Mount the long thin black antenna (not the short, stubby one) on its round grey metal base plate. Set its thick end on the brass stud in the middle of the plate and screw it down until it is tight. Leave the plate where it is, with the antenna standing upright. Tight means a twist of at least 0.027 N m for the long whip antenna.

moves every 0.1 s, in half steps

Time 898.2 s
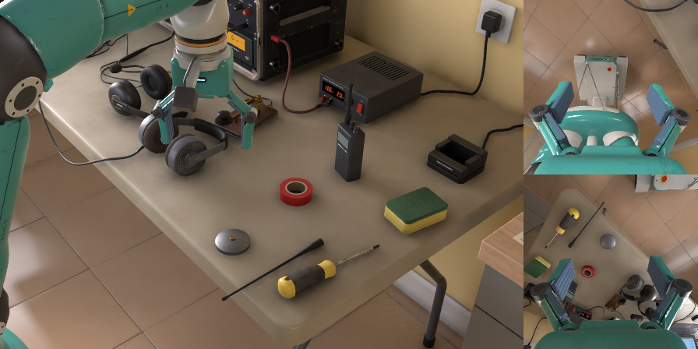C537 R481626438500600500401500510096e442567378 L395640500500600500599500490096e348593446

R500498500500500500485 L500498500
R504506501500504500500
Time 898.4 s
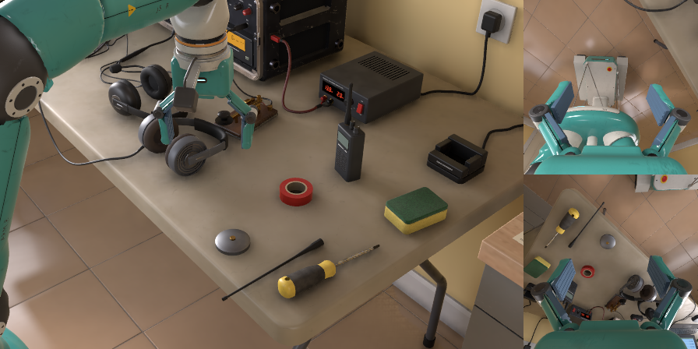C537 R481626438500600500401500510093e442567378 L395640500500600500599500490096e348593446

R512520502500510500470
R520538504500518500500
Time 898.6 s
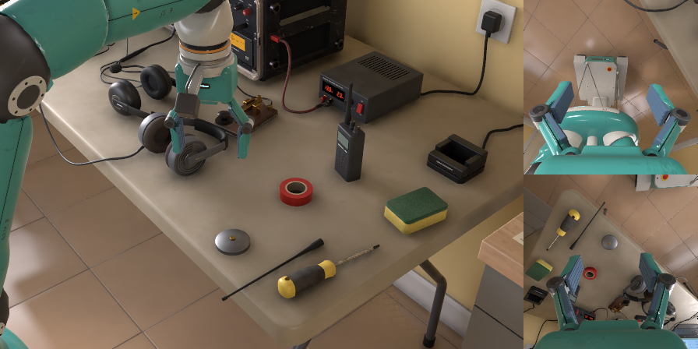C537 R483630438500600500401500515070e442567378 L395640500500600500599500490096e348593447

R527554506500526500473 L500496498
R535568507498534500500
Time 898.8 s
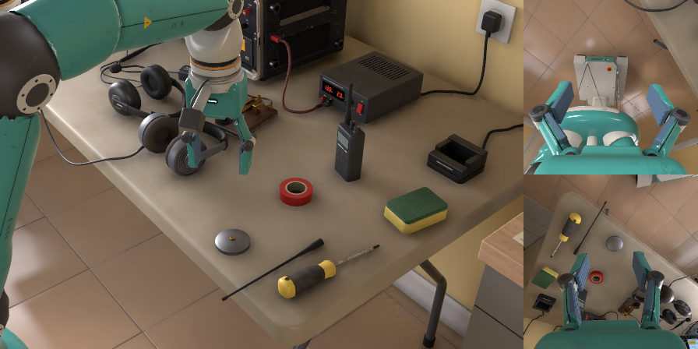C537 R486636439500600500403500526055e444568381 L395640500500600500599500490096e348593446

R541578509498538500475
R541584507500538500500
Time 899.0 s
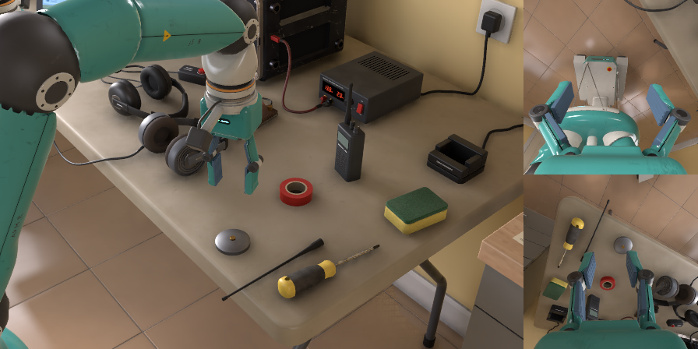C537 R491645440499600499408500539037e447569385 L395640500500600500599500490096e348593446

R540584506500538500500
R540584504500538498500
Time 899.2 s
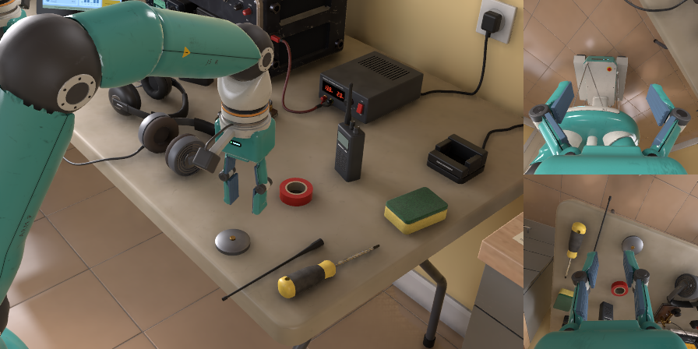C537 R495655441499600499415500552035e451572389 L395640500500600500599500490096e348593446

R540584504500538498500
R535578501502536498500
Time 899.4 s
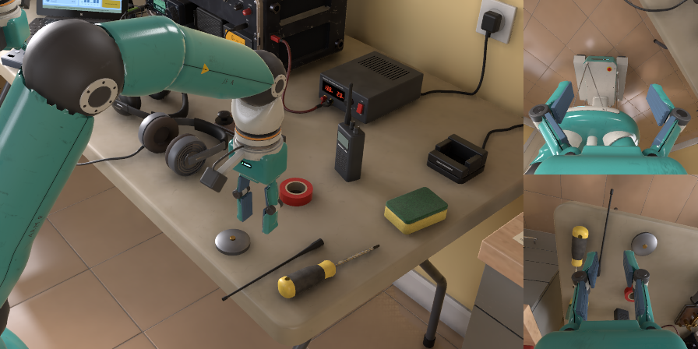C537 R499664441499600499423500563035e455575392 L395640500500600500599500490096e348593446

R529568500502532498500
R523550499502524498500
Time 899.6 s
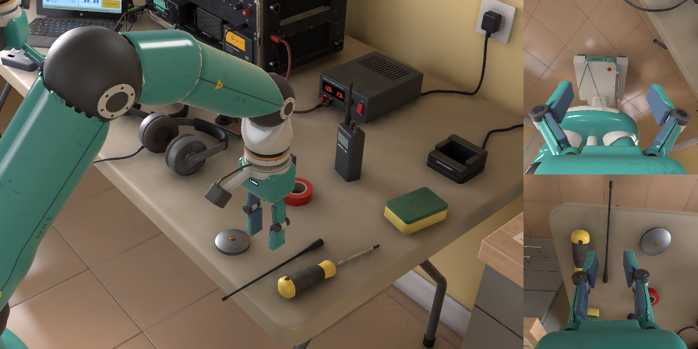C537 R502672441499600500430499572035e459577395 L395640500500600500599500490096e348593446

R516534499500516498500
R508518500500508498500
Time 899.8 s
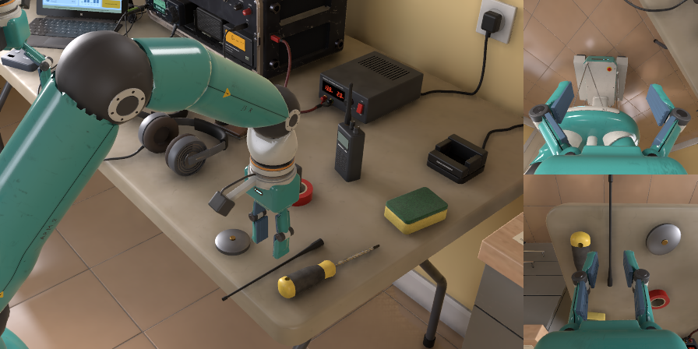C537 R504675441499600500434500575035e461579396 L395640500500600500599500490096e348593446

R502504500500504498500
hold
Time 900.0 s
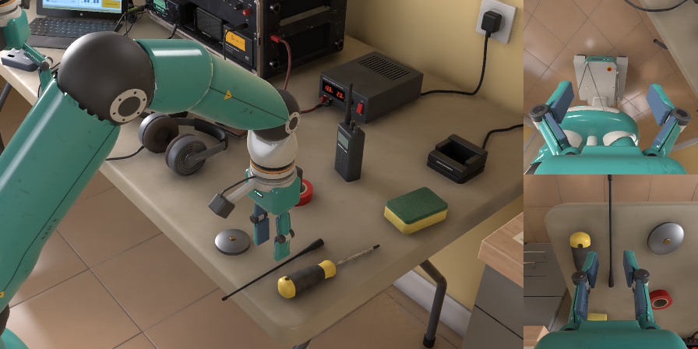C537 R504675441500600500435500576035e462580397 L395640500500600500599500490096e348593446

hold
R500498498
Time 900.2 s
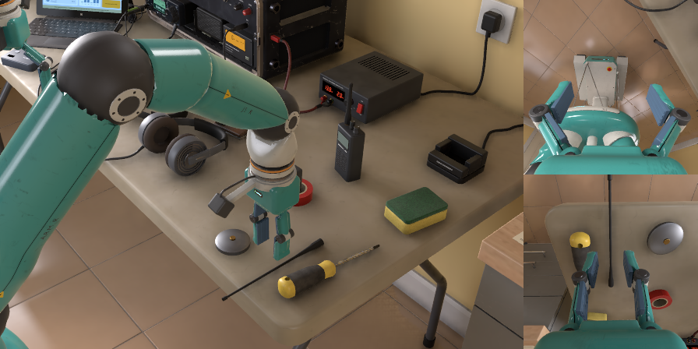C537 R504675441500600500435500576035e461580397 L395640500500600500599500490096e348593446

hold
R500500498
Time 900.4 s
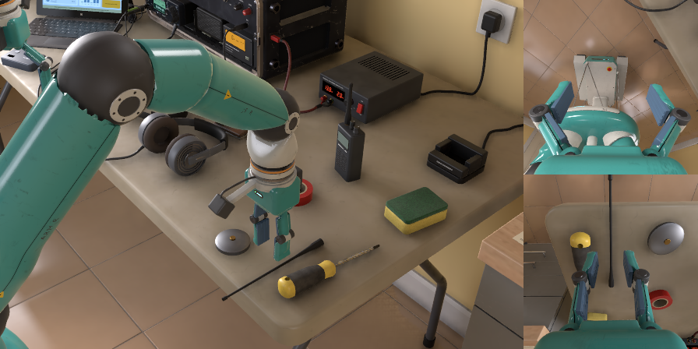C537 R504676441500600500435500576035e461580397 L395640500500600500599500490096e348593446

R502510500
R503524503500502500503
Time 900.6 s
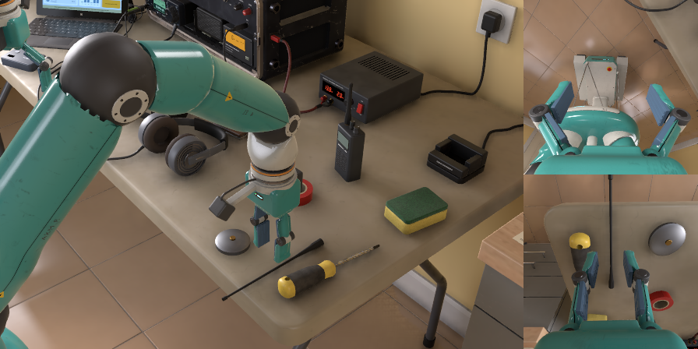C537 R504677441500600500435500576035e462580397 L395640500500600500599500490096e348593446

R503538503500504500500
R502544500500502500494
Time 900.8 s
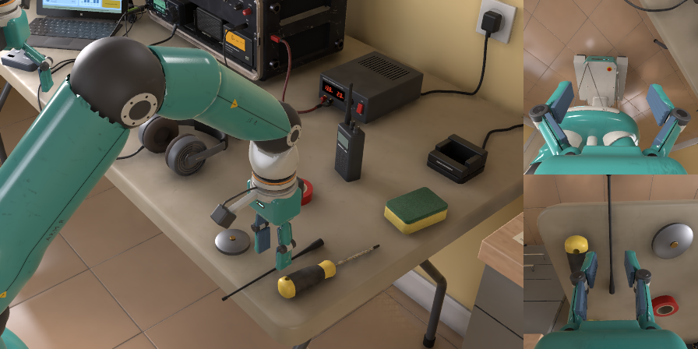C537 R504682442500600500436500577038e464582398 L395640500500600500599500490096e348593446

R500540500
R500530500500500500488
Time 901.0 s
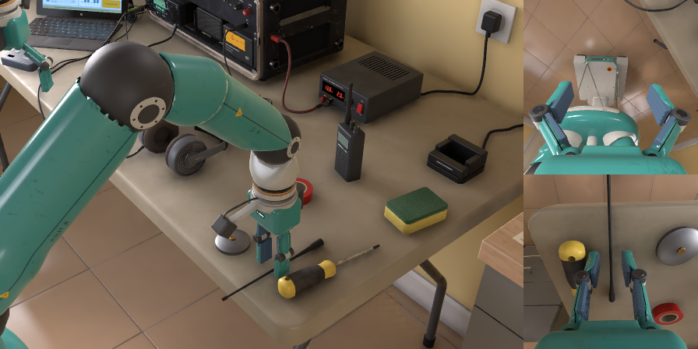C537 R504687442500600500436500576027e466584400 L395640500500600500599500490096e348593446

R500520498
R500512498
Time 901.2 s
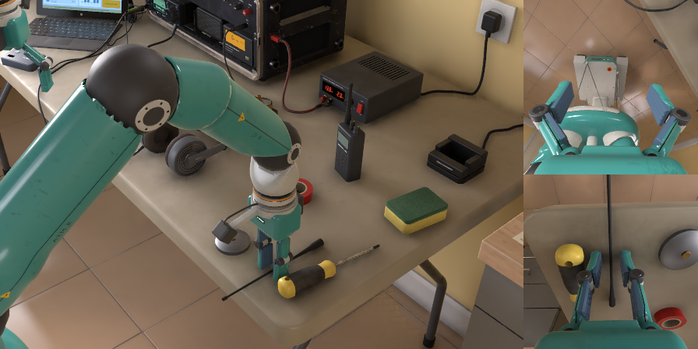C537 R505689442500600500436500577025e467585401 L395640500500600500599500490096e348593446

hold
hold
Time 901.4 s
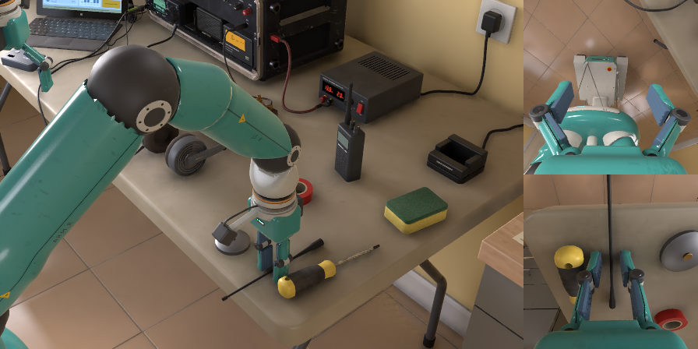C537 R504689442500600500436500577025e467585401 L395640500500600500599500490096e348593446

R500498500500500500490
R500498500500500500490
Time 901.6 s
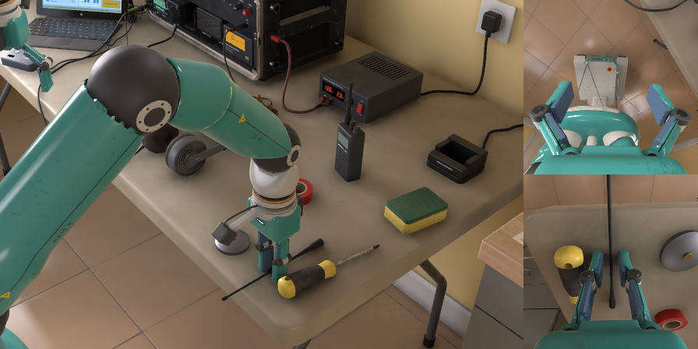C537 R504689442500600500436500577016e467585401 L395640500500600500599500490096e348593446

R500498500500500500479
hold
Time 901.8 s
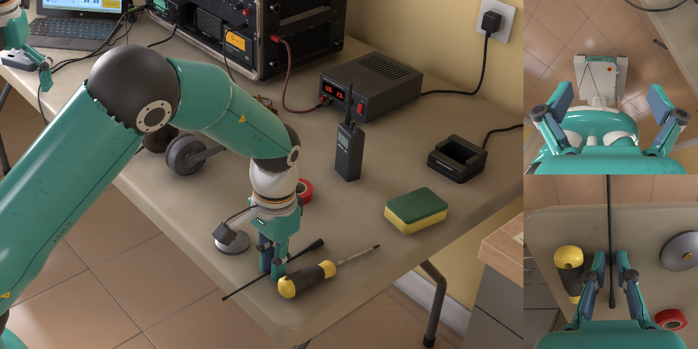C537 R504689442500600500436500577015e467585401 L395640500500600500599500490096e348593446

hold
hold
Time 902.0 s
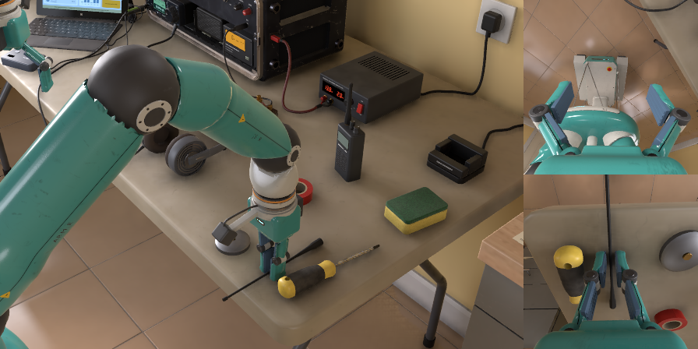C537 R504689442500600500436500577012e467585401 L395640500500600500599500490096e348593446

hold
hold
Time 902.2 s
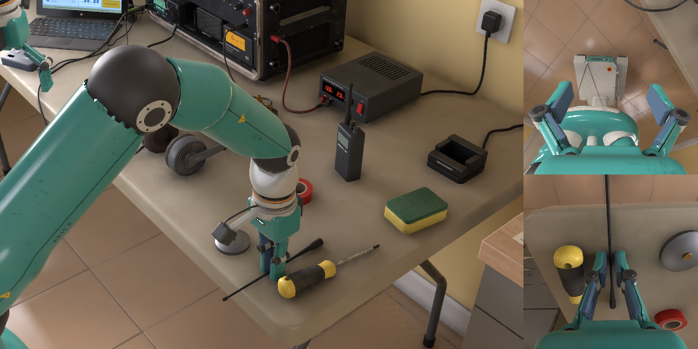C537 R504689442500600500436500577011e467585401 L395640500500600500599500490096e348593446

hold
hold
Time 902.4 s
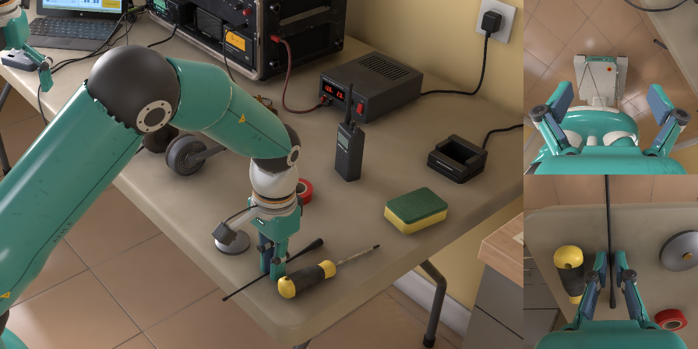C537 R504689442500600500436500577011e467585401 L395640500500600500599500490096e348593446

R503486497496494499500
R503474495490488500500
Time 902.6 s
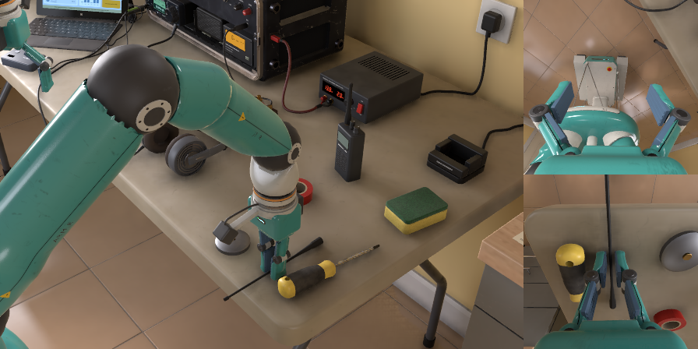C537 R505688441500600498434502575011e467585401 L395640500500600500599500490096e348593446

R506458491480480498500
R507448487474474497500
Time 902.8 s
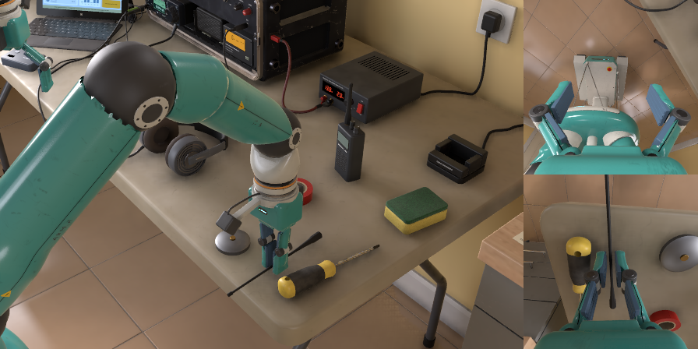C537 R505683441501599490428508569011e466585402 L395640500500600500599500490096e348593446

R505440485466470497500
R504440482460468496500
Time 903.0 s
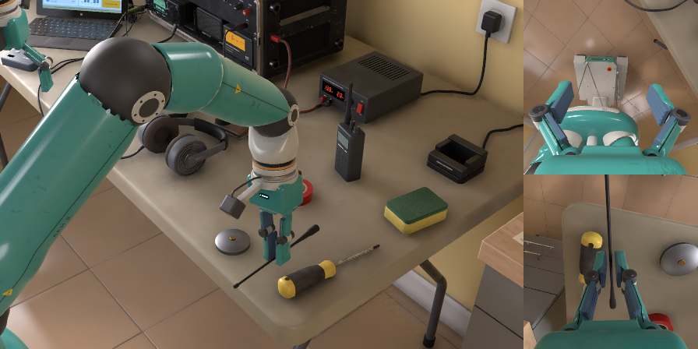C537 R506677439504597478421517558011e465584403 L395640500500600500599500490096e348593446

R503446486457468493500
R500456490457468491500
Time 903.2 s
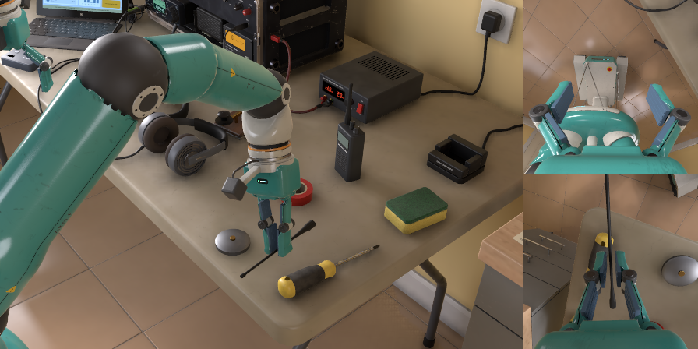C537 R506672438511593464415528545011e463584406 L395640500500600500599500490096e348593446

R497466497460466487500
R496474501460466487500
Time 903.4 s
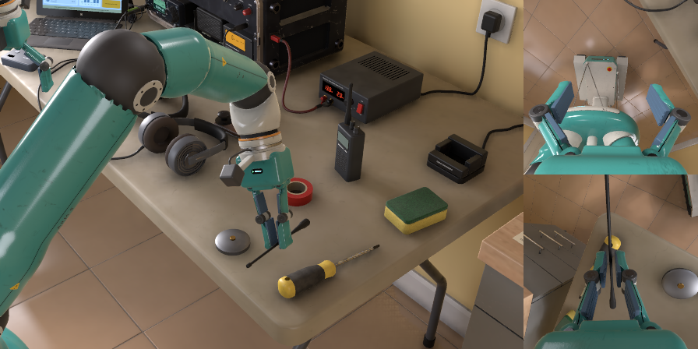C537 R506669437520586453412537529011e462585409 L395640500500600500599500490096e348593446

R492478507462464486500
R492482510464462486500
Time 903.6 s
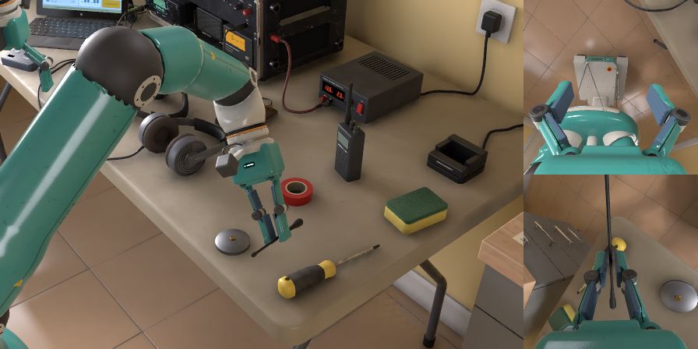C537 R505667438531577445411544512011e461586413 L395640500500600500599500490096e348593446

R489480512464460486500
R489478514466460489500
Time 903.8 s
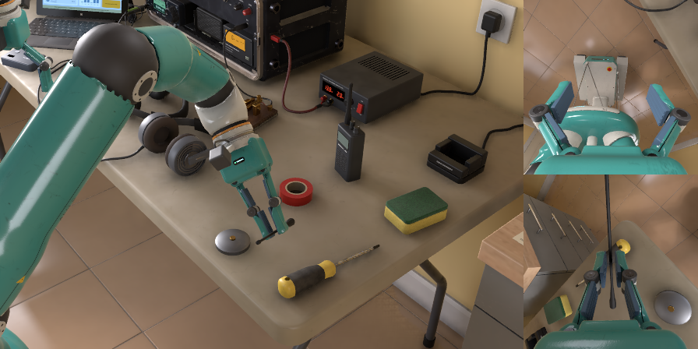C537 R504665440543568441413549492011e459586417 L395640500500600500599500490096e348593446

R487474514466458489500
R483472515465458491500
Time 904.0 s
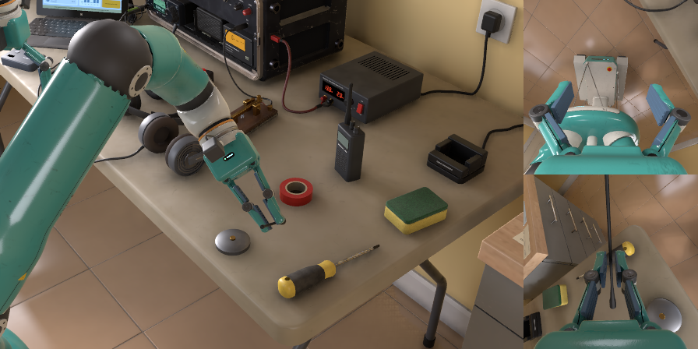C537 R502663441555558440418550473011e457586419 L395640500500600500599500490096e348593446

R478472516463460490500
R476472517461462490500
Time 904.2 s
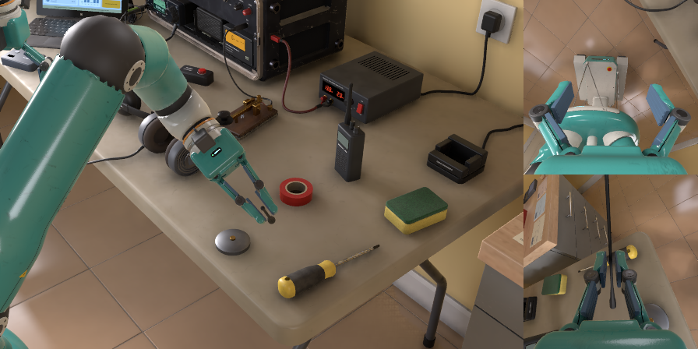C537 R500660443566548442425548454011e455586421 L395640500500600500599500490096e348593446

R473476519461462490500
R471480520462462488500
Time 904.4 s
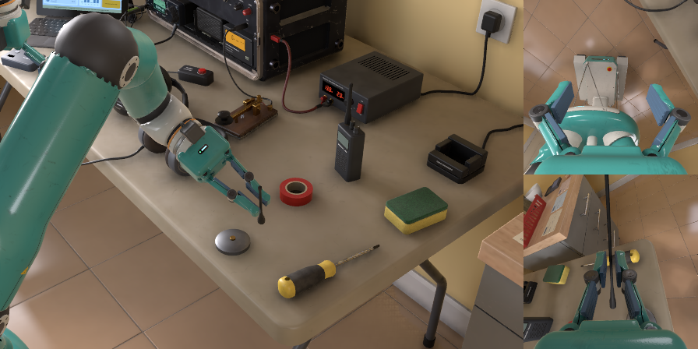C537 R497658446576537446434543438011e453586424 L395640500500600500599500490096e348593446

R470486524464462488500
R471492529464464488500
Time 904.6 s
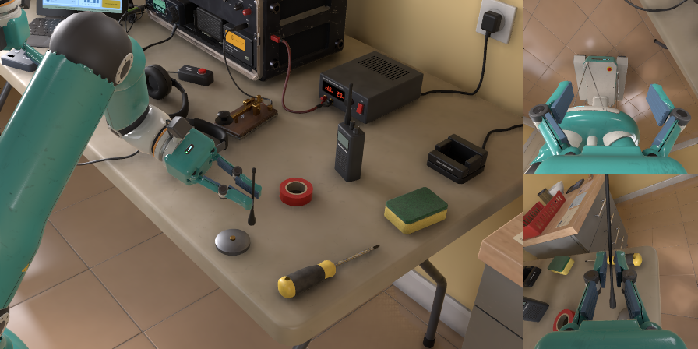C537 R494657448584527453446536424011e450587427 L395640500500600500599500490096e348593446

R471496531464464486500
R473498531464462486500
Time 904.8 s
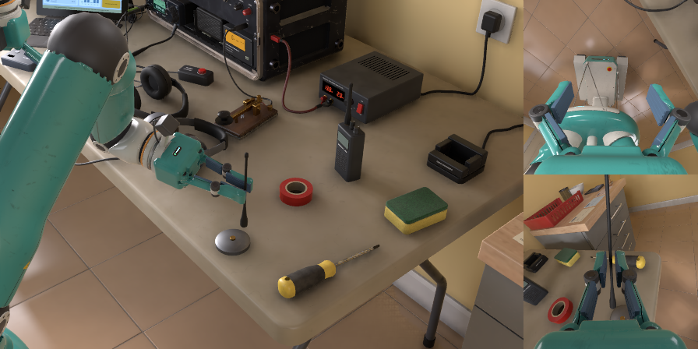C537 R491657452591516462459527413011e448589431 L395640500500600500599500490096e348593446

R475500531464460488500
R479502530465462491500
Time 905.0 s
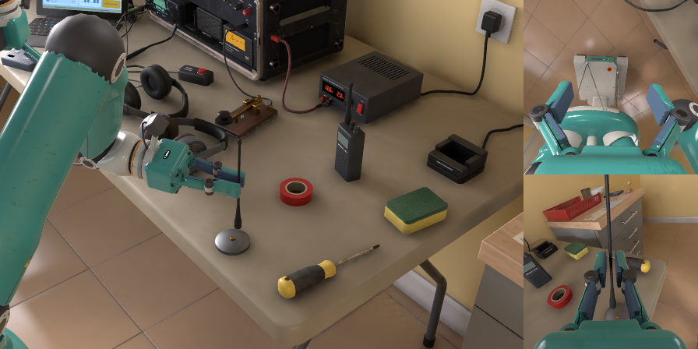C537 R488657455596508474473516405011e447591434 L395640500500600500599500490096e348593446

R482502525471468492500
R486502519477474493500
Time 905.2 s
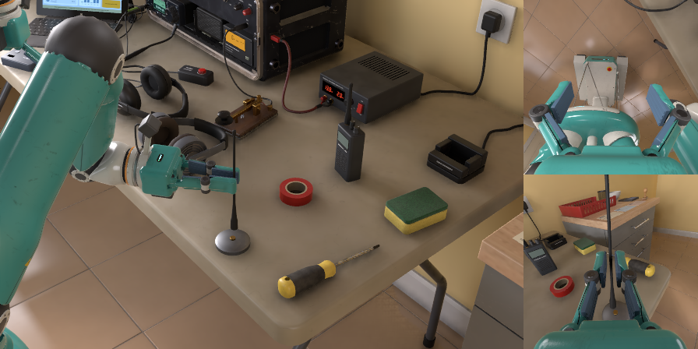C537 R487658458599503485484507401011e446592436 L395640500500600500599500490096e348593446

R491500514483480494500
R494500509488488498500
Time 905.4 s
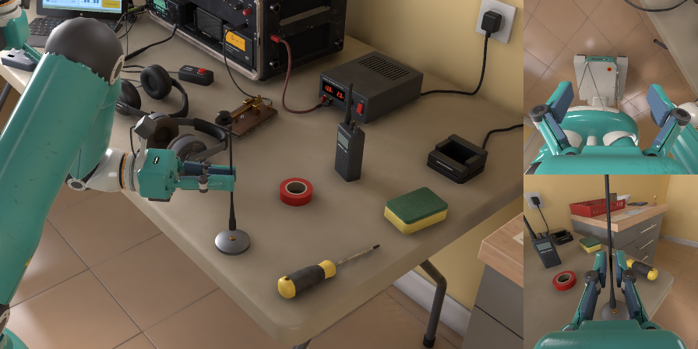C537 R486658460600501491491502400011e445593437 L395640500500600500599500490096e348593446

R497500503496494499500
R498498500
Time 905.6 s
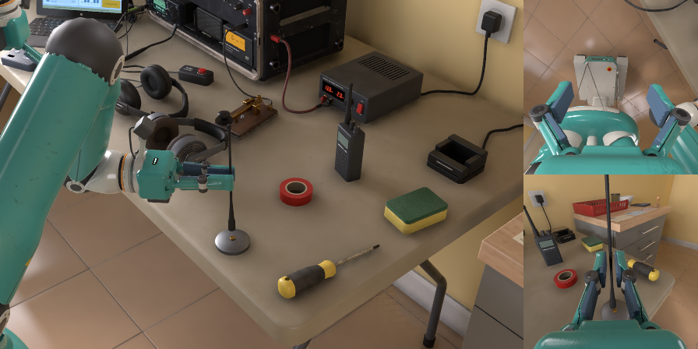C537 R485659460600500493493501400011e445594437 L395640500500600500599500490096e348593446

R500496498500500500500
hold
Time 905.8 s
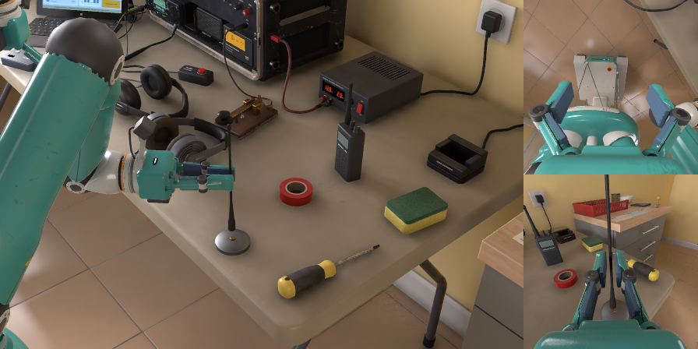C537 R485659460600500493493500400011e445594437 L395640500500600500599500490096e348593446

hold
R499500496
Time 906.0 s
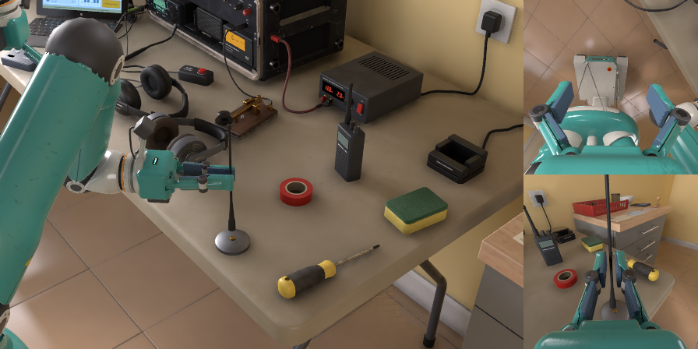C537 R485659460600500493493500400011e445594437 L395640500500600500599500490096e348593446

R497504495
R497506495
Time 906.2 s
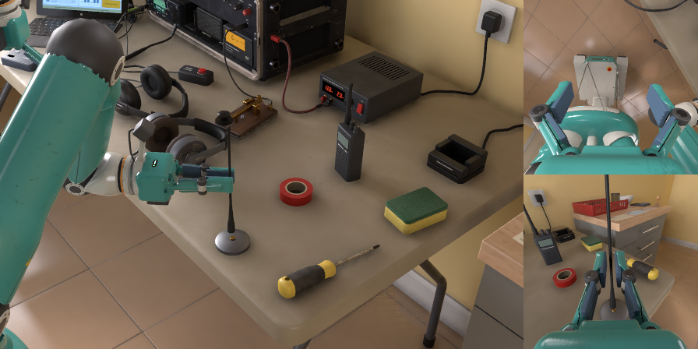C537 R485660460600500493493500400011e445594438 L395640500500600500599500490096e348593446

R498504498
R500504498
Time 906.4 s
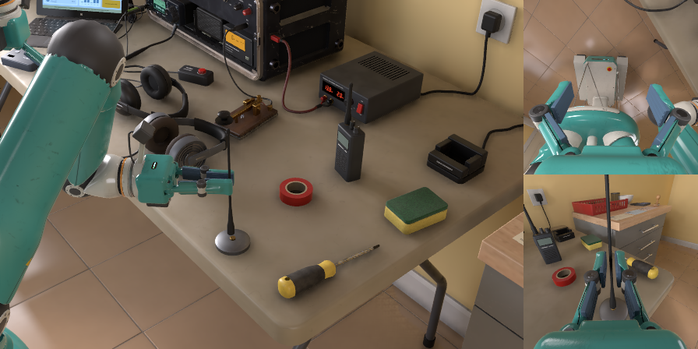C537 R485660459600500493493500400011e445595438 L395640500500600500599500490096e348593446

R501504496
R503504497
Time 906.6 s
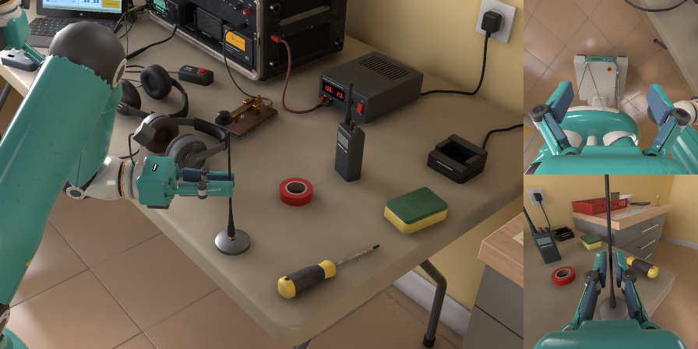C537 R485661459600500493493500400011e445595439 L395640500500600500599500490096e348593446

R503502497
R502502498
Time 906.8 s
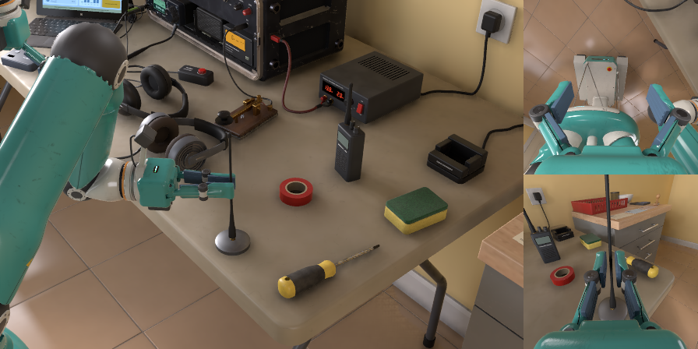C537 R486662459600500493493500400011e446596439 L395640500500600500599500490096e348593446

R502504498
R502504498
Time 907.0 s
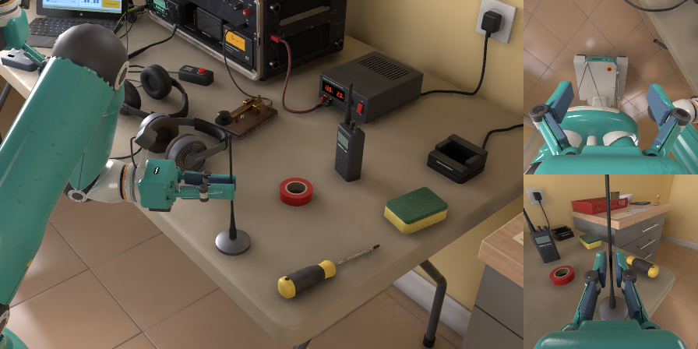C537 R486662459600500493493500400011e446596439 L395640500500600500599500490096e348593446

R500498498
hold
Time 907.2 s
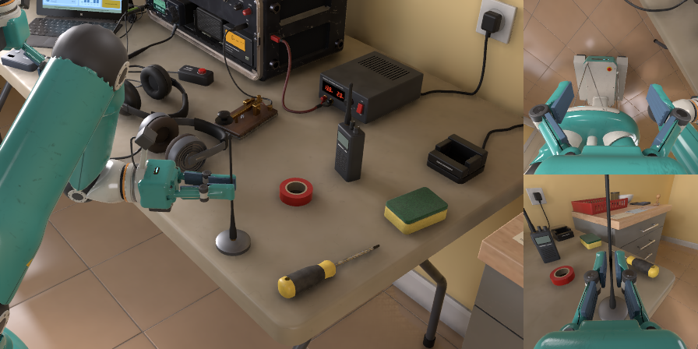C537 R486662459600500493493501400011e446597439 L395640500500600500599500490096e348593446

hold
hold
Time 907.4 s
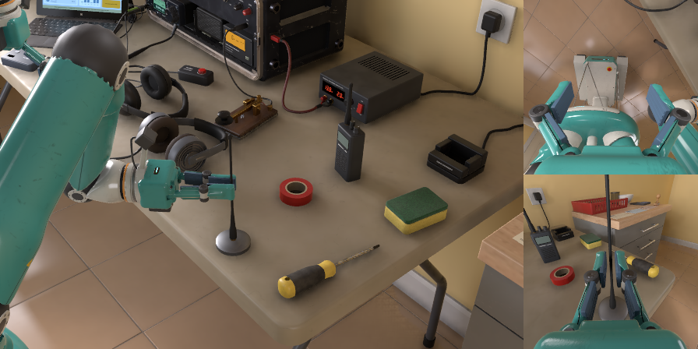C537 R486662459600500493493501400011e446596439 L395640500500600500599500490096e348593446

hold
hold
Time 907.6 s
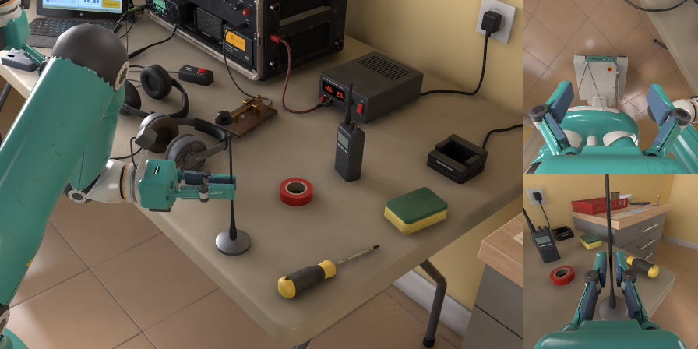C537 R486662459600500493493501400011e446597439 L395640500500600500599500490096e348593446

R500498498500500500524
hold
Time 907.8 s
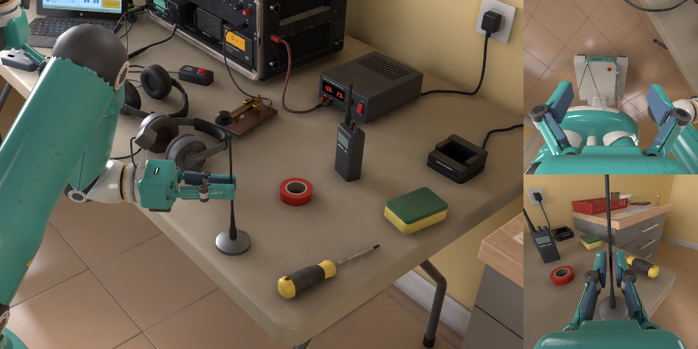C537 R486662459600500493493501400011e446597439 L395640500500600500599500490096e348593446

hold
R500496498
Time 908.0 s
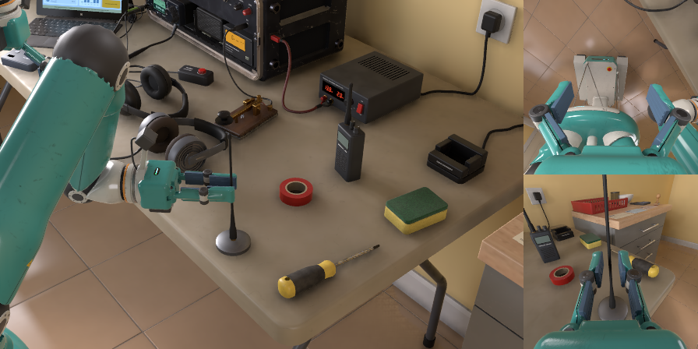C537 R486663459600500493493500400027e446597439 L395640500500600500599500490096e348593446

hold
hold
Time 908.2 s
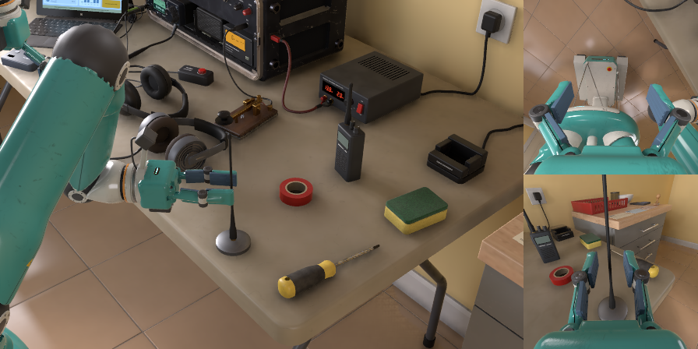C537 R486662459600500493493500400035e446597439 L395640500500600500599500490096e348593446

hold
hold
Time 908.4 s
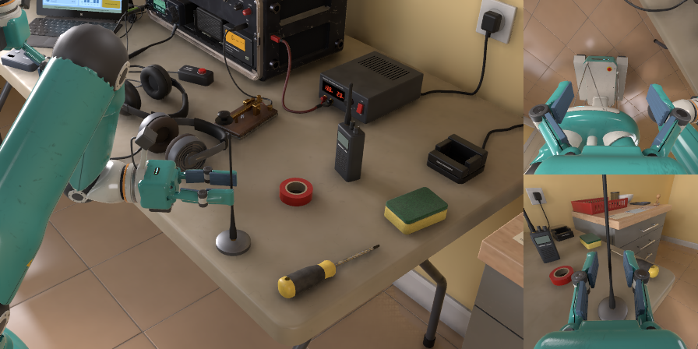C537 R486662459600500493493500400035e446596439 L395640500500600500599500490096e348593446

hold
R502492498499500504500
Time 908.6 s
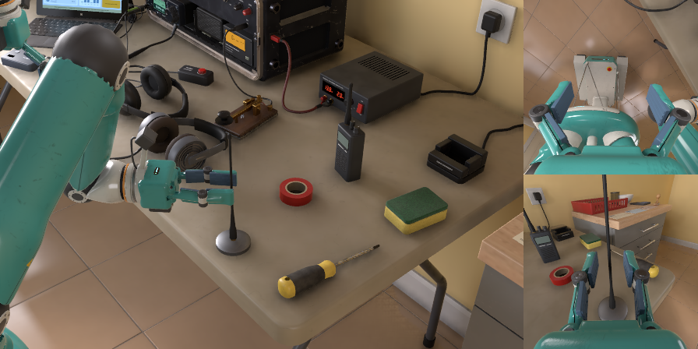C537 R486662459600500493493500400035e446596439 L395640500500600500599500490096e348593446

R502488498500500510500
R502482498500500520500
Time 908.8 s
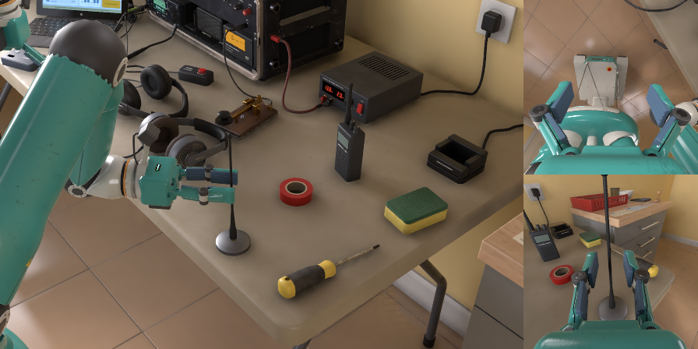C537 R486661459600505493493500400035e446594437 L395640500500600500599500490096e348593446

R502474498502498529500
R502468498502496537500
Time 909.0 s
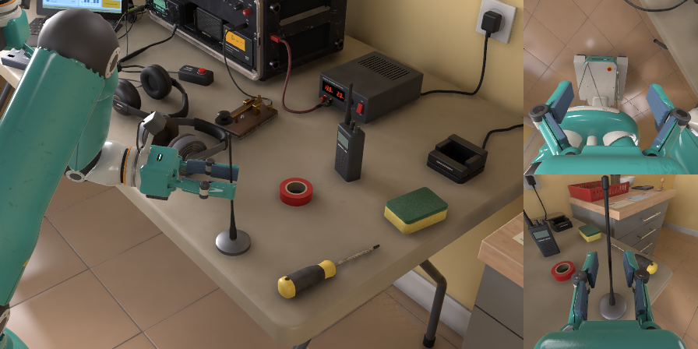C537 R487659459598517494494500400035e445588432 L395640500500600500599500490096e348593446

R502466498503496546500
R502466498502494549500
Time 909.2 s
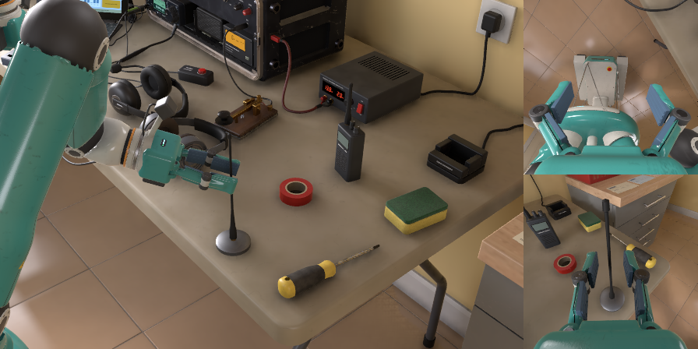C537 R487655459594534495495499400035e445581422 L395640500500600500599500490096e348593446

R502466498501492551500
R504468499501490551500
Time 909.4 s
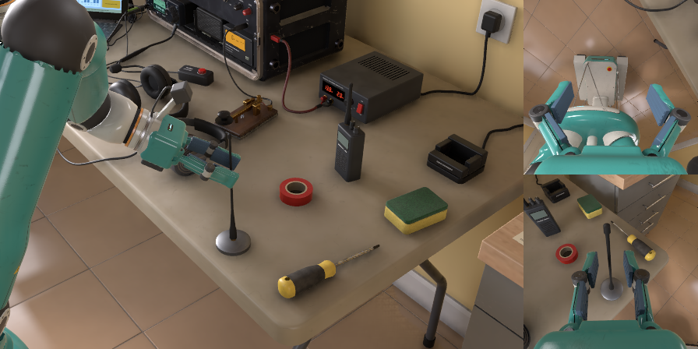C537 R487652459586551498499499400035e445574410 L395640500500600500599500490096e348593446

R504468499500486549500
R504470499498482549500
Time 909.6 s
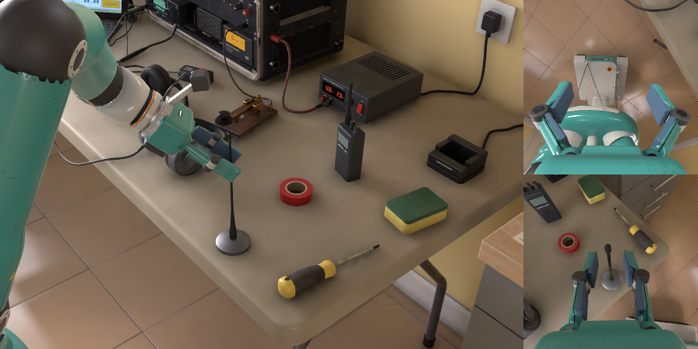C537 R487649459576565503504499400035e445571400 L395640500500600500599500490096e348593446

R502470498496478548500
R502472498494474546500
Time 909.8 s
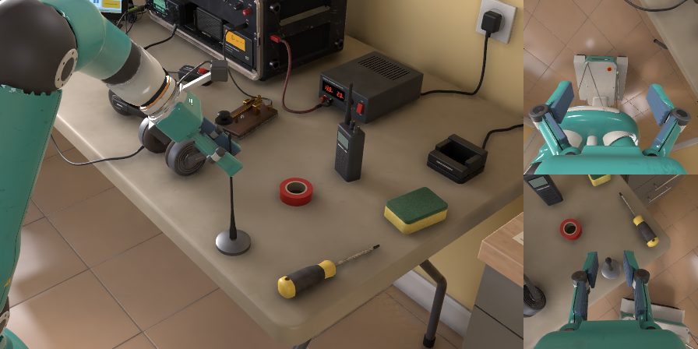C537 R488646459563578507513499401035e445569392 L395640500500600500599500490096e348593446

R502474500492470545500
R502478500490468545500
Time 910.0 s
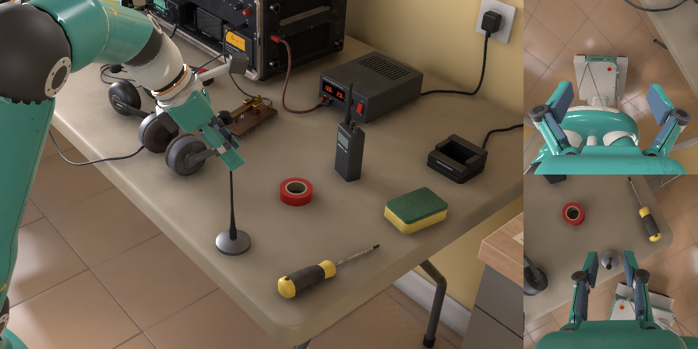C537 R488644459548587511524499403035e444568387 L395640500500600500599500490096e348593446

R500482500488466545500
R498486500485460542500
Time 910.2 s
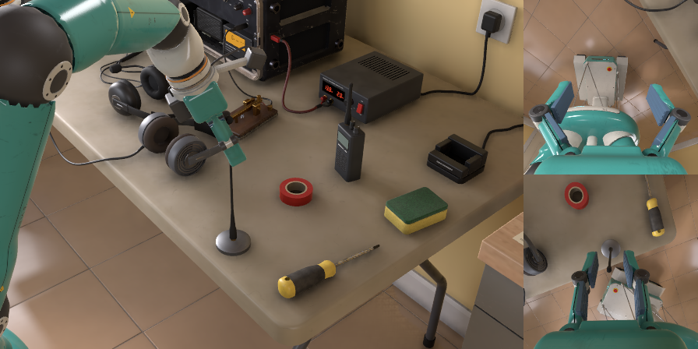C537 R488643459532594512536500407035e445569386 L395640500500600500599500490096e348593446

R498490502481456541500
R498494500480456537500
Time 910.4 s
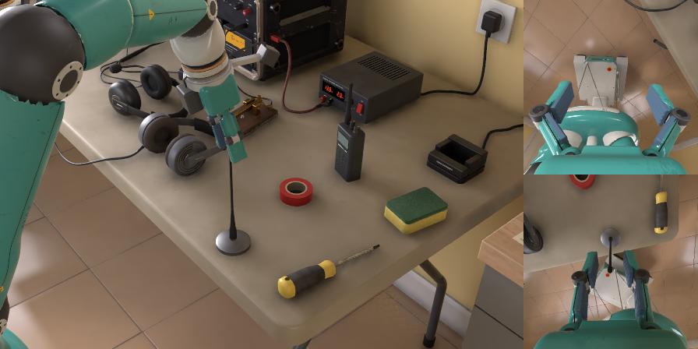C537 R488642459516598509551499414035e447570389 L395640500500600500599500490096e348593446

R496498499482460529500
R497498497485470521500
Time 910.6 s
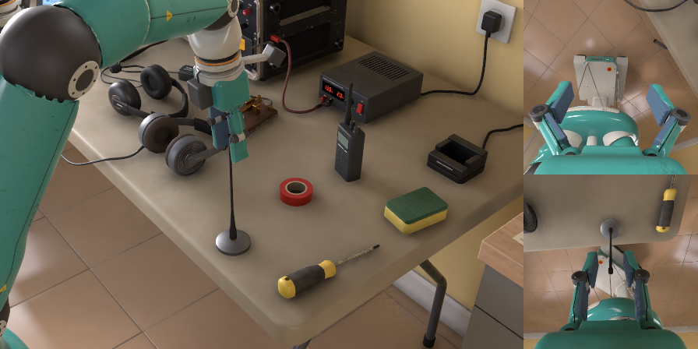C537 R488642459506600504562500422035e450572393 L395640500500600500599500490096e348593446

R498498498488478516500
R500498498492488509500
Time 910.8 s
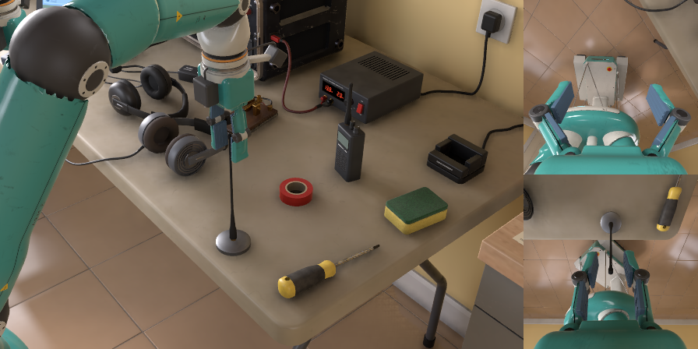C537 R488642459500600501567500426035e451573396 L395640500500600500599500490096e348593446

hold
hold
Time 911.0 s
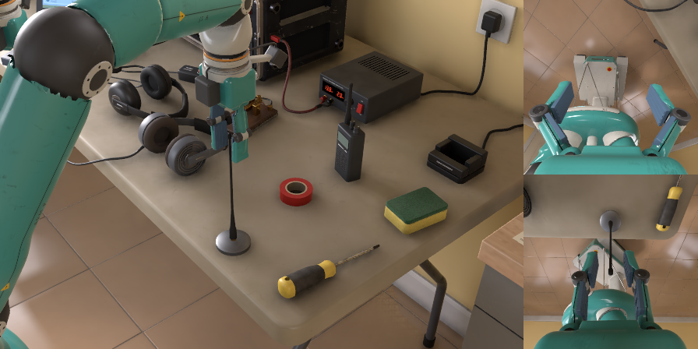C537 R488642459500600500568500426035e452574397 L395640500500600500599500490096e348593446

R498496498500500500500
hold
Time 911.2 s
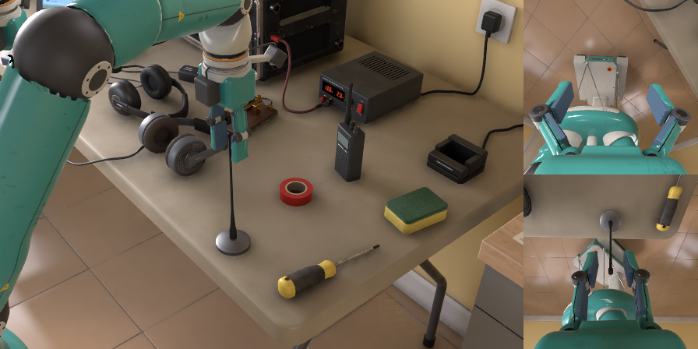C537 R488642459500600500568500427035e452574397 L395640500500600500599500490096e348593446

R500496500500500500465
hold
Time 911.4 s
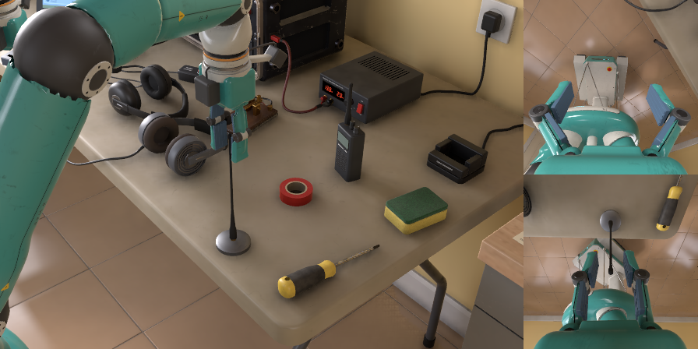C537 R488642459500600500568500427032e452574397 L395640500500600500599500490096e348593446

hold
hold
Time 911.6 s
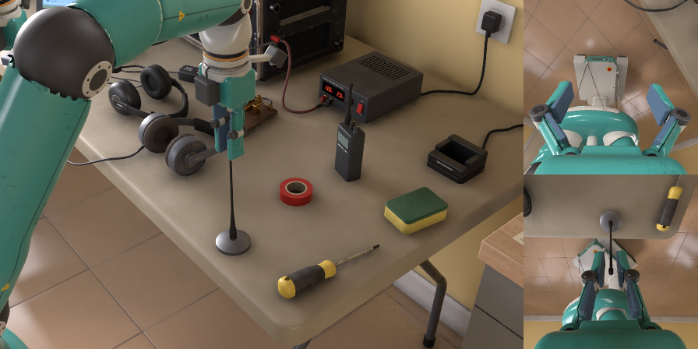C537 R488642459500600500568500427012e452574397 L395640500500600500599500490096e348593446

hold
R500498500
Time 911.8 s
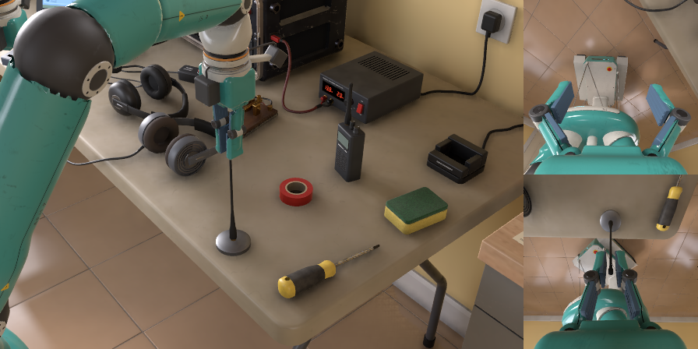C537 R488642459500600500568500427011e452574397 L395640500500600500599500490096e348593446

R500500500500504500500
R500504500500516500500
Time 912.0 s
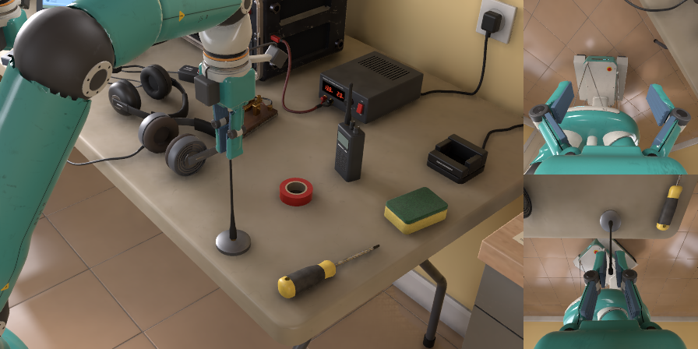C537 R488642459500600500566500425011e452574398 L395640500500600500599500490096e348593446

R500506500500532500500
R500506500500554500500
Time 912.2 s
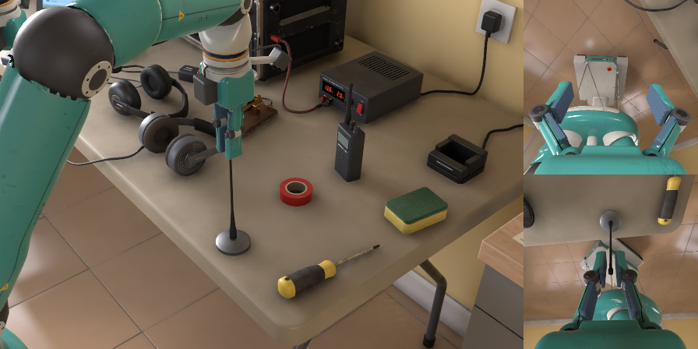C537 R488642459500600500555500416011e452574398 L395640500500600500599500490096e348593446

R500506500500574500500
R500506500500588500500
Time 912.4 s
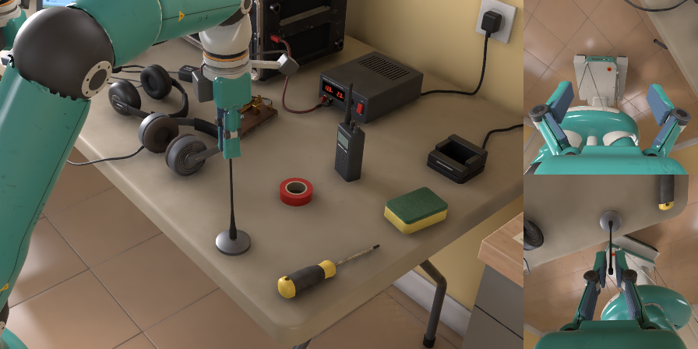C537 R488642459500600500528500404011e452574398 L395640500500600500599500490096e348593446

R500506500500594500500
R500506498500596500500
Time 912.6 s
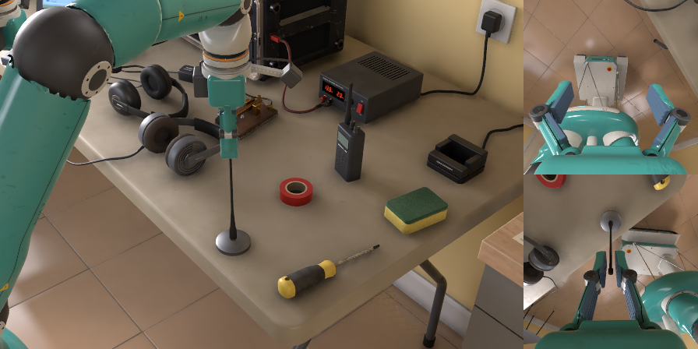C537 R487642459500600500494500400011e452574398 L395640500500600500599500490096e348593446

R500506498500598500500
R500506498500598500500
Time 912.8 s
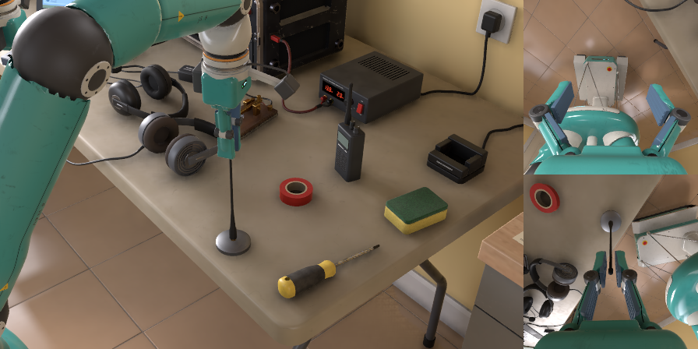C537 R488642459500600500459500409011e452574397 L395640500500600500599500490096e348593446

R500506498498598500500
R500506498498596500500
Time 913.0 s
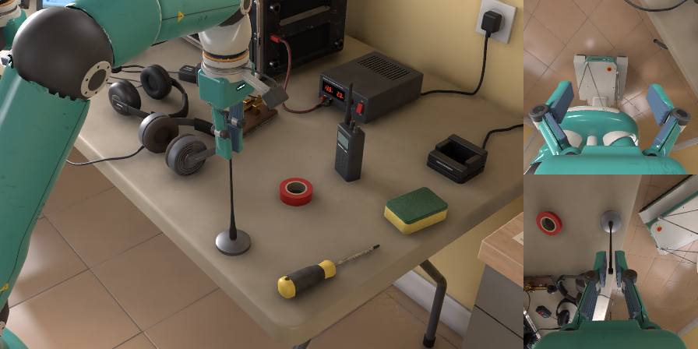C537 R488642459500600500430500428011e452574397 L395640500500600500599500490096e348593446

R500506498498596500500
R500506498500598502500
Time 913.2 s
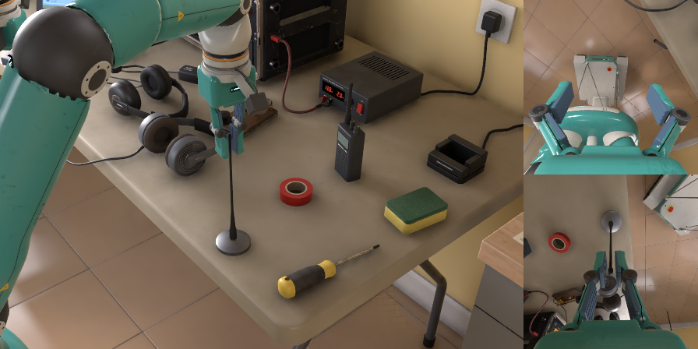C537 R488642459500600500410500457011e452574397 L395640500500600500599500490096e348593446

R500506498500598502500
R500506498500598502500
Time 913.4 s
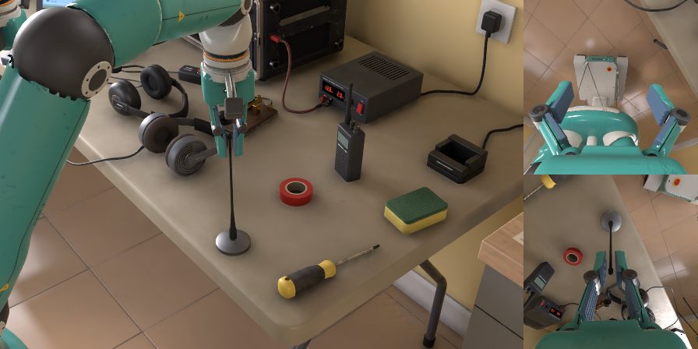C537 R488642459500600500400500491011e452574397 L395640500500600500599500490096e348593446

R498506498498598500500
R498506498498598502500
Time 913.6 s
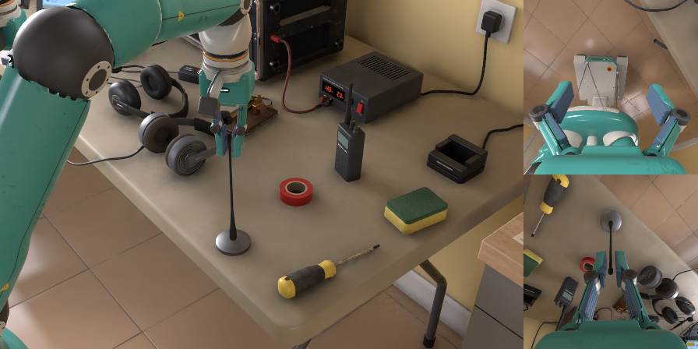C537 R488642459501600500404501526011e452574397 L395640500500600500599500490096e348593446

R498508498500598502500
R498506498500598502500
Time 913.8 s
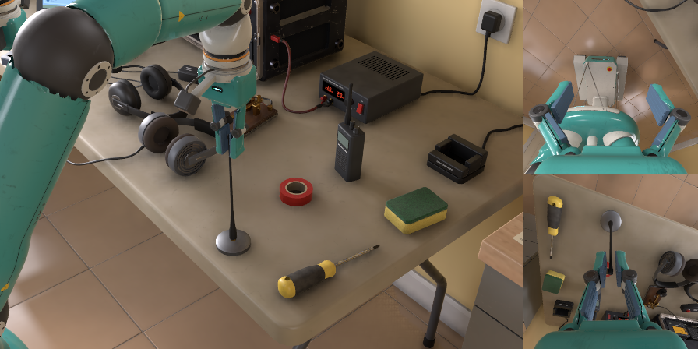C537 R488642459500600500419500558011e452574397 L395640500500600500599500490096e348593446

R498506498500596502500
R498506498500596502500
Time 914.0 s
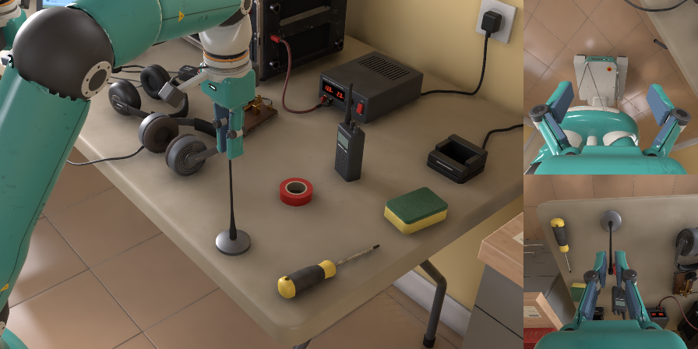C537 R488642459500600500444500583011e452574397 L395640500500600500599500490096e348593446

R498506498500598502500
R498506500500598502500
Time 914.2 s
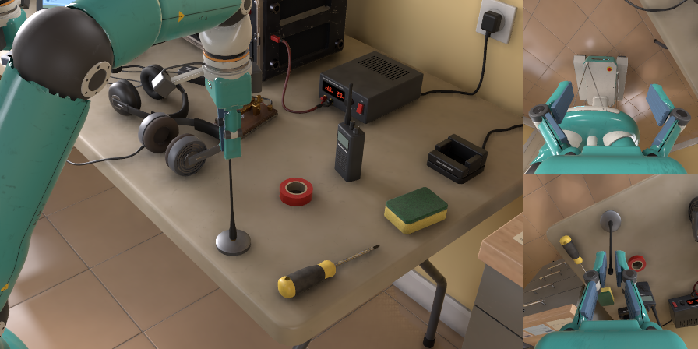C537 R488642459500600500476500597011e452574397 L395640500500600500599500490096e348593446

R498506500500598502500
R498508500500598502500
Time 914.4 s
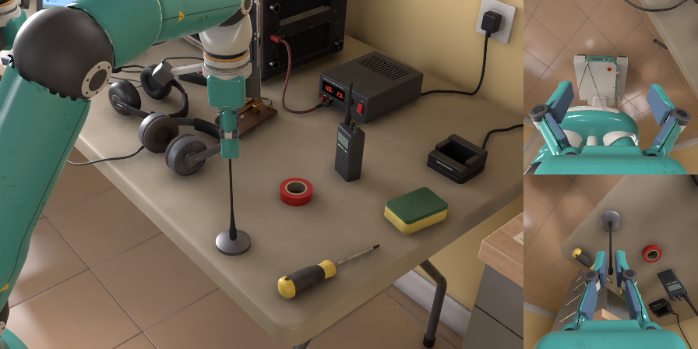C537 R488642459500600500512500599011e452574397 L395640500500600500599500490096e348593446

R498506500500598502500
R498506500500596502500
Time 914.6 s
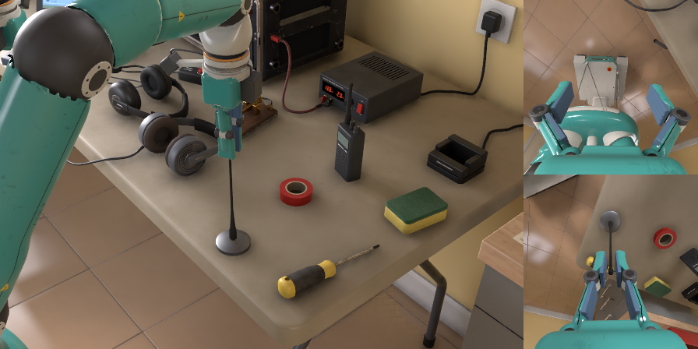C537 R488642459500600500545500589011e452574397 L395640500500600500599500490096e348593446

R498506500500596502500
R498506500500598500500
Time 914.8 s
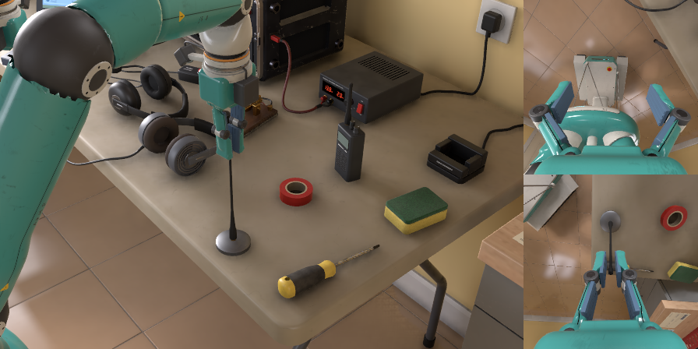C537 R488642459500600500573500568011e452574397 L395640500500600500599500490096e348593446

R498508500500598500500
R498506500500598502500
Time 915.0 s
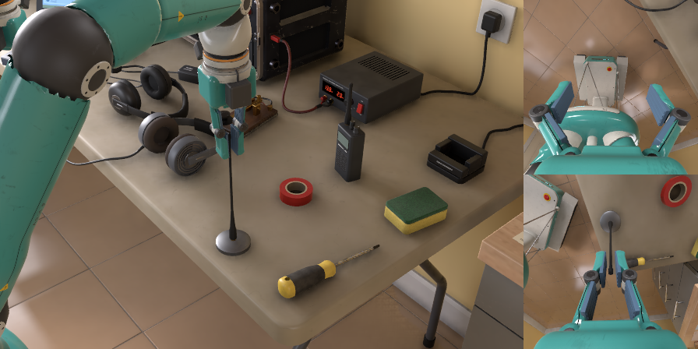C537 R488642459500600500592500538011e452574397 L395640500500600500599500490096e348593446

R498506500500598502500
R498506500500588502500
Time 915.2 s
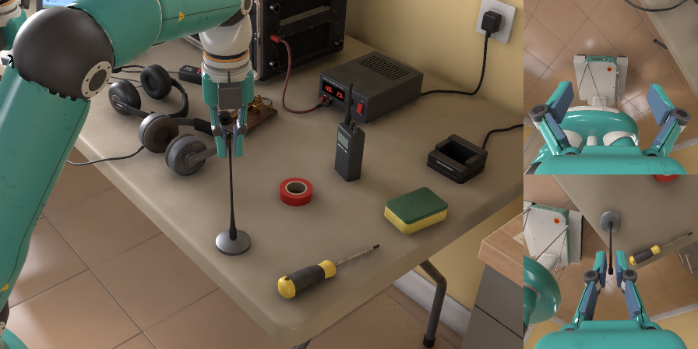C537 R488642459500600500600500504011e452574397 L395640500500600500599500490096e348593446

R498506500500570500500
R500506500500546500500
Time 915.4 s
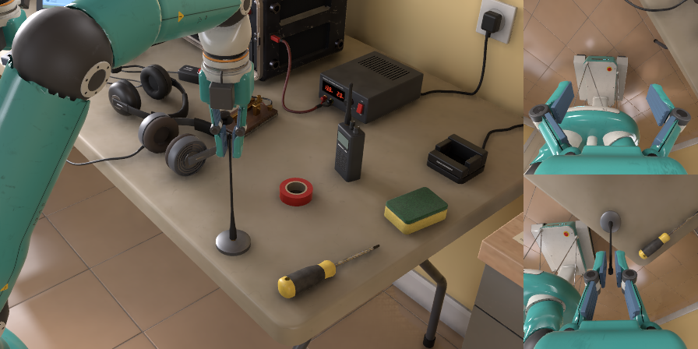C537 R488642459500600500598500482011e452574397 L395640500500600500599500490096e348593446

R500506500500522502500
hold
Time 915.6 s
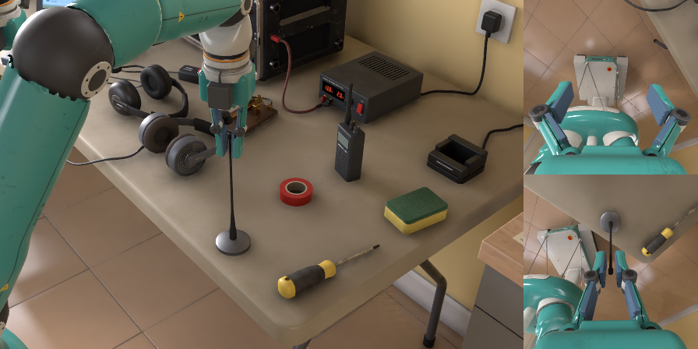C537 R488642459500600500597500476011e452574397 L395640500500600500599500490096e348593446

hold
R498506500500500500515
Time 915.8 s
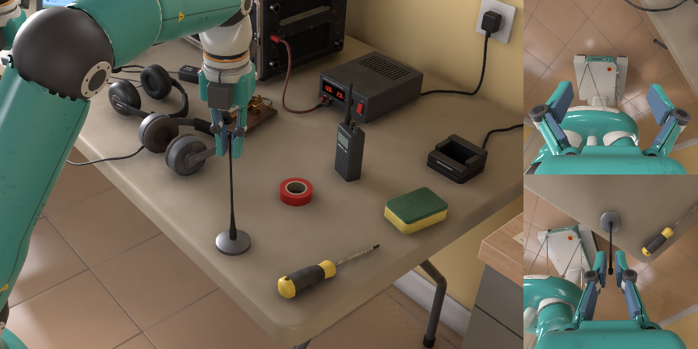C537 R488642459500600500597500476011e452574397 L395640500500600500599500490096e348593446

R500504500498500500511
R500502500
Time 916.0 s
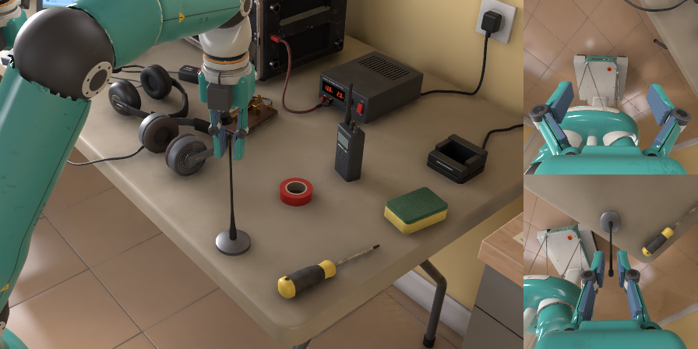C537 R488643459500600499597500476022e452574397 L395640500500600500599500490096e348593446

R500496500500496500500
R498492498502474500500
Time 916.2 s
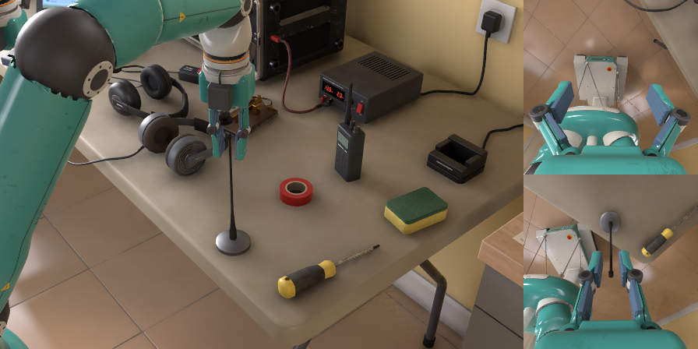C537 R488643459500600500598500479023e452574398 L395640500500600500599500490096e348593446

R498494498500450500500
R500498500500426500500
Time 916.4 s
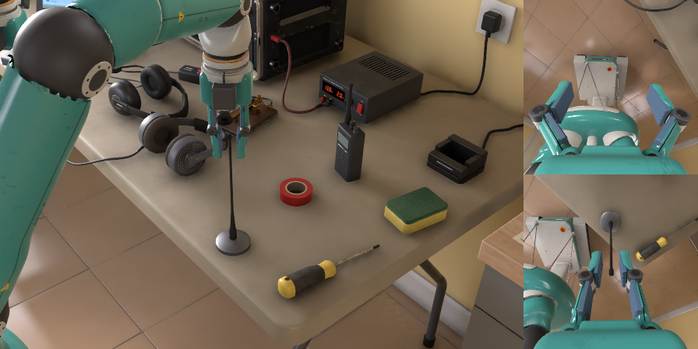C537 R488642459500600500600500501023e452574397 L395640500500600500599500490096e348593446

R500498500500408500500 L500498500
R500498498500400500500
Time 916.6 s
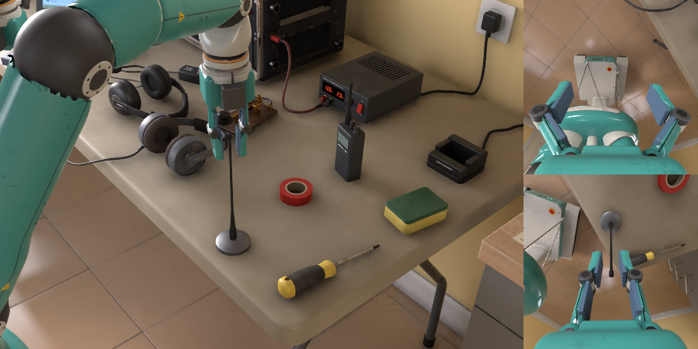C537 R488643459500600500593500536023e452574397 L395640500500600500599500490096e348593446

R500496498500398500500
R500496498500398500500
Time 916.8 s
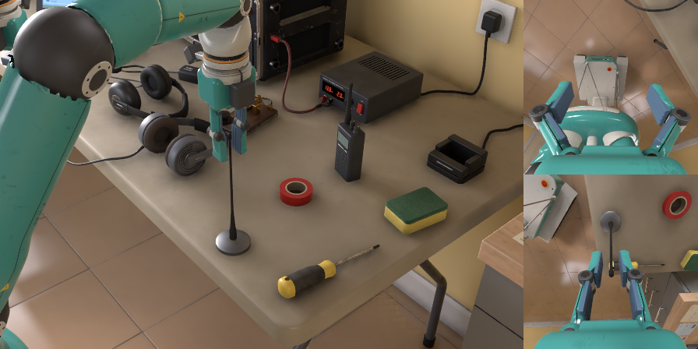C537 R488643459500600500574500568023e452574397 L395640500500600500599500490096e348593446

R500496500500398500500
R498498500500398500500
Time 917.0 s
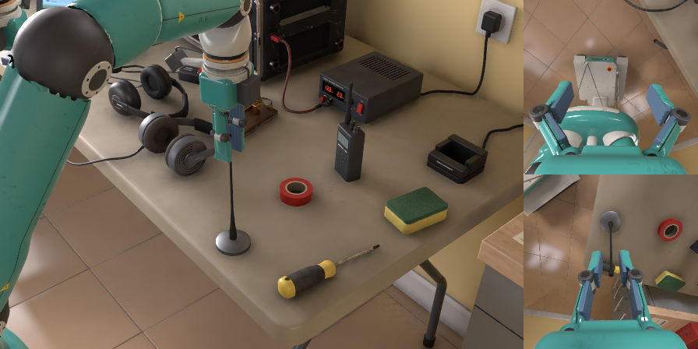C537 R488643459500600500544500590023e452574397 L395640500500600500599500490096e348593446

R498498500500396500500
R500496498500396500500
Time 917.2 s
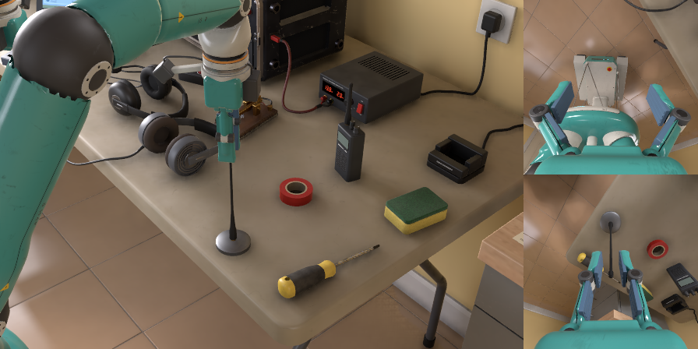C537 R488643459500600500507500600023e452574397 L395640500500600500599500490096e348593446

R500496498500398500500
R500496498500398500500
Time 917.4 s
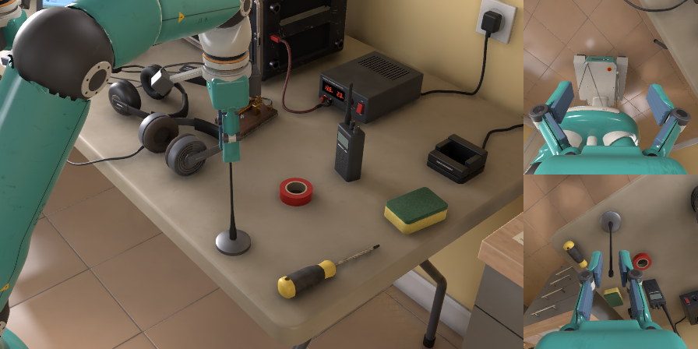C537 R488643459500600500470500595023e452574397 L395640500500600500599500490096e348593446

R500496500500398500500
R500496500500398500500
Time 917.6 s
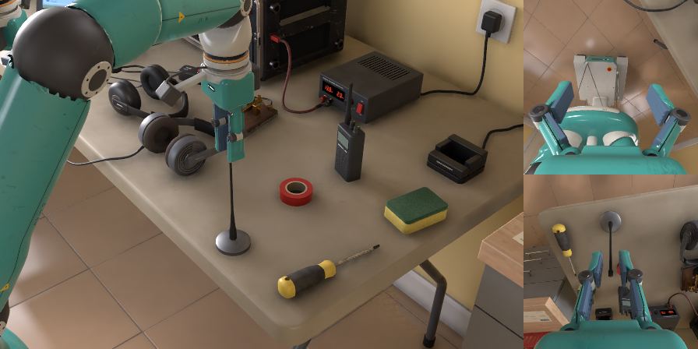C537 R488642459500600500437500578023e452574397 L395640500500600500599500490096e348593446

R500498500500398500500
R498498498500398500500
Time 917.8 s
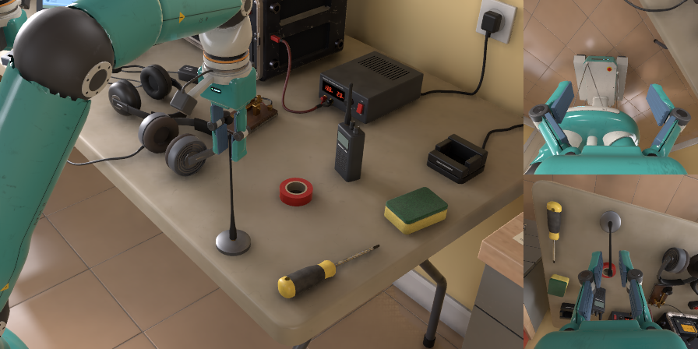C537 R488643459500600500413500549023e452574397 L395640500500600500599500490096e348593446

R498498498500398500500
R500496500500398500500
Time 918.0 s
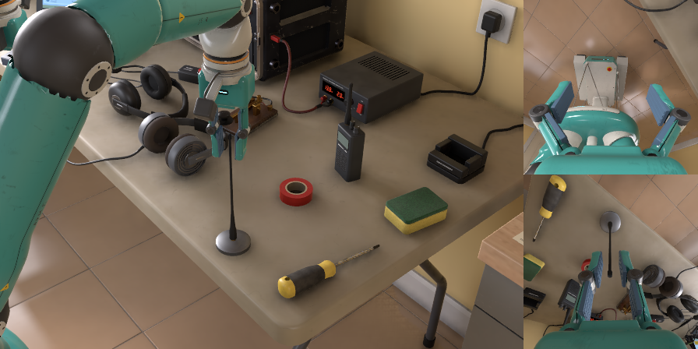C537 R487643459500600500401500514023e452574397 L395640500500600500599500490096e348593446

R500496500500398500500
R500496500500398500500
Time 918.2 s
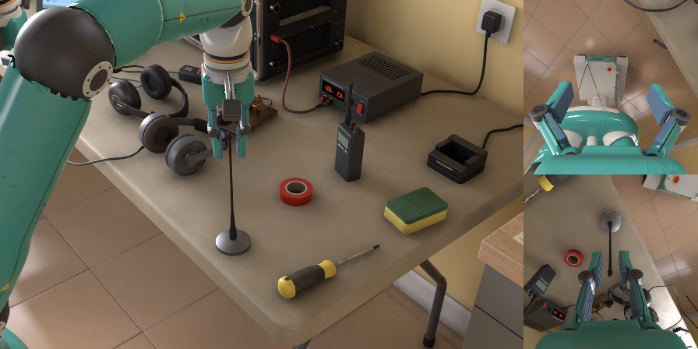C537 R488643459500600500403500476023e452574397 L395640500500600500599500490096e348593446

R500496498500402500500
R500496498500418500500
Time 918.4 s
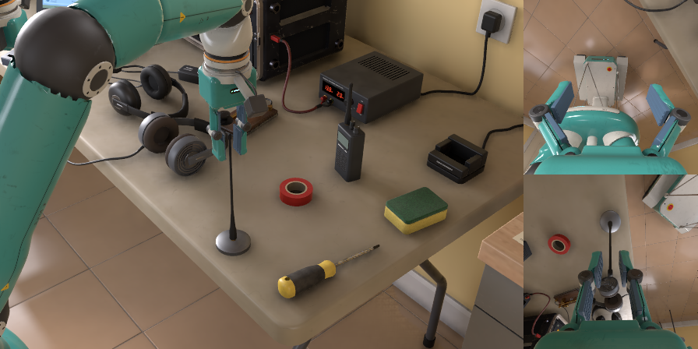C537 R488643459499600500417500445023e452574398 L395640500500600500599500490096e348593446

R500496498502440500500
R500496498502468500500
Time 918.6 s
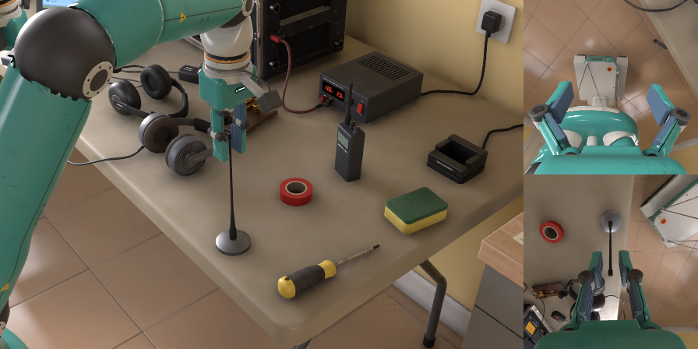C537 R488642459499600501429500430023e452574397 L395640500500600500599500490096e348593446

hold
hold
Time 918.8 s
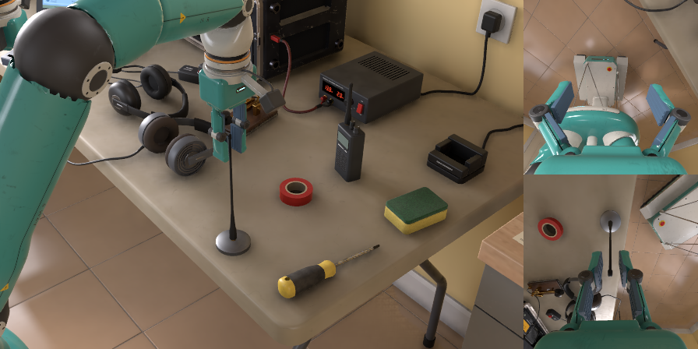C537 R488642459499600501430500429023e452574397 L395640500500600500599500490096e348593446

R500498500500500500477
hold
hold
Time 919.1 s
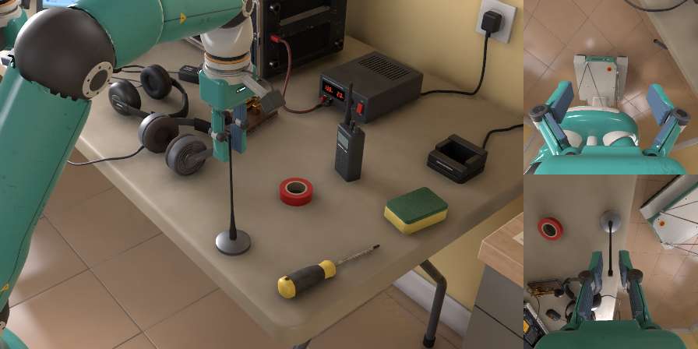C537 R488643459499600501430500429021e452574397 L395640500500600500599500490096e348593446

hold
R498496498
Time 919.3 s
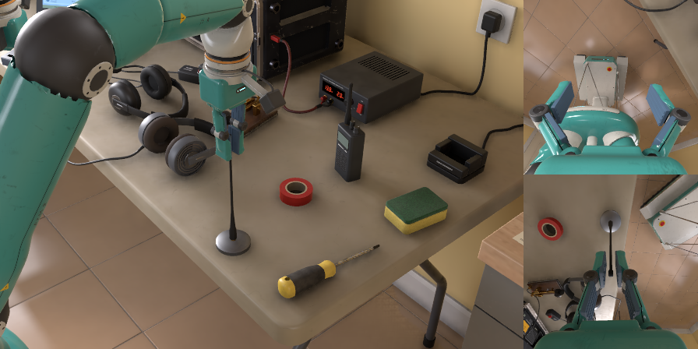C537 R488643459499600501430500429012e452574397 L395640500500600500599500490096e348593446

hold
hold
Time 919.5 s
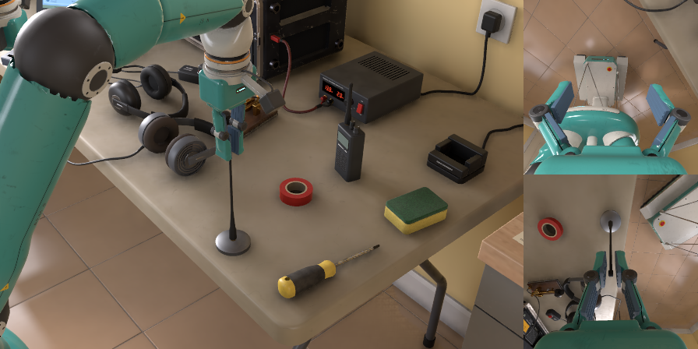C537 R488643459499600501430500429011e452574397 L395640500500600500599500490096e348593446

hold
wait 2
R498492498
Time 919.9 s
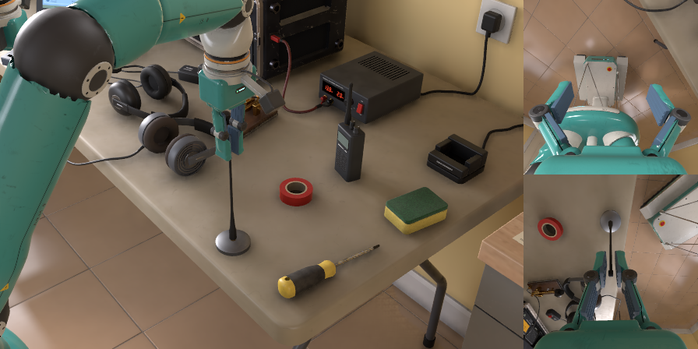C537 R488643459499600501430500429011e452574397 L395640500500600500599500490096e348593446

hold
hold
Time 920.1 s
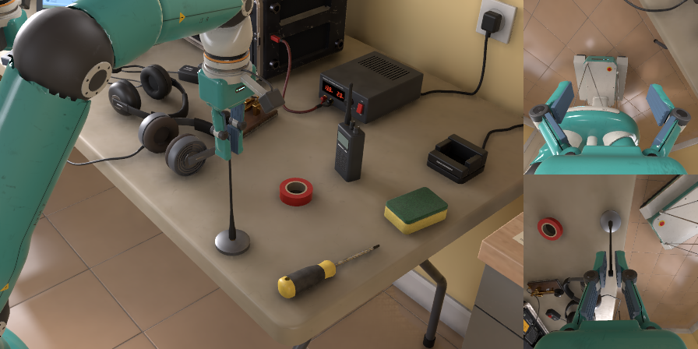C537 R487642459499600501430500429011e452574397 L395640500500600500599500490096e348593446

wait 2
R500500500
R500504500500504500500
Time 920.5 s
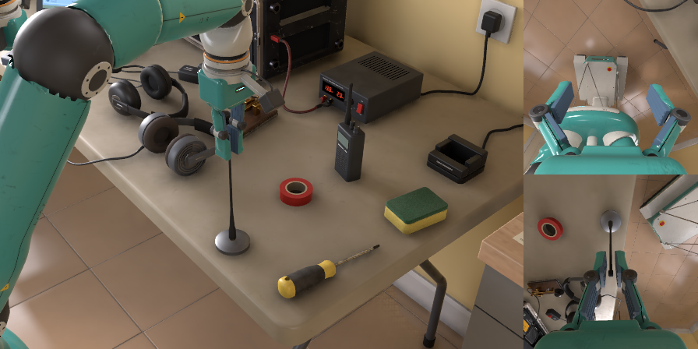C537 R487643459499600501430500429011e452574397 L395640500500600500599500490096e348593446

R500504498500516500500
R500506498498530500500
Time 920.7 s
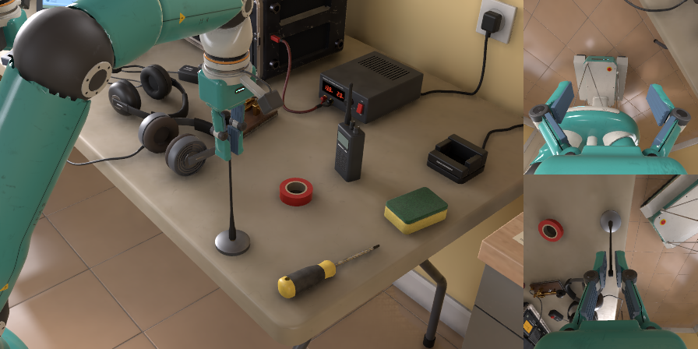C537 R487643459499600501426500432011e452574397 L395640500500600500599500490096e348593446

R500506498498550500500
R500506498498568500500
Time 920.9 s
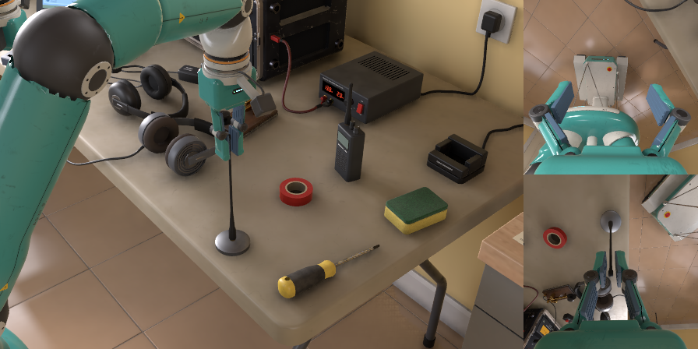C537 R487643459500600501416500446011e452574397 L395640500500600500599500490096e348593446

R500506498498584502500
R500508498498592502500
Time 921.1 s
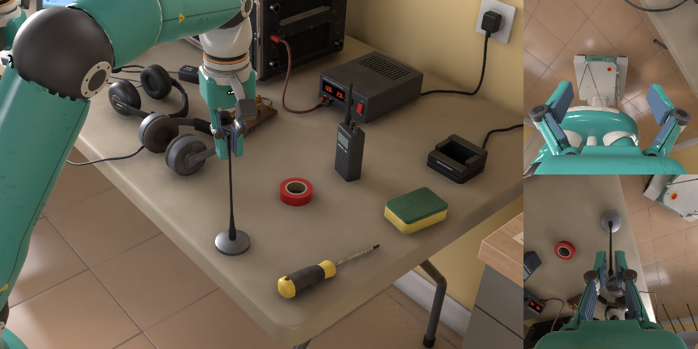C537 R488643459500600501404500472011e452574397 L395640500500600500599500490096e348593446

R498506498498596502500
R498506498498598502500
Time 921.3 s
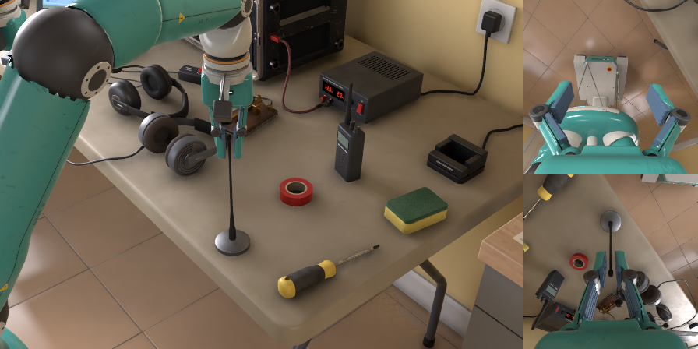C537 R488643459500600501400500507011e452574397 L395640500500600500599500490096e348593446

R500506498498598502500
R498508498500598502500
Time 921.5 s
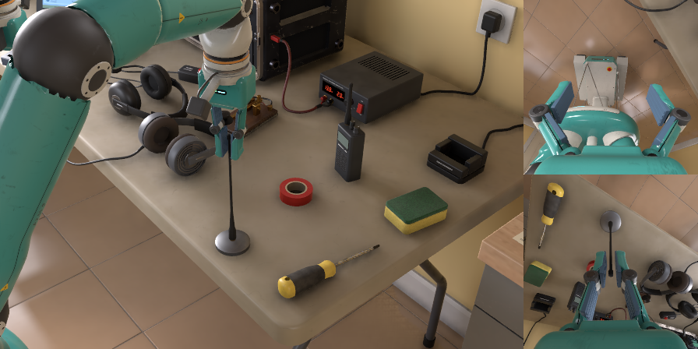C537 R488643459500600501409500541011e452574397 L395640500500600500599500490096e348593446

R498506498499598504500
R500506498499598504500
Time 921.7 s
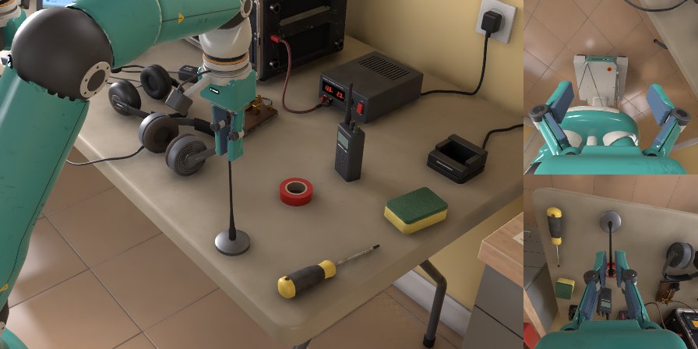C537 R488643459500600501429499571011e452574397 L395640500500600500599500490096e348593446

R500508500497598503500
R498506500498598502500
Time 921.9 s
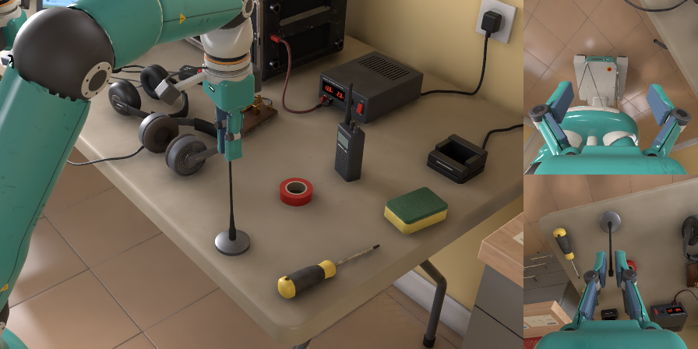C537 R488643459499600501458499591011e452574397 L395640500500600500599500490096e348593446

R498506498500598502500
R498508498500598502500
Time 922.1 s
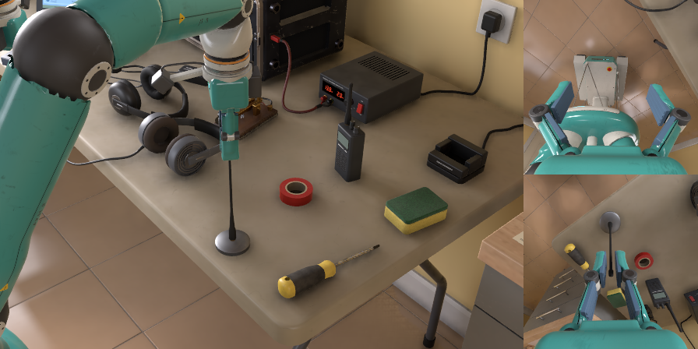C537 R488643459499600501493499600011e452574397 L395640500500600500599500490096e348593446

R498506500500598502500
R498506500497598503500
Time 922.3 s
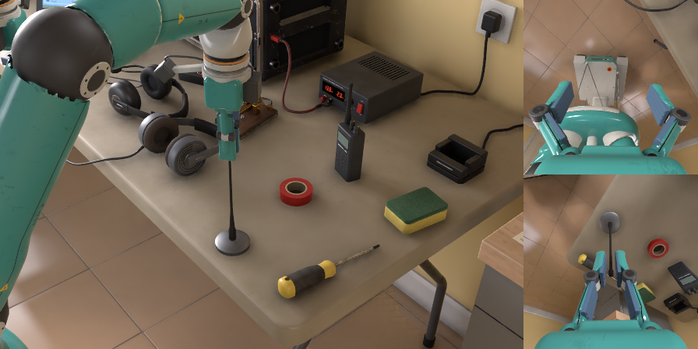C537 R488643459500600501528499596011e452573397 L395640500500600500599500490096e348593446

R500508500499596504500
R500506498500590502500
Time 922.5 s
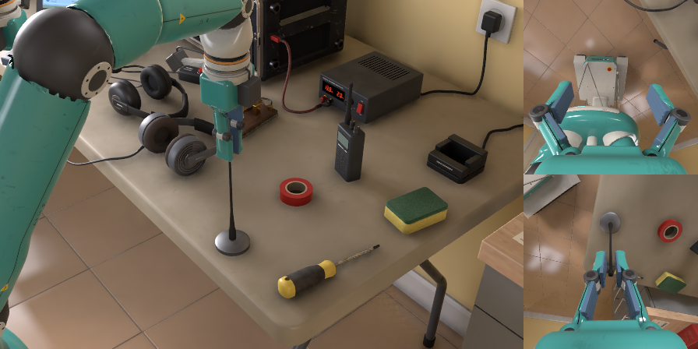C537 R488643459499600501559500581011e452574397 L395640500500600500599500490096e348593446

R498506498500580502500
R498508500498562502500
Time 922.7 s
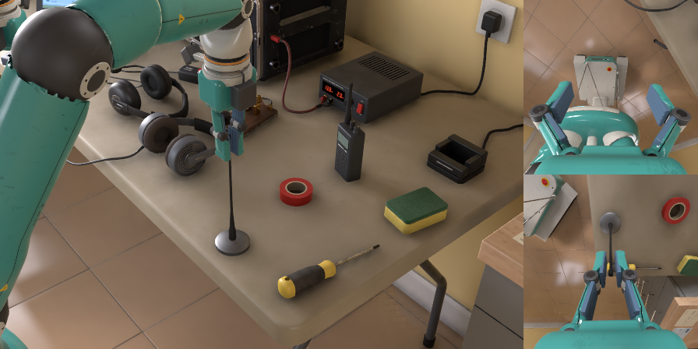C537 R488643459499600502580499560011e452573397 L395640500500600500599500490096e348593446

R500508500498542502500
hold
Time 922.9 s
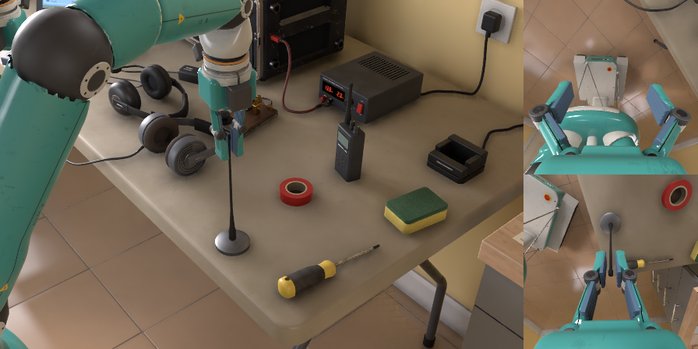C537 R488643459499600501589500546011e452574397 L395640500500600500599500490096e348593446

R500508498500506502500
hold
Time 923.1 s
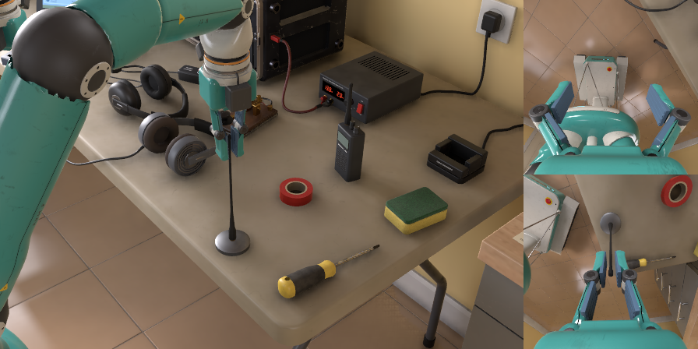C537 R488643459499600502590500544011e452574397 L395640500500600500599500490096e348593446

hold
R498508500498506502500
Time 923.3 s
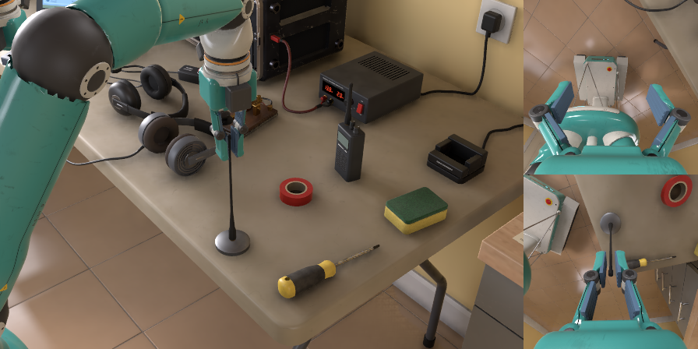C537 R488643459499600502590500544011e452574397 L395640500500600500599500490096e348593446

R498508500498516502500
R500508500500526502500
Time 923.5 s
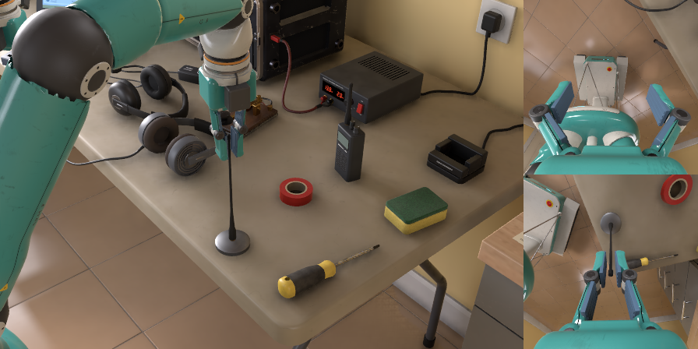C537 R488643459499600501592500539011e452574397 L395640500500600500599500490096e348593446

R500508498500530502500
R498508498500532502500
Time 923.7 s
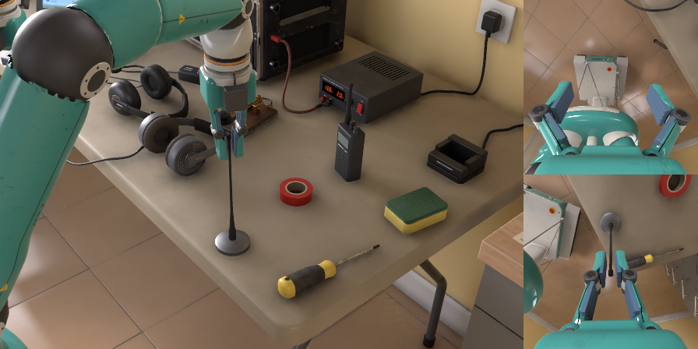C537 R488643459499600502596500529011e452574397 L395640500500600500599500490096e348593446

R498508500498534502500
R500510500498532502500
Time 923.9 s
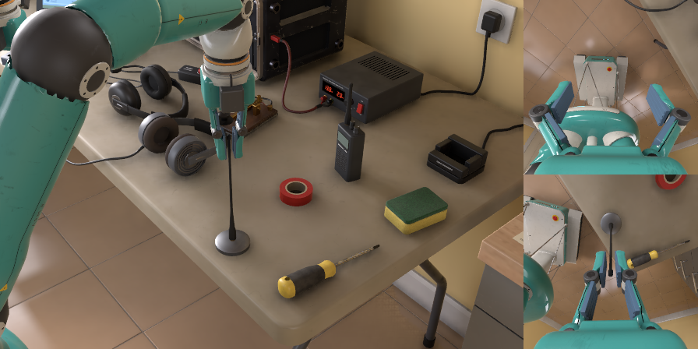C537 R488643459499600502599500517011e452573397 L395640500500600500599500490096e348593446

R500510500500528502500
R500508500500522502500
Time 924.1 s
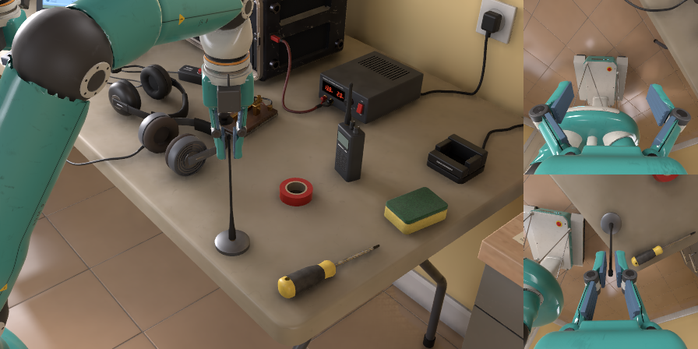C537 R488643459499600502600501507011e452573397 L395640500500600500599500490096e348593446

hold
hold
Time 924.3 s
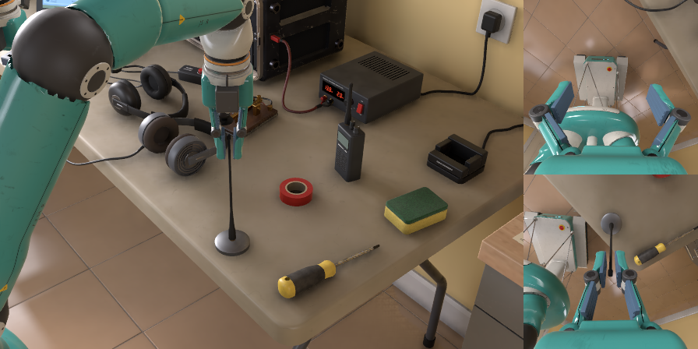C537 R488643459499600502600501502011e452574397 L395640500500600500599500490096e348593446

R500506498498502500518
R500506498500502500538
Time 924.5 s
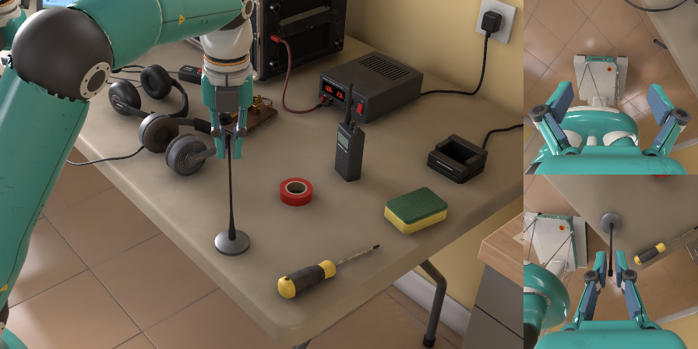C537 R488643459499600502600501502011e452574397 L395640500500600500599500490096e348593446

R500504498
R500496498500500502540
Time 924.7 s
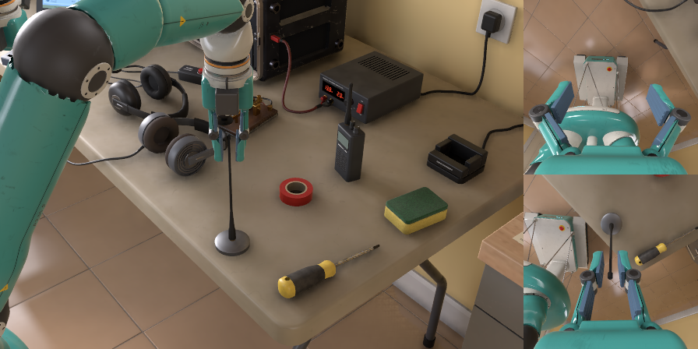C537 R488644459499600502600501502025e452574397 L395640500500600500599500490096e348593446

R498478498500500500540
R500464498500500500540
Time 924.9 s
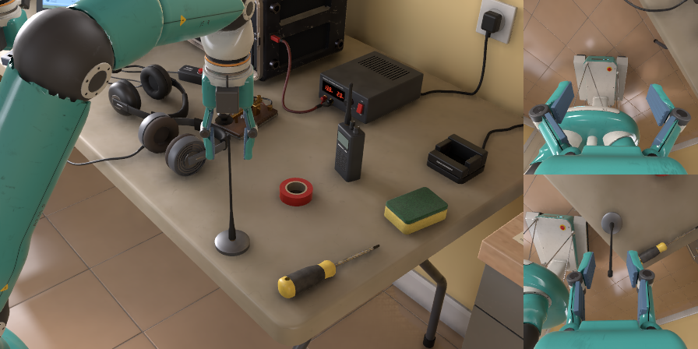C537 R487642459498600502600502502051e452573397 L395640500500600500599500490096e348593446

R500446500500500500540
R500432500500500500531
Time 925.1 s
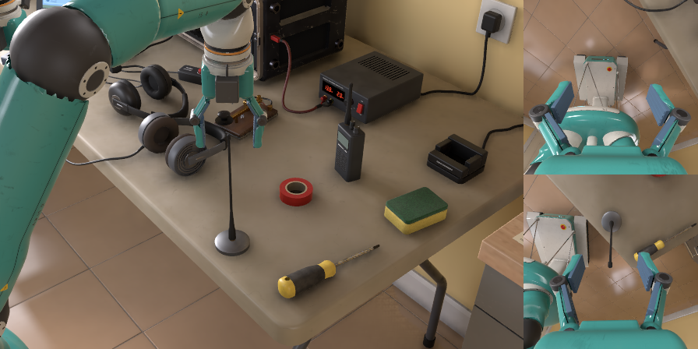C537 R488637459498600502600502502079e451573396 L395640500500600500599500490096e348593446

R500428500
R500432498
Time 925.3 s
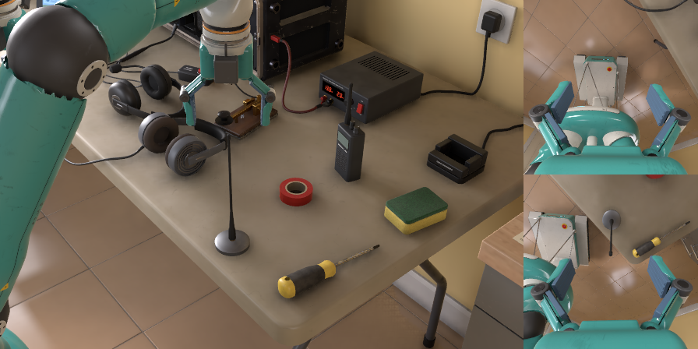C537 R488630459499600502600501502096e451573396 L395640500500600500599500490096e348593446

R500448498
R500464498
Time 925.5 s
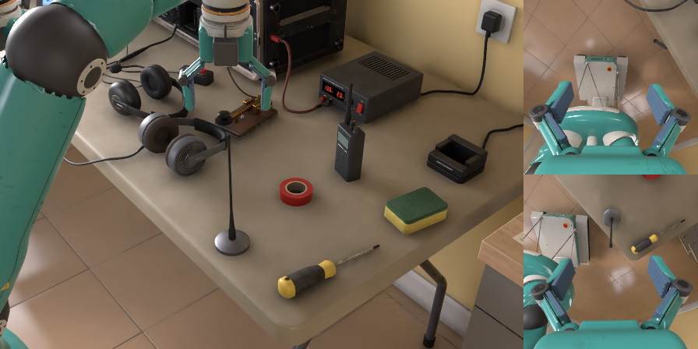C537 R488624459499600502600501502096e450573397 L395640500500600500599500490096e348593446

R500482498
R500492500
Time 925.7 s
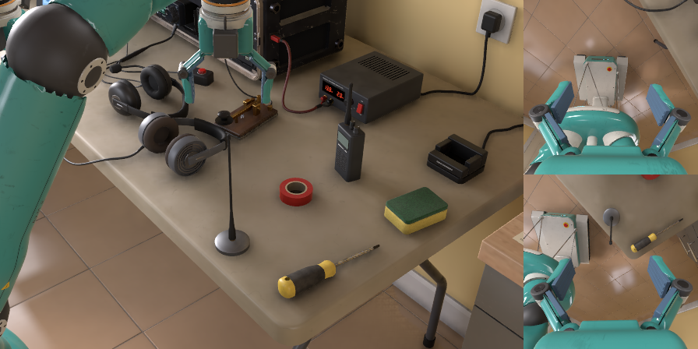C537 R488622459499600502600501502096e450573397 L395640500500600500599500490096e348593446

hold
hold
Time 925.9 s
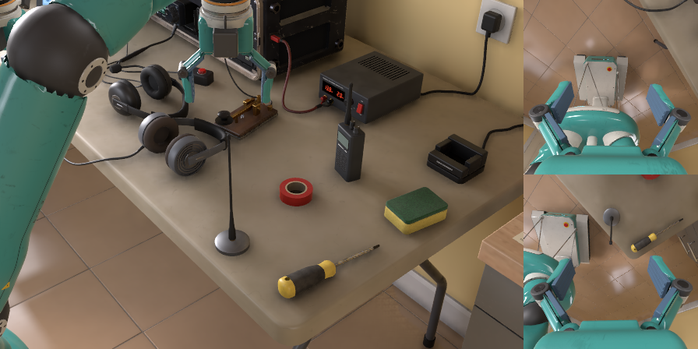C537 R488622459499600502600501502096e451573397 L395640500500600500599500490096e348593446

hold
hold
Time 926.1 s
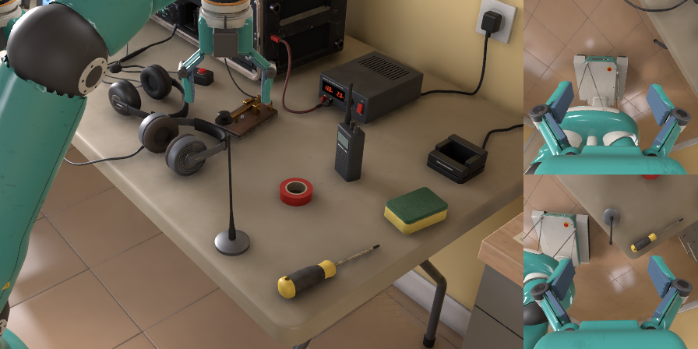C537 R488622459499600502600501502096e451573397 L395640500500600500599500490096e348593446

hold
hold
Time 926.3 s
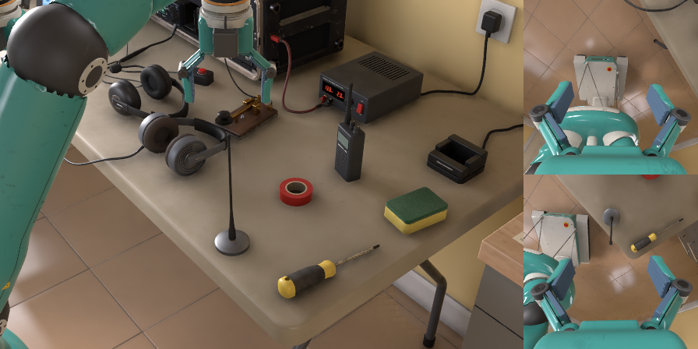C537 R488622459499600502600501502096e451573397 L395640500500600500599500490096e348593446

hold
hold
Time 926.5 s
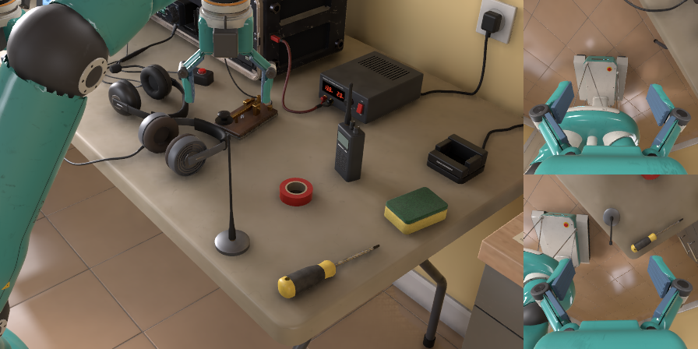C537 R488622459499600502600501502096e451573397 L395640500500600500599500490096e348593446

done
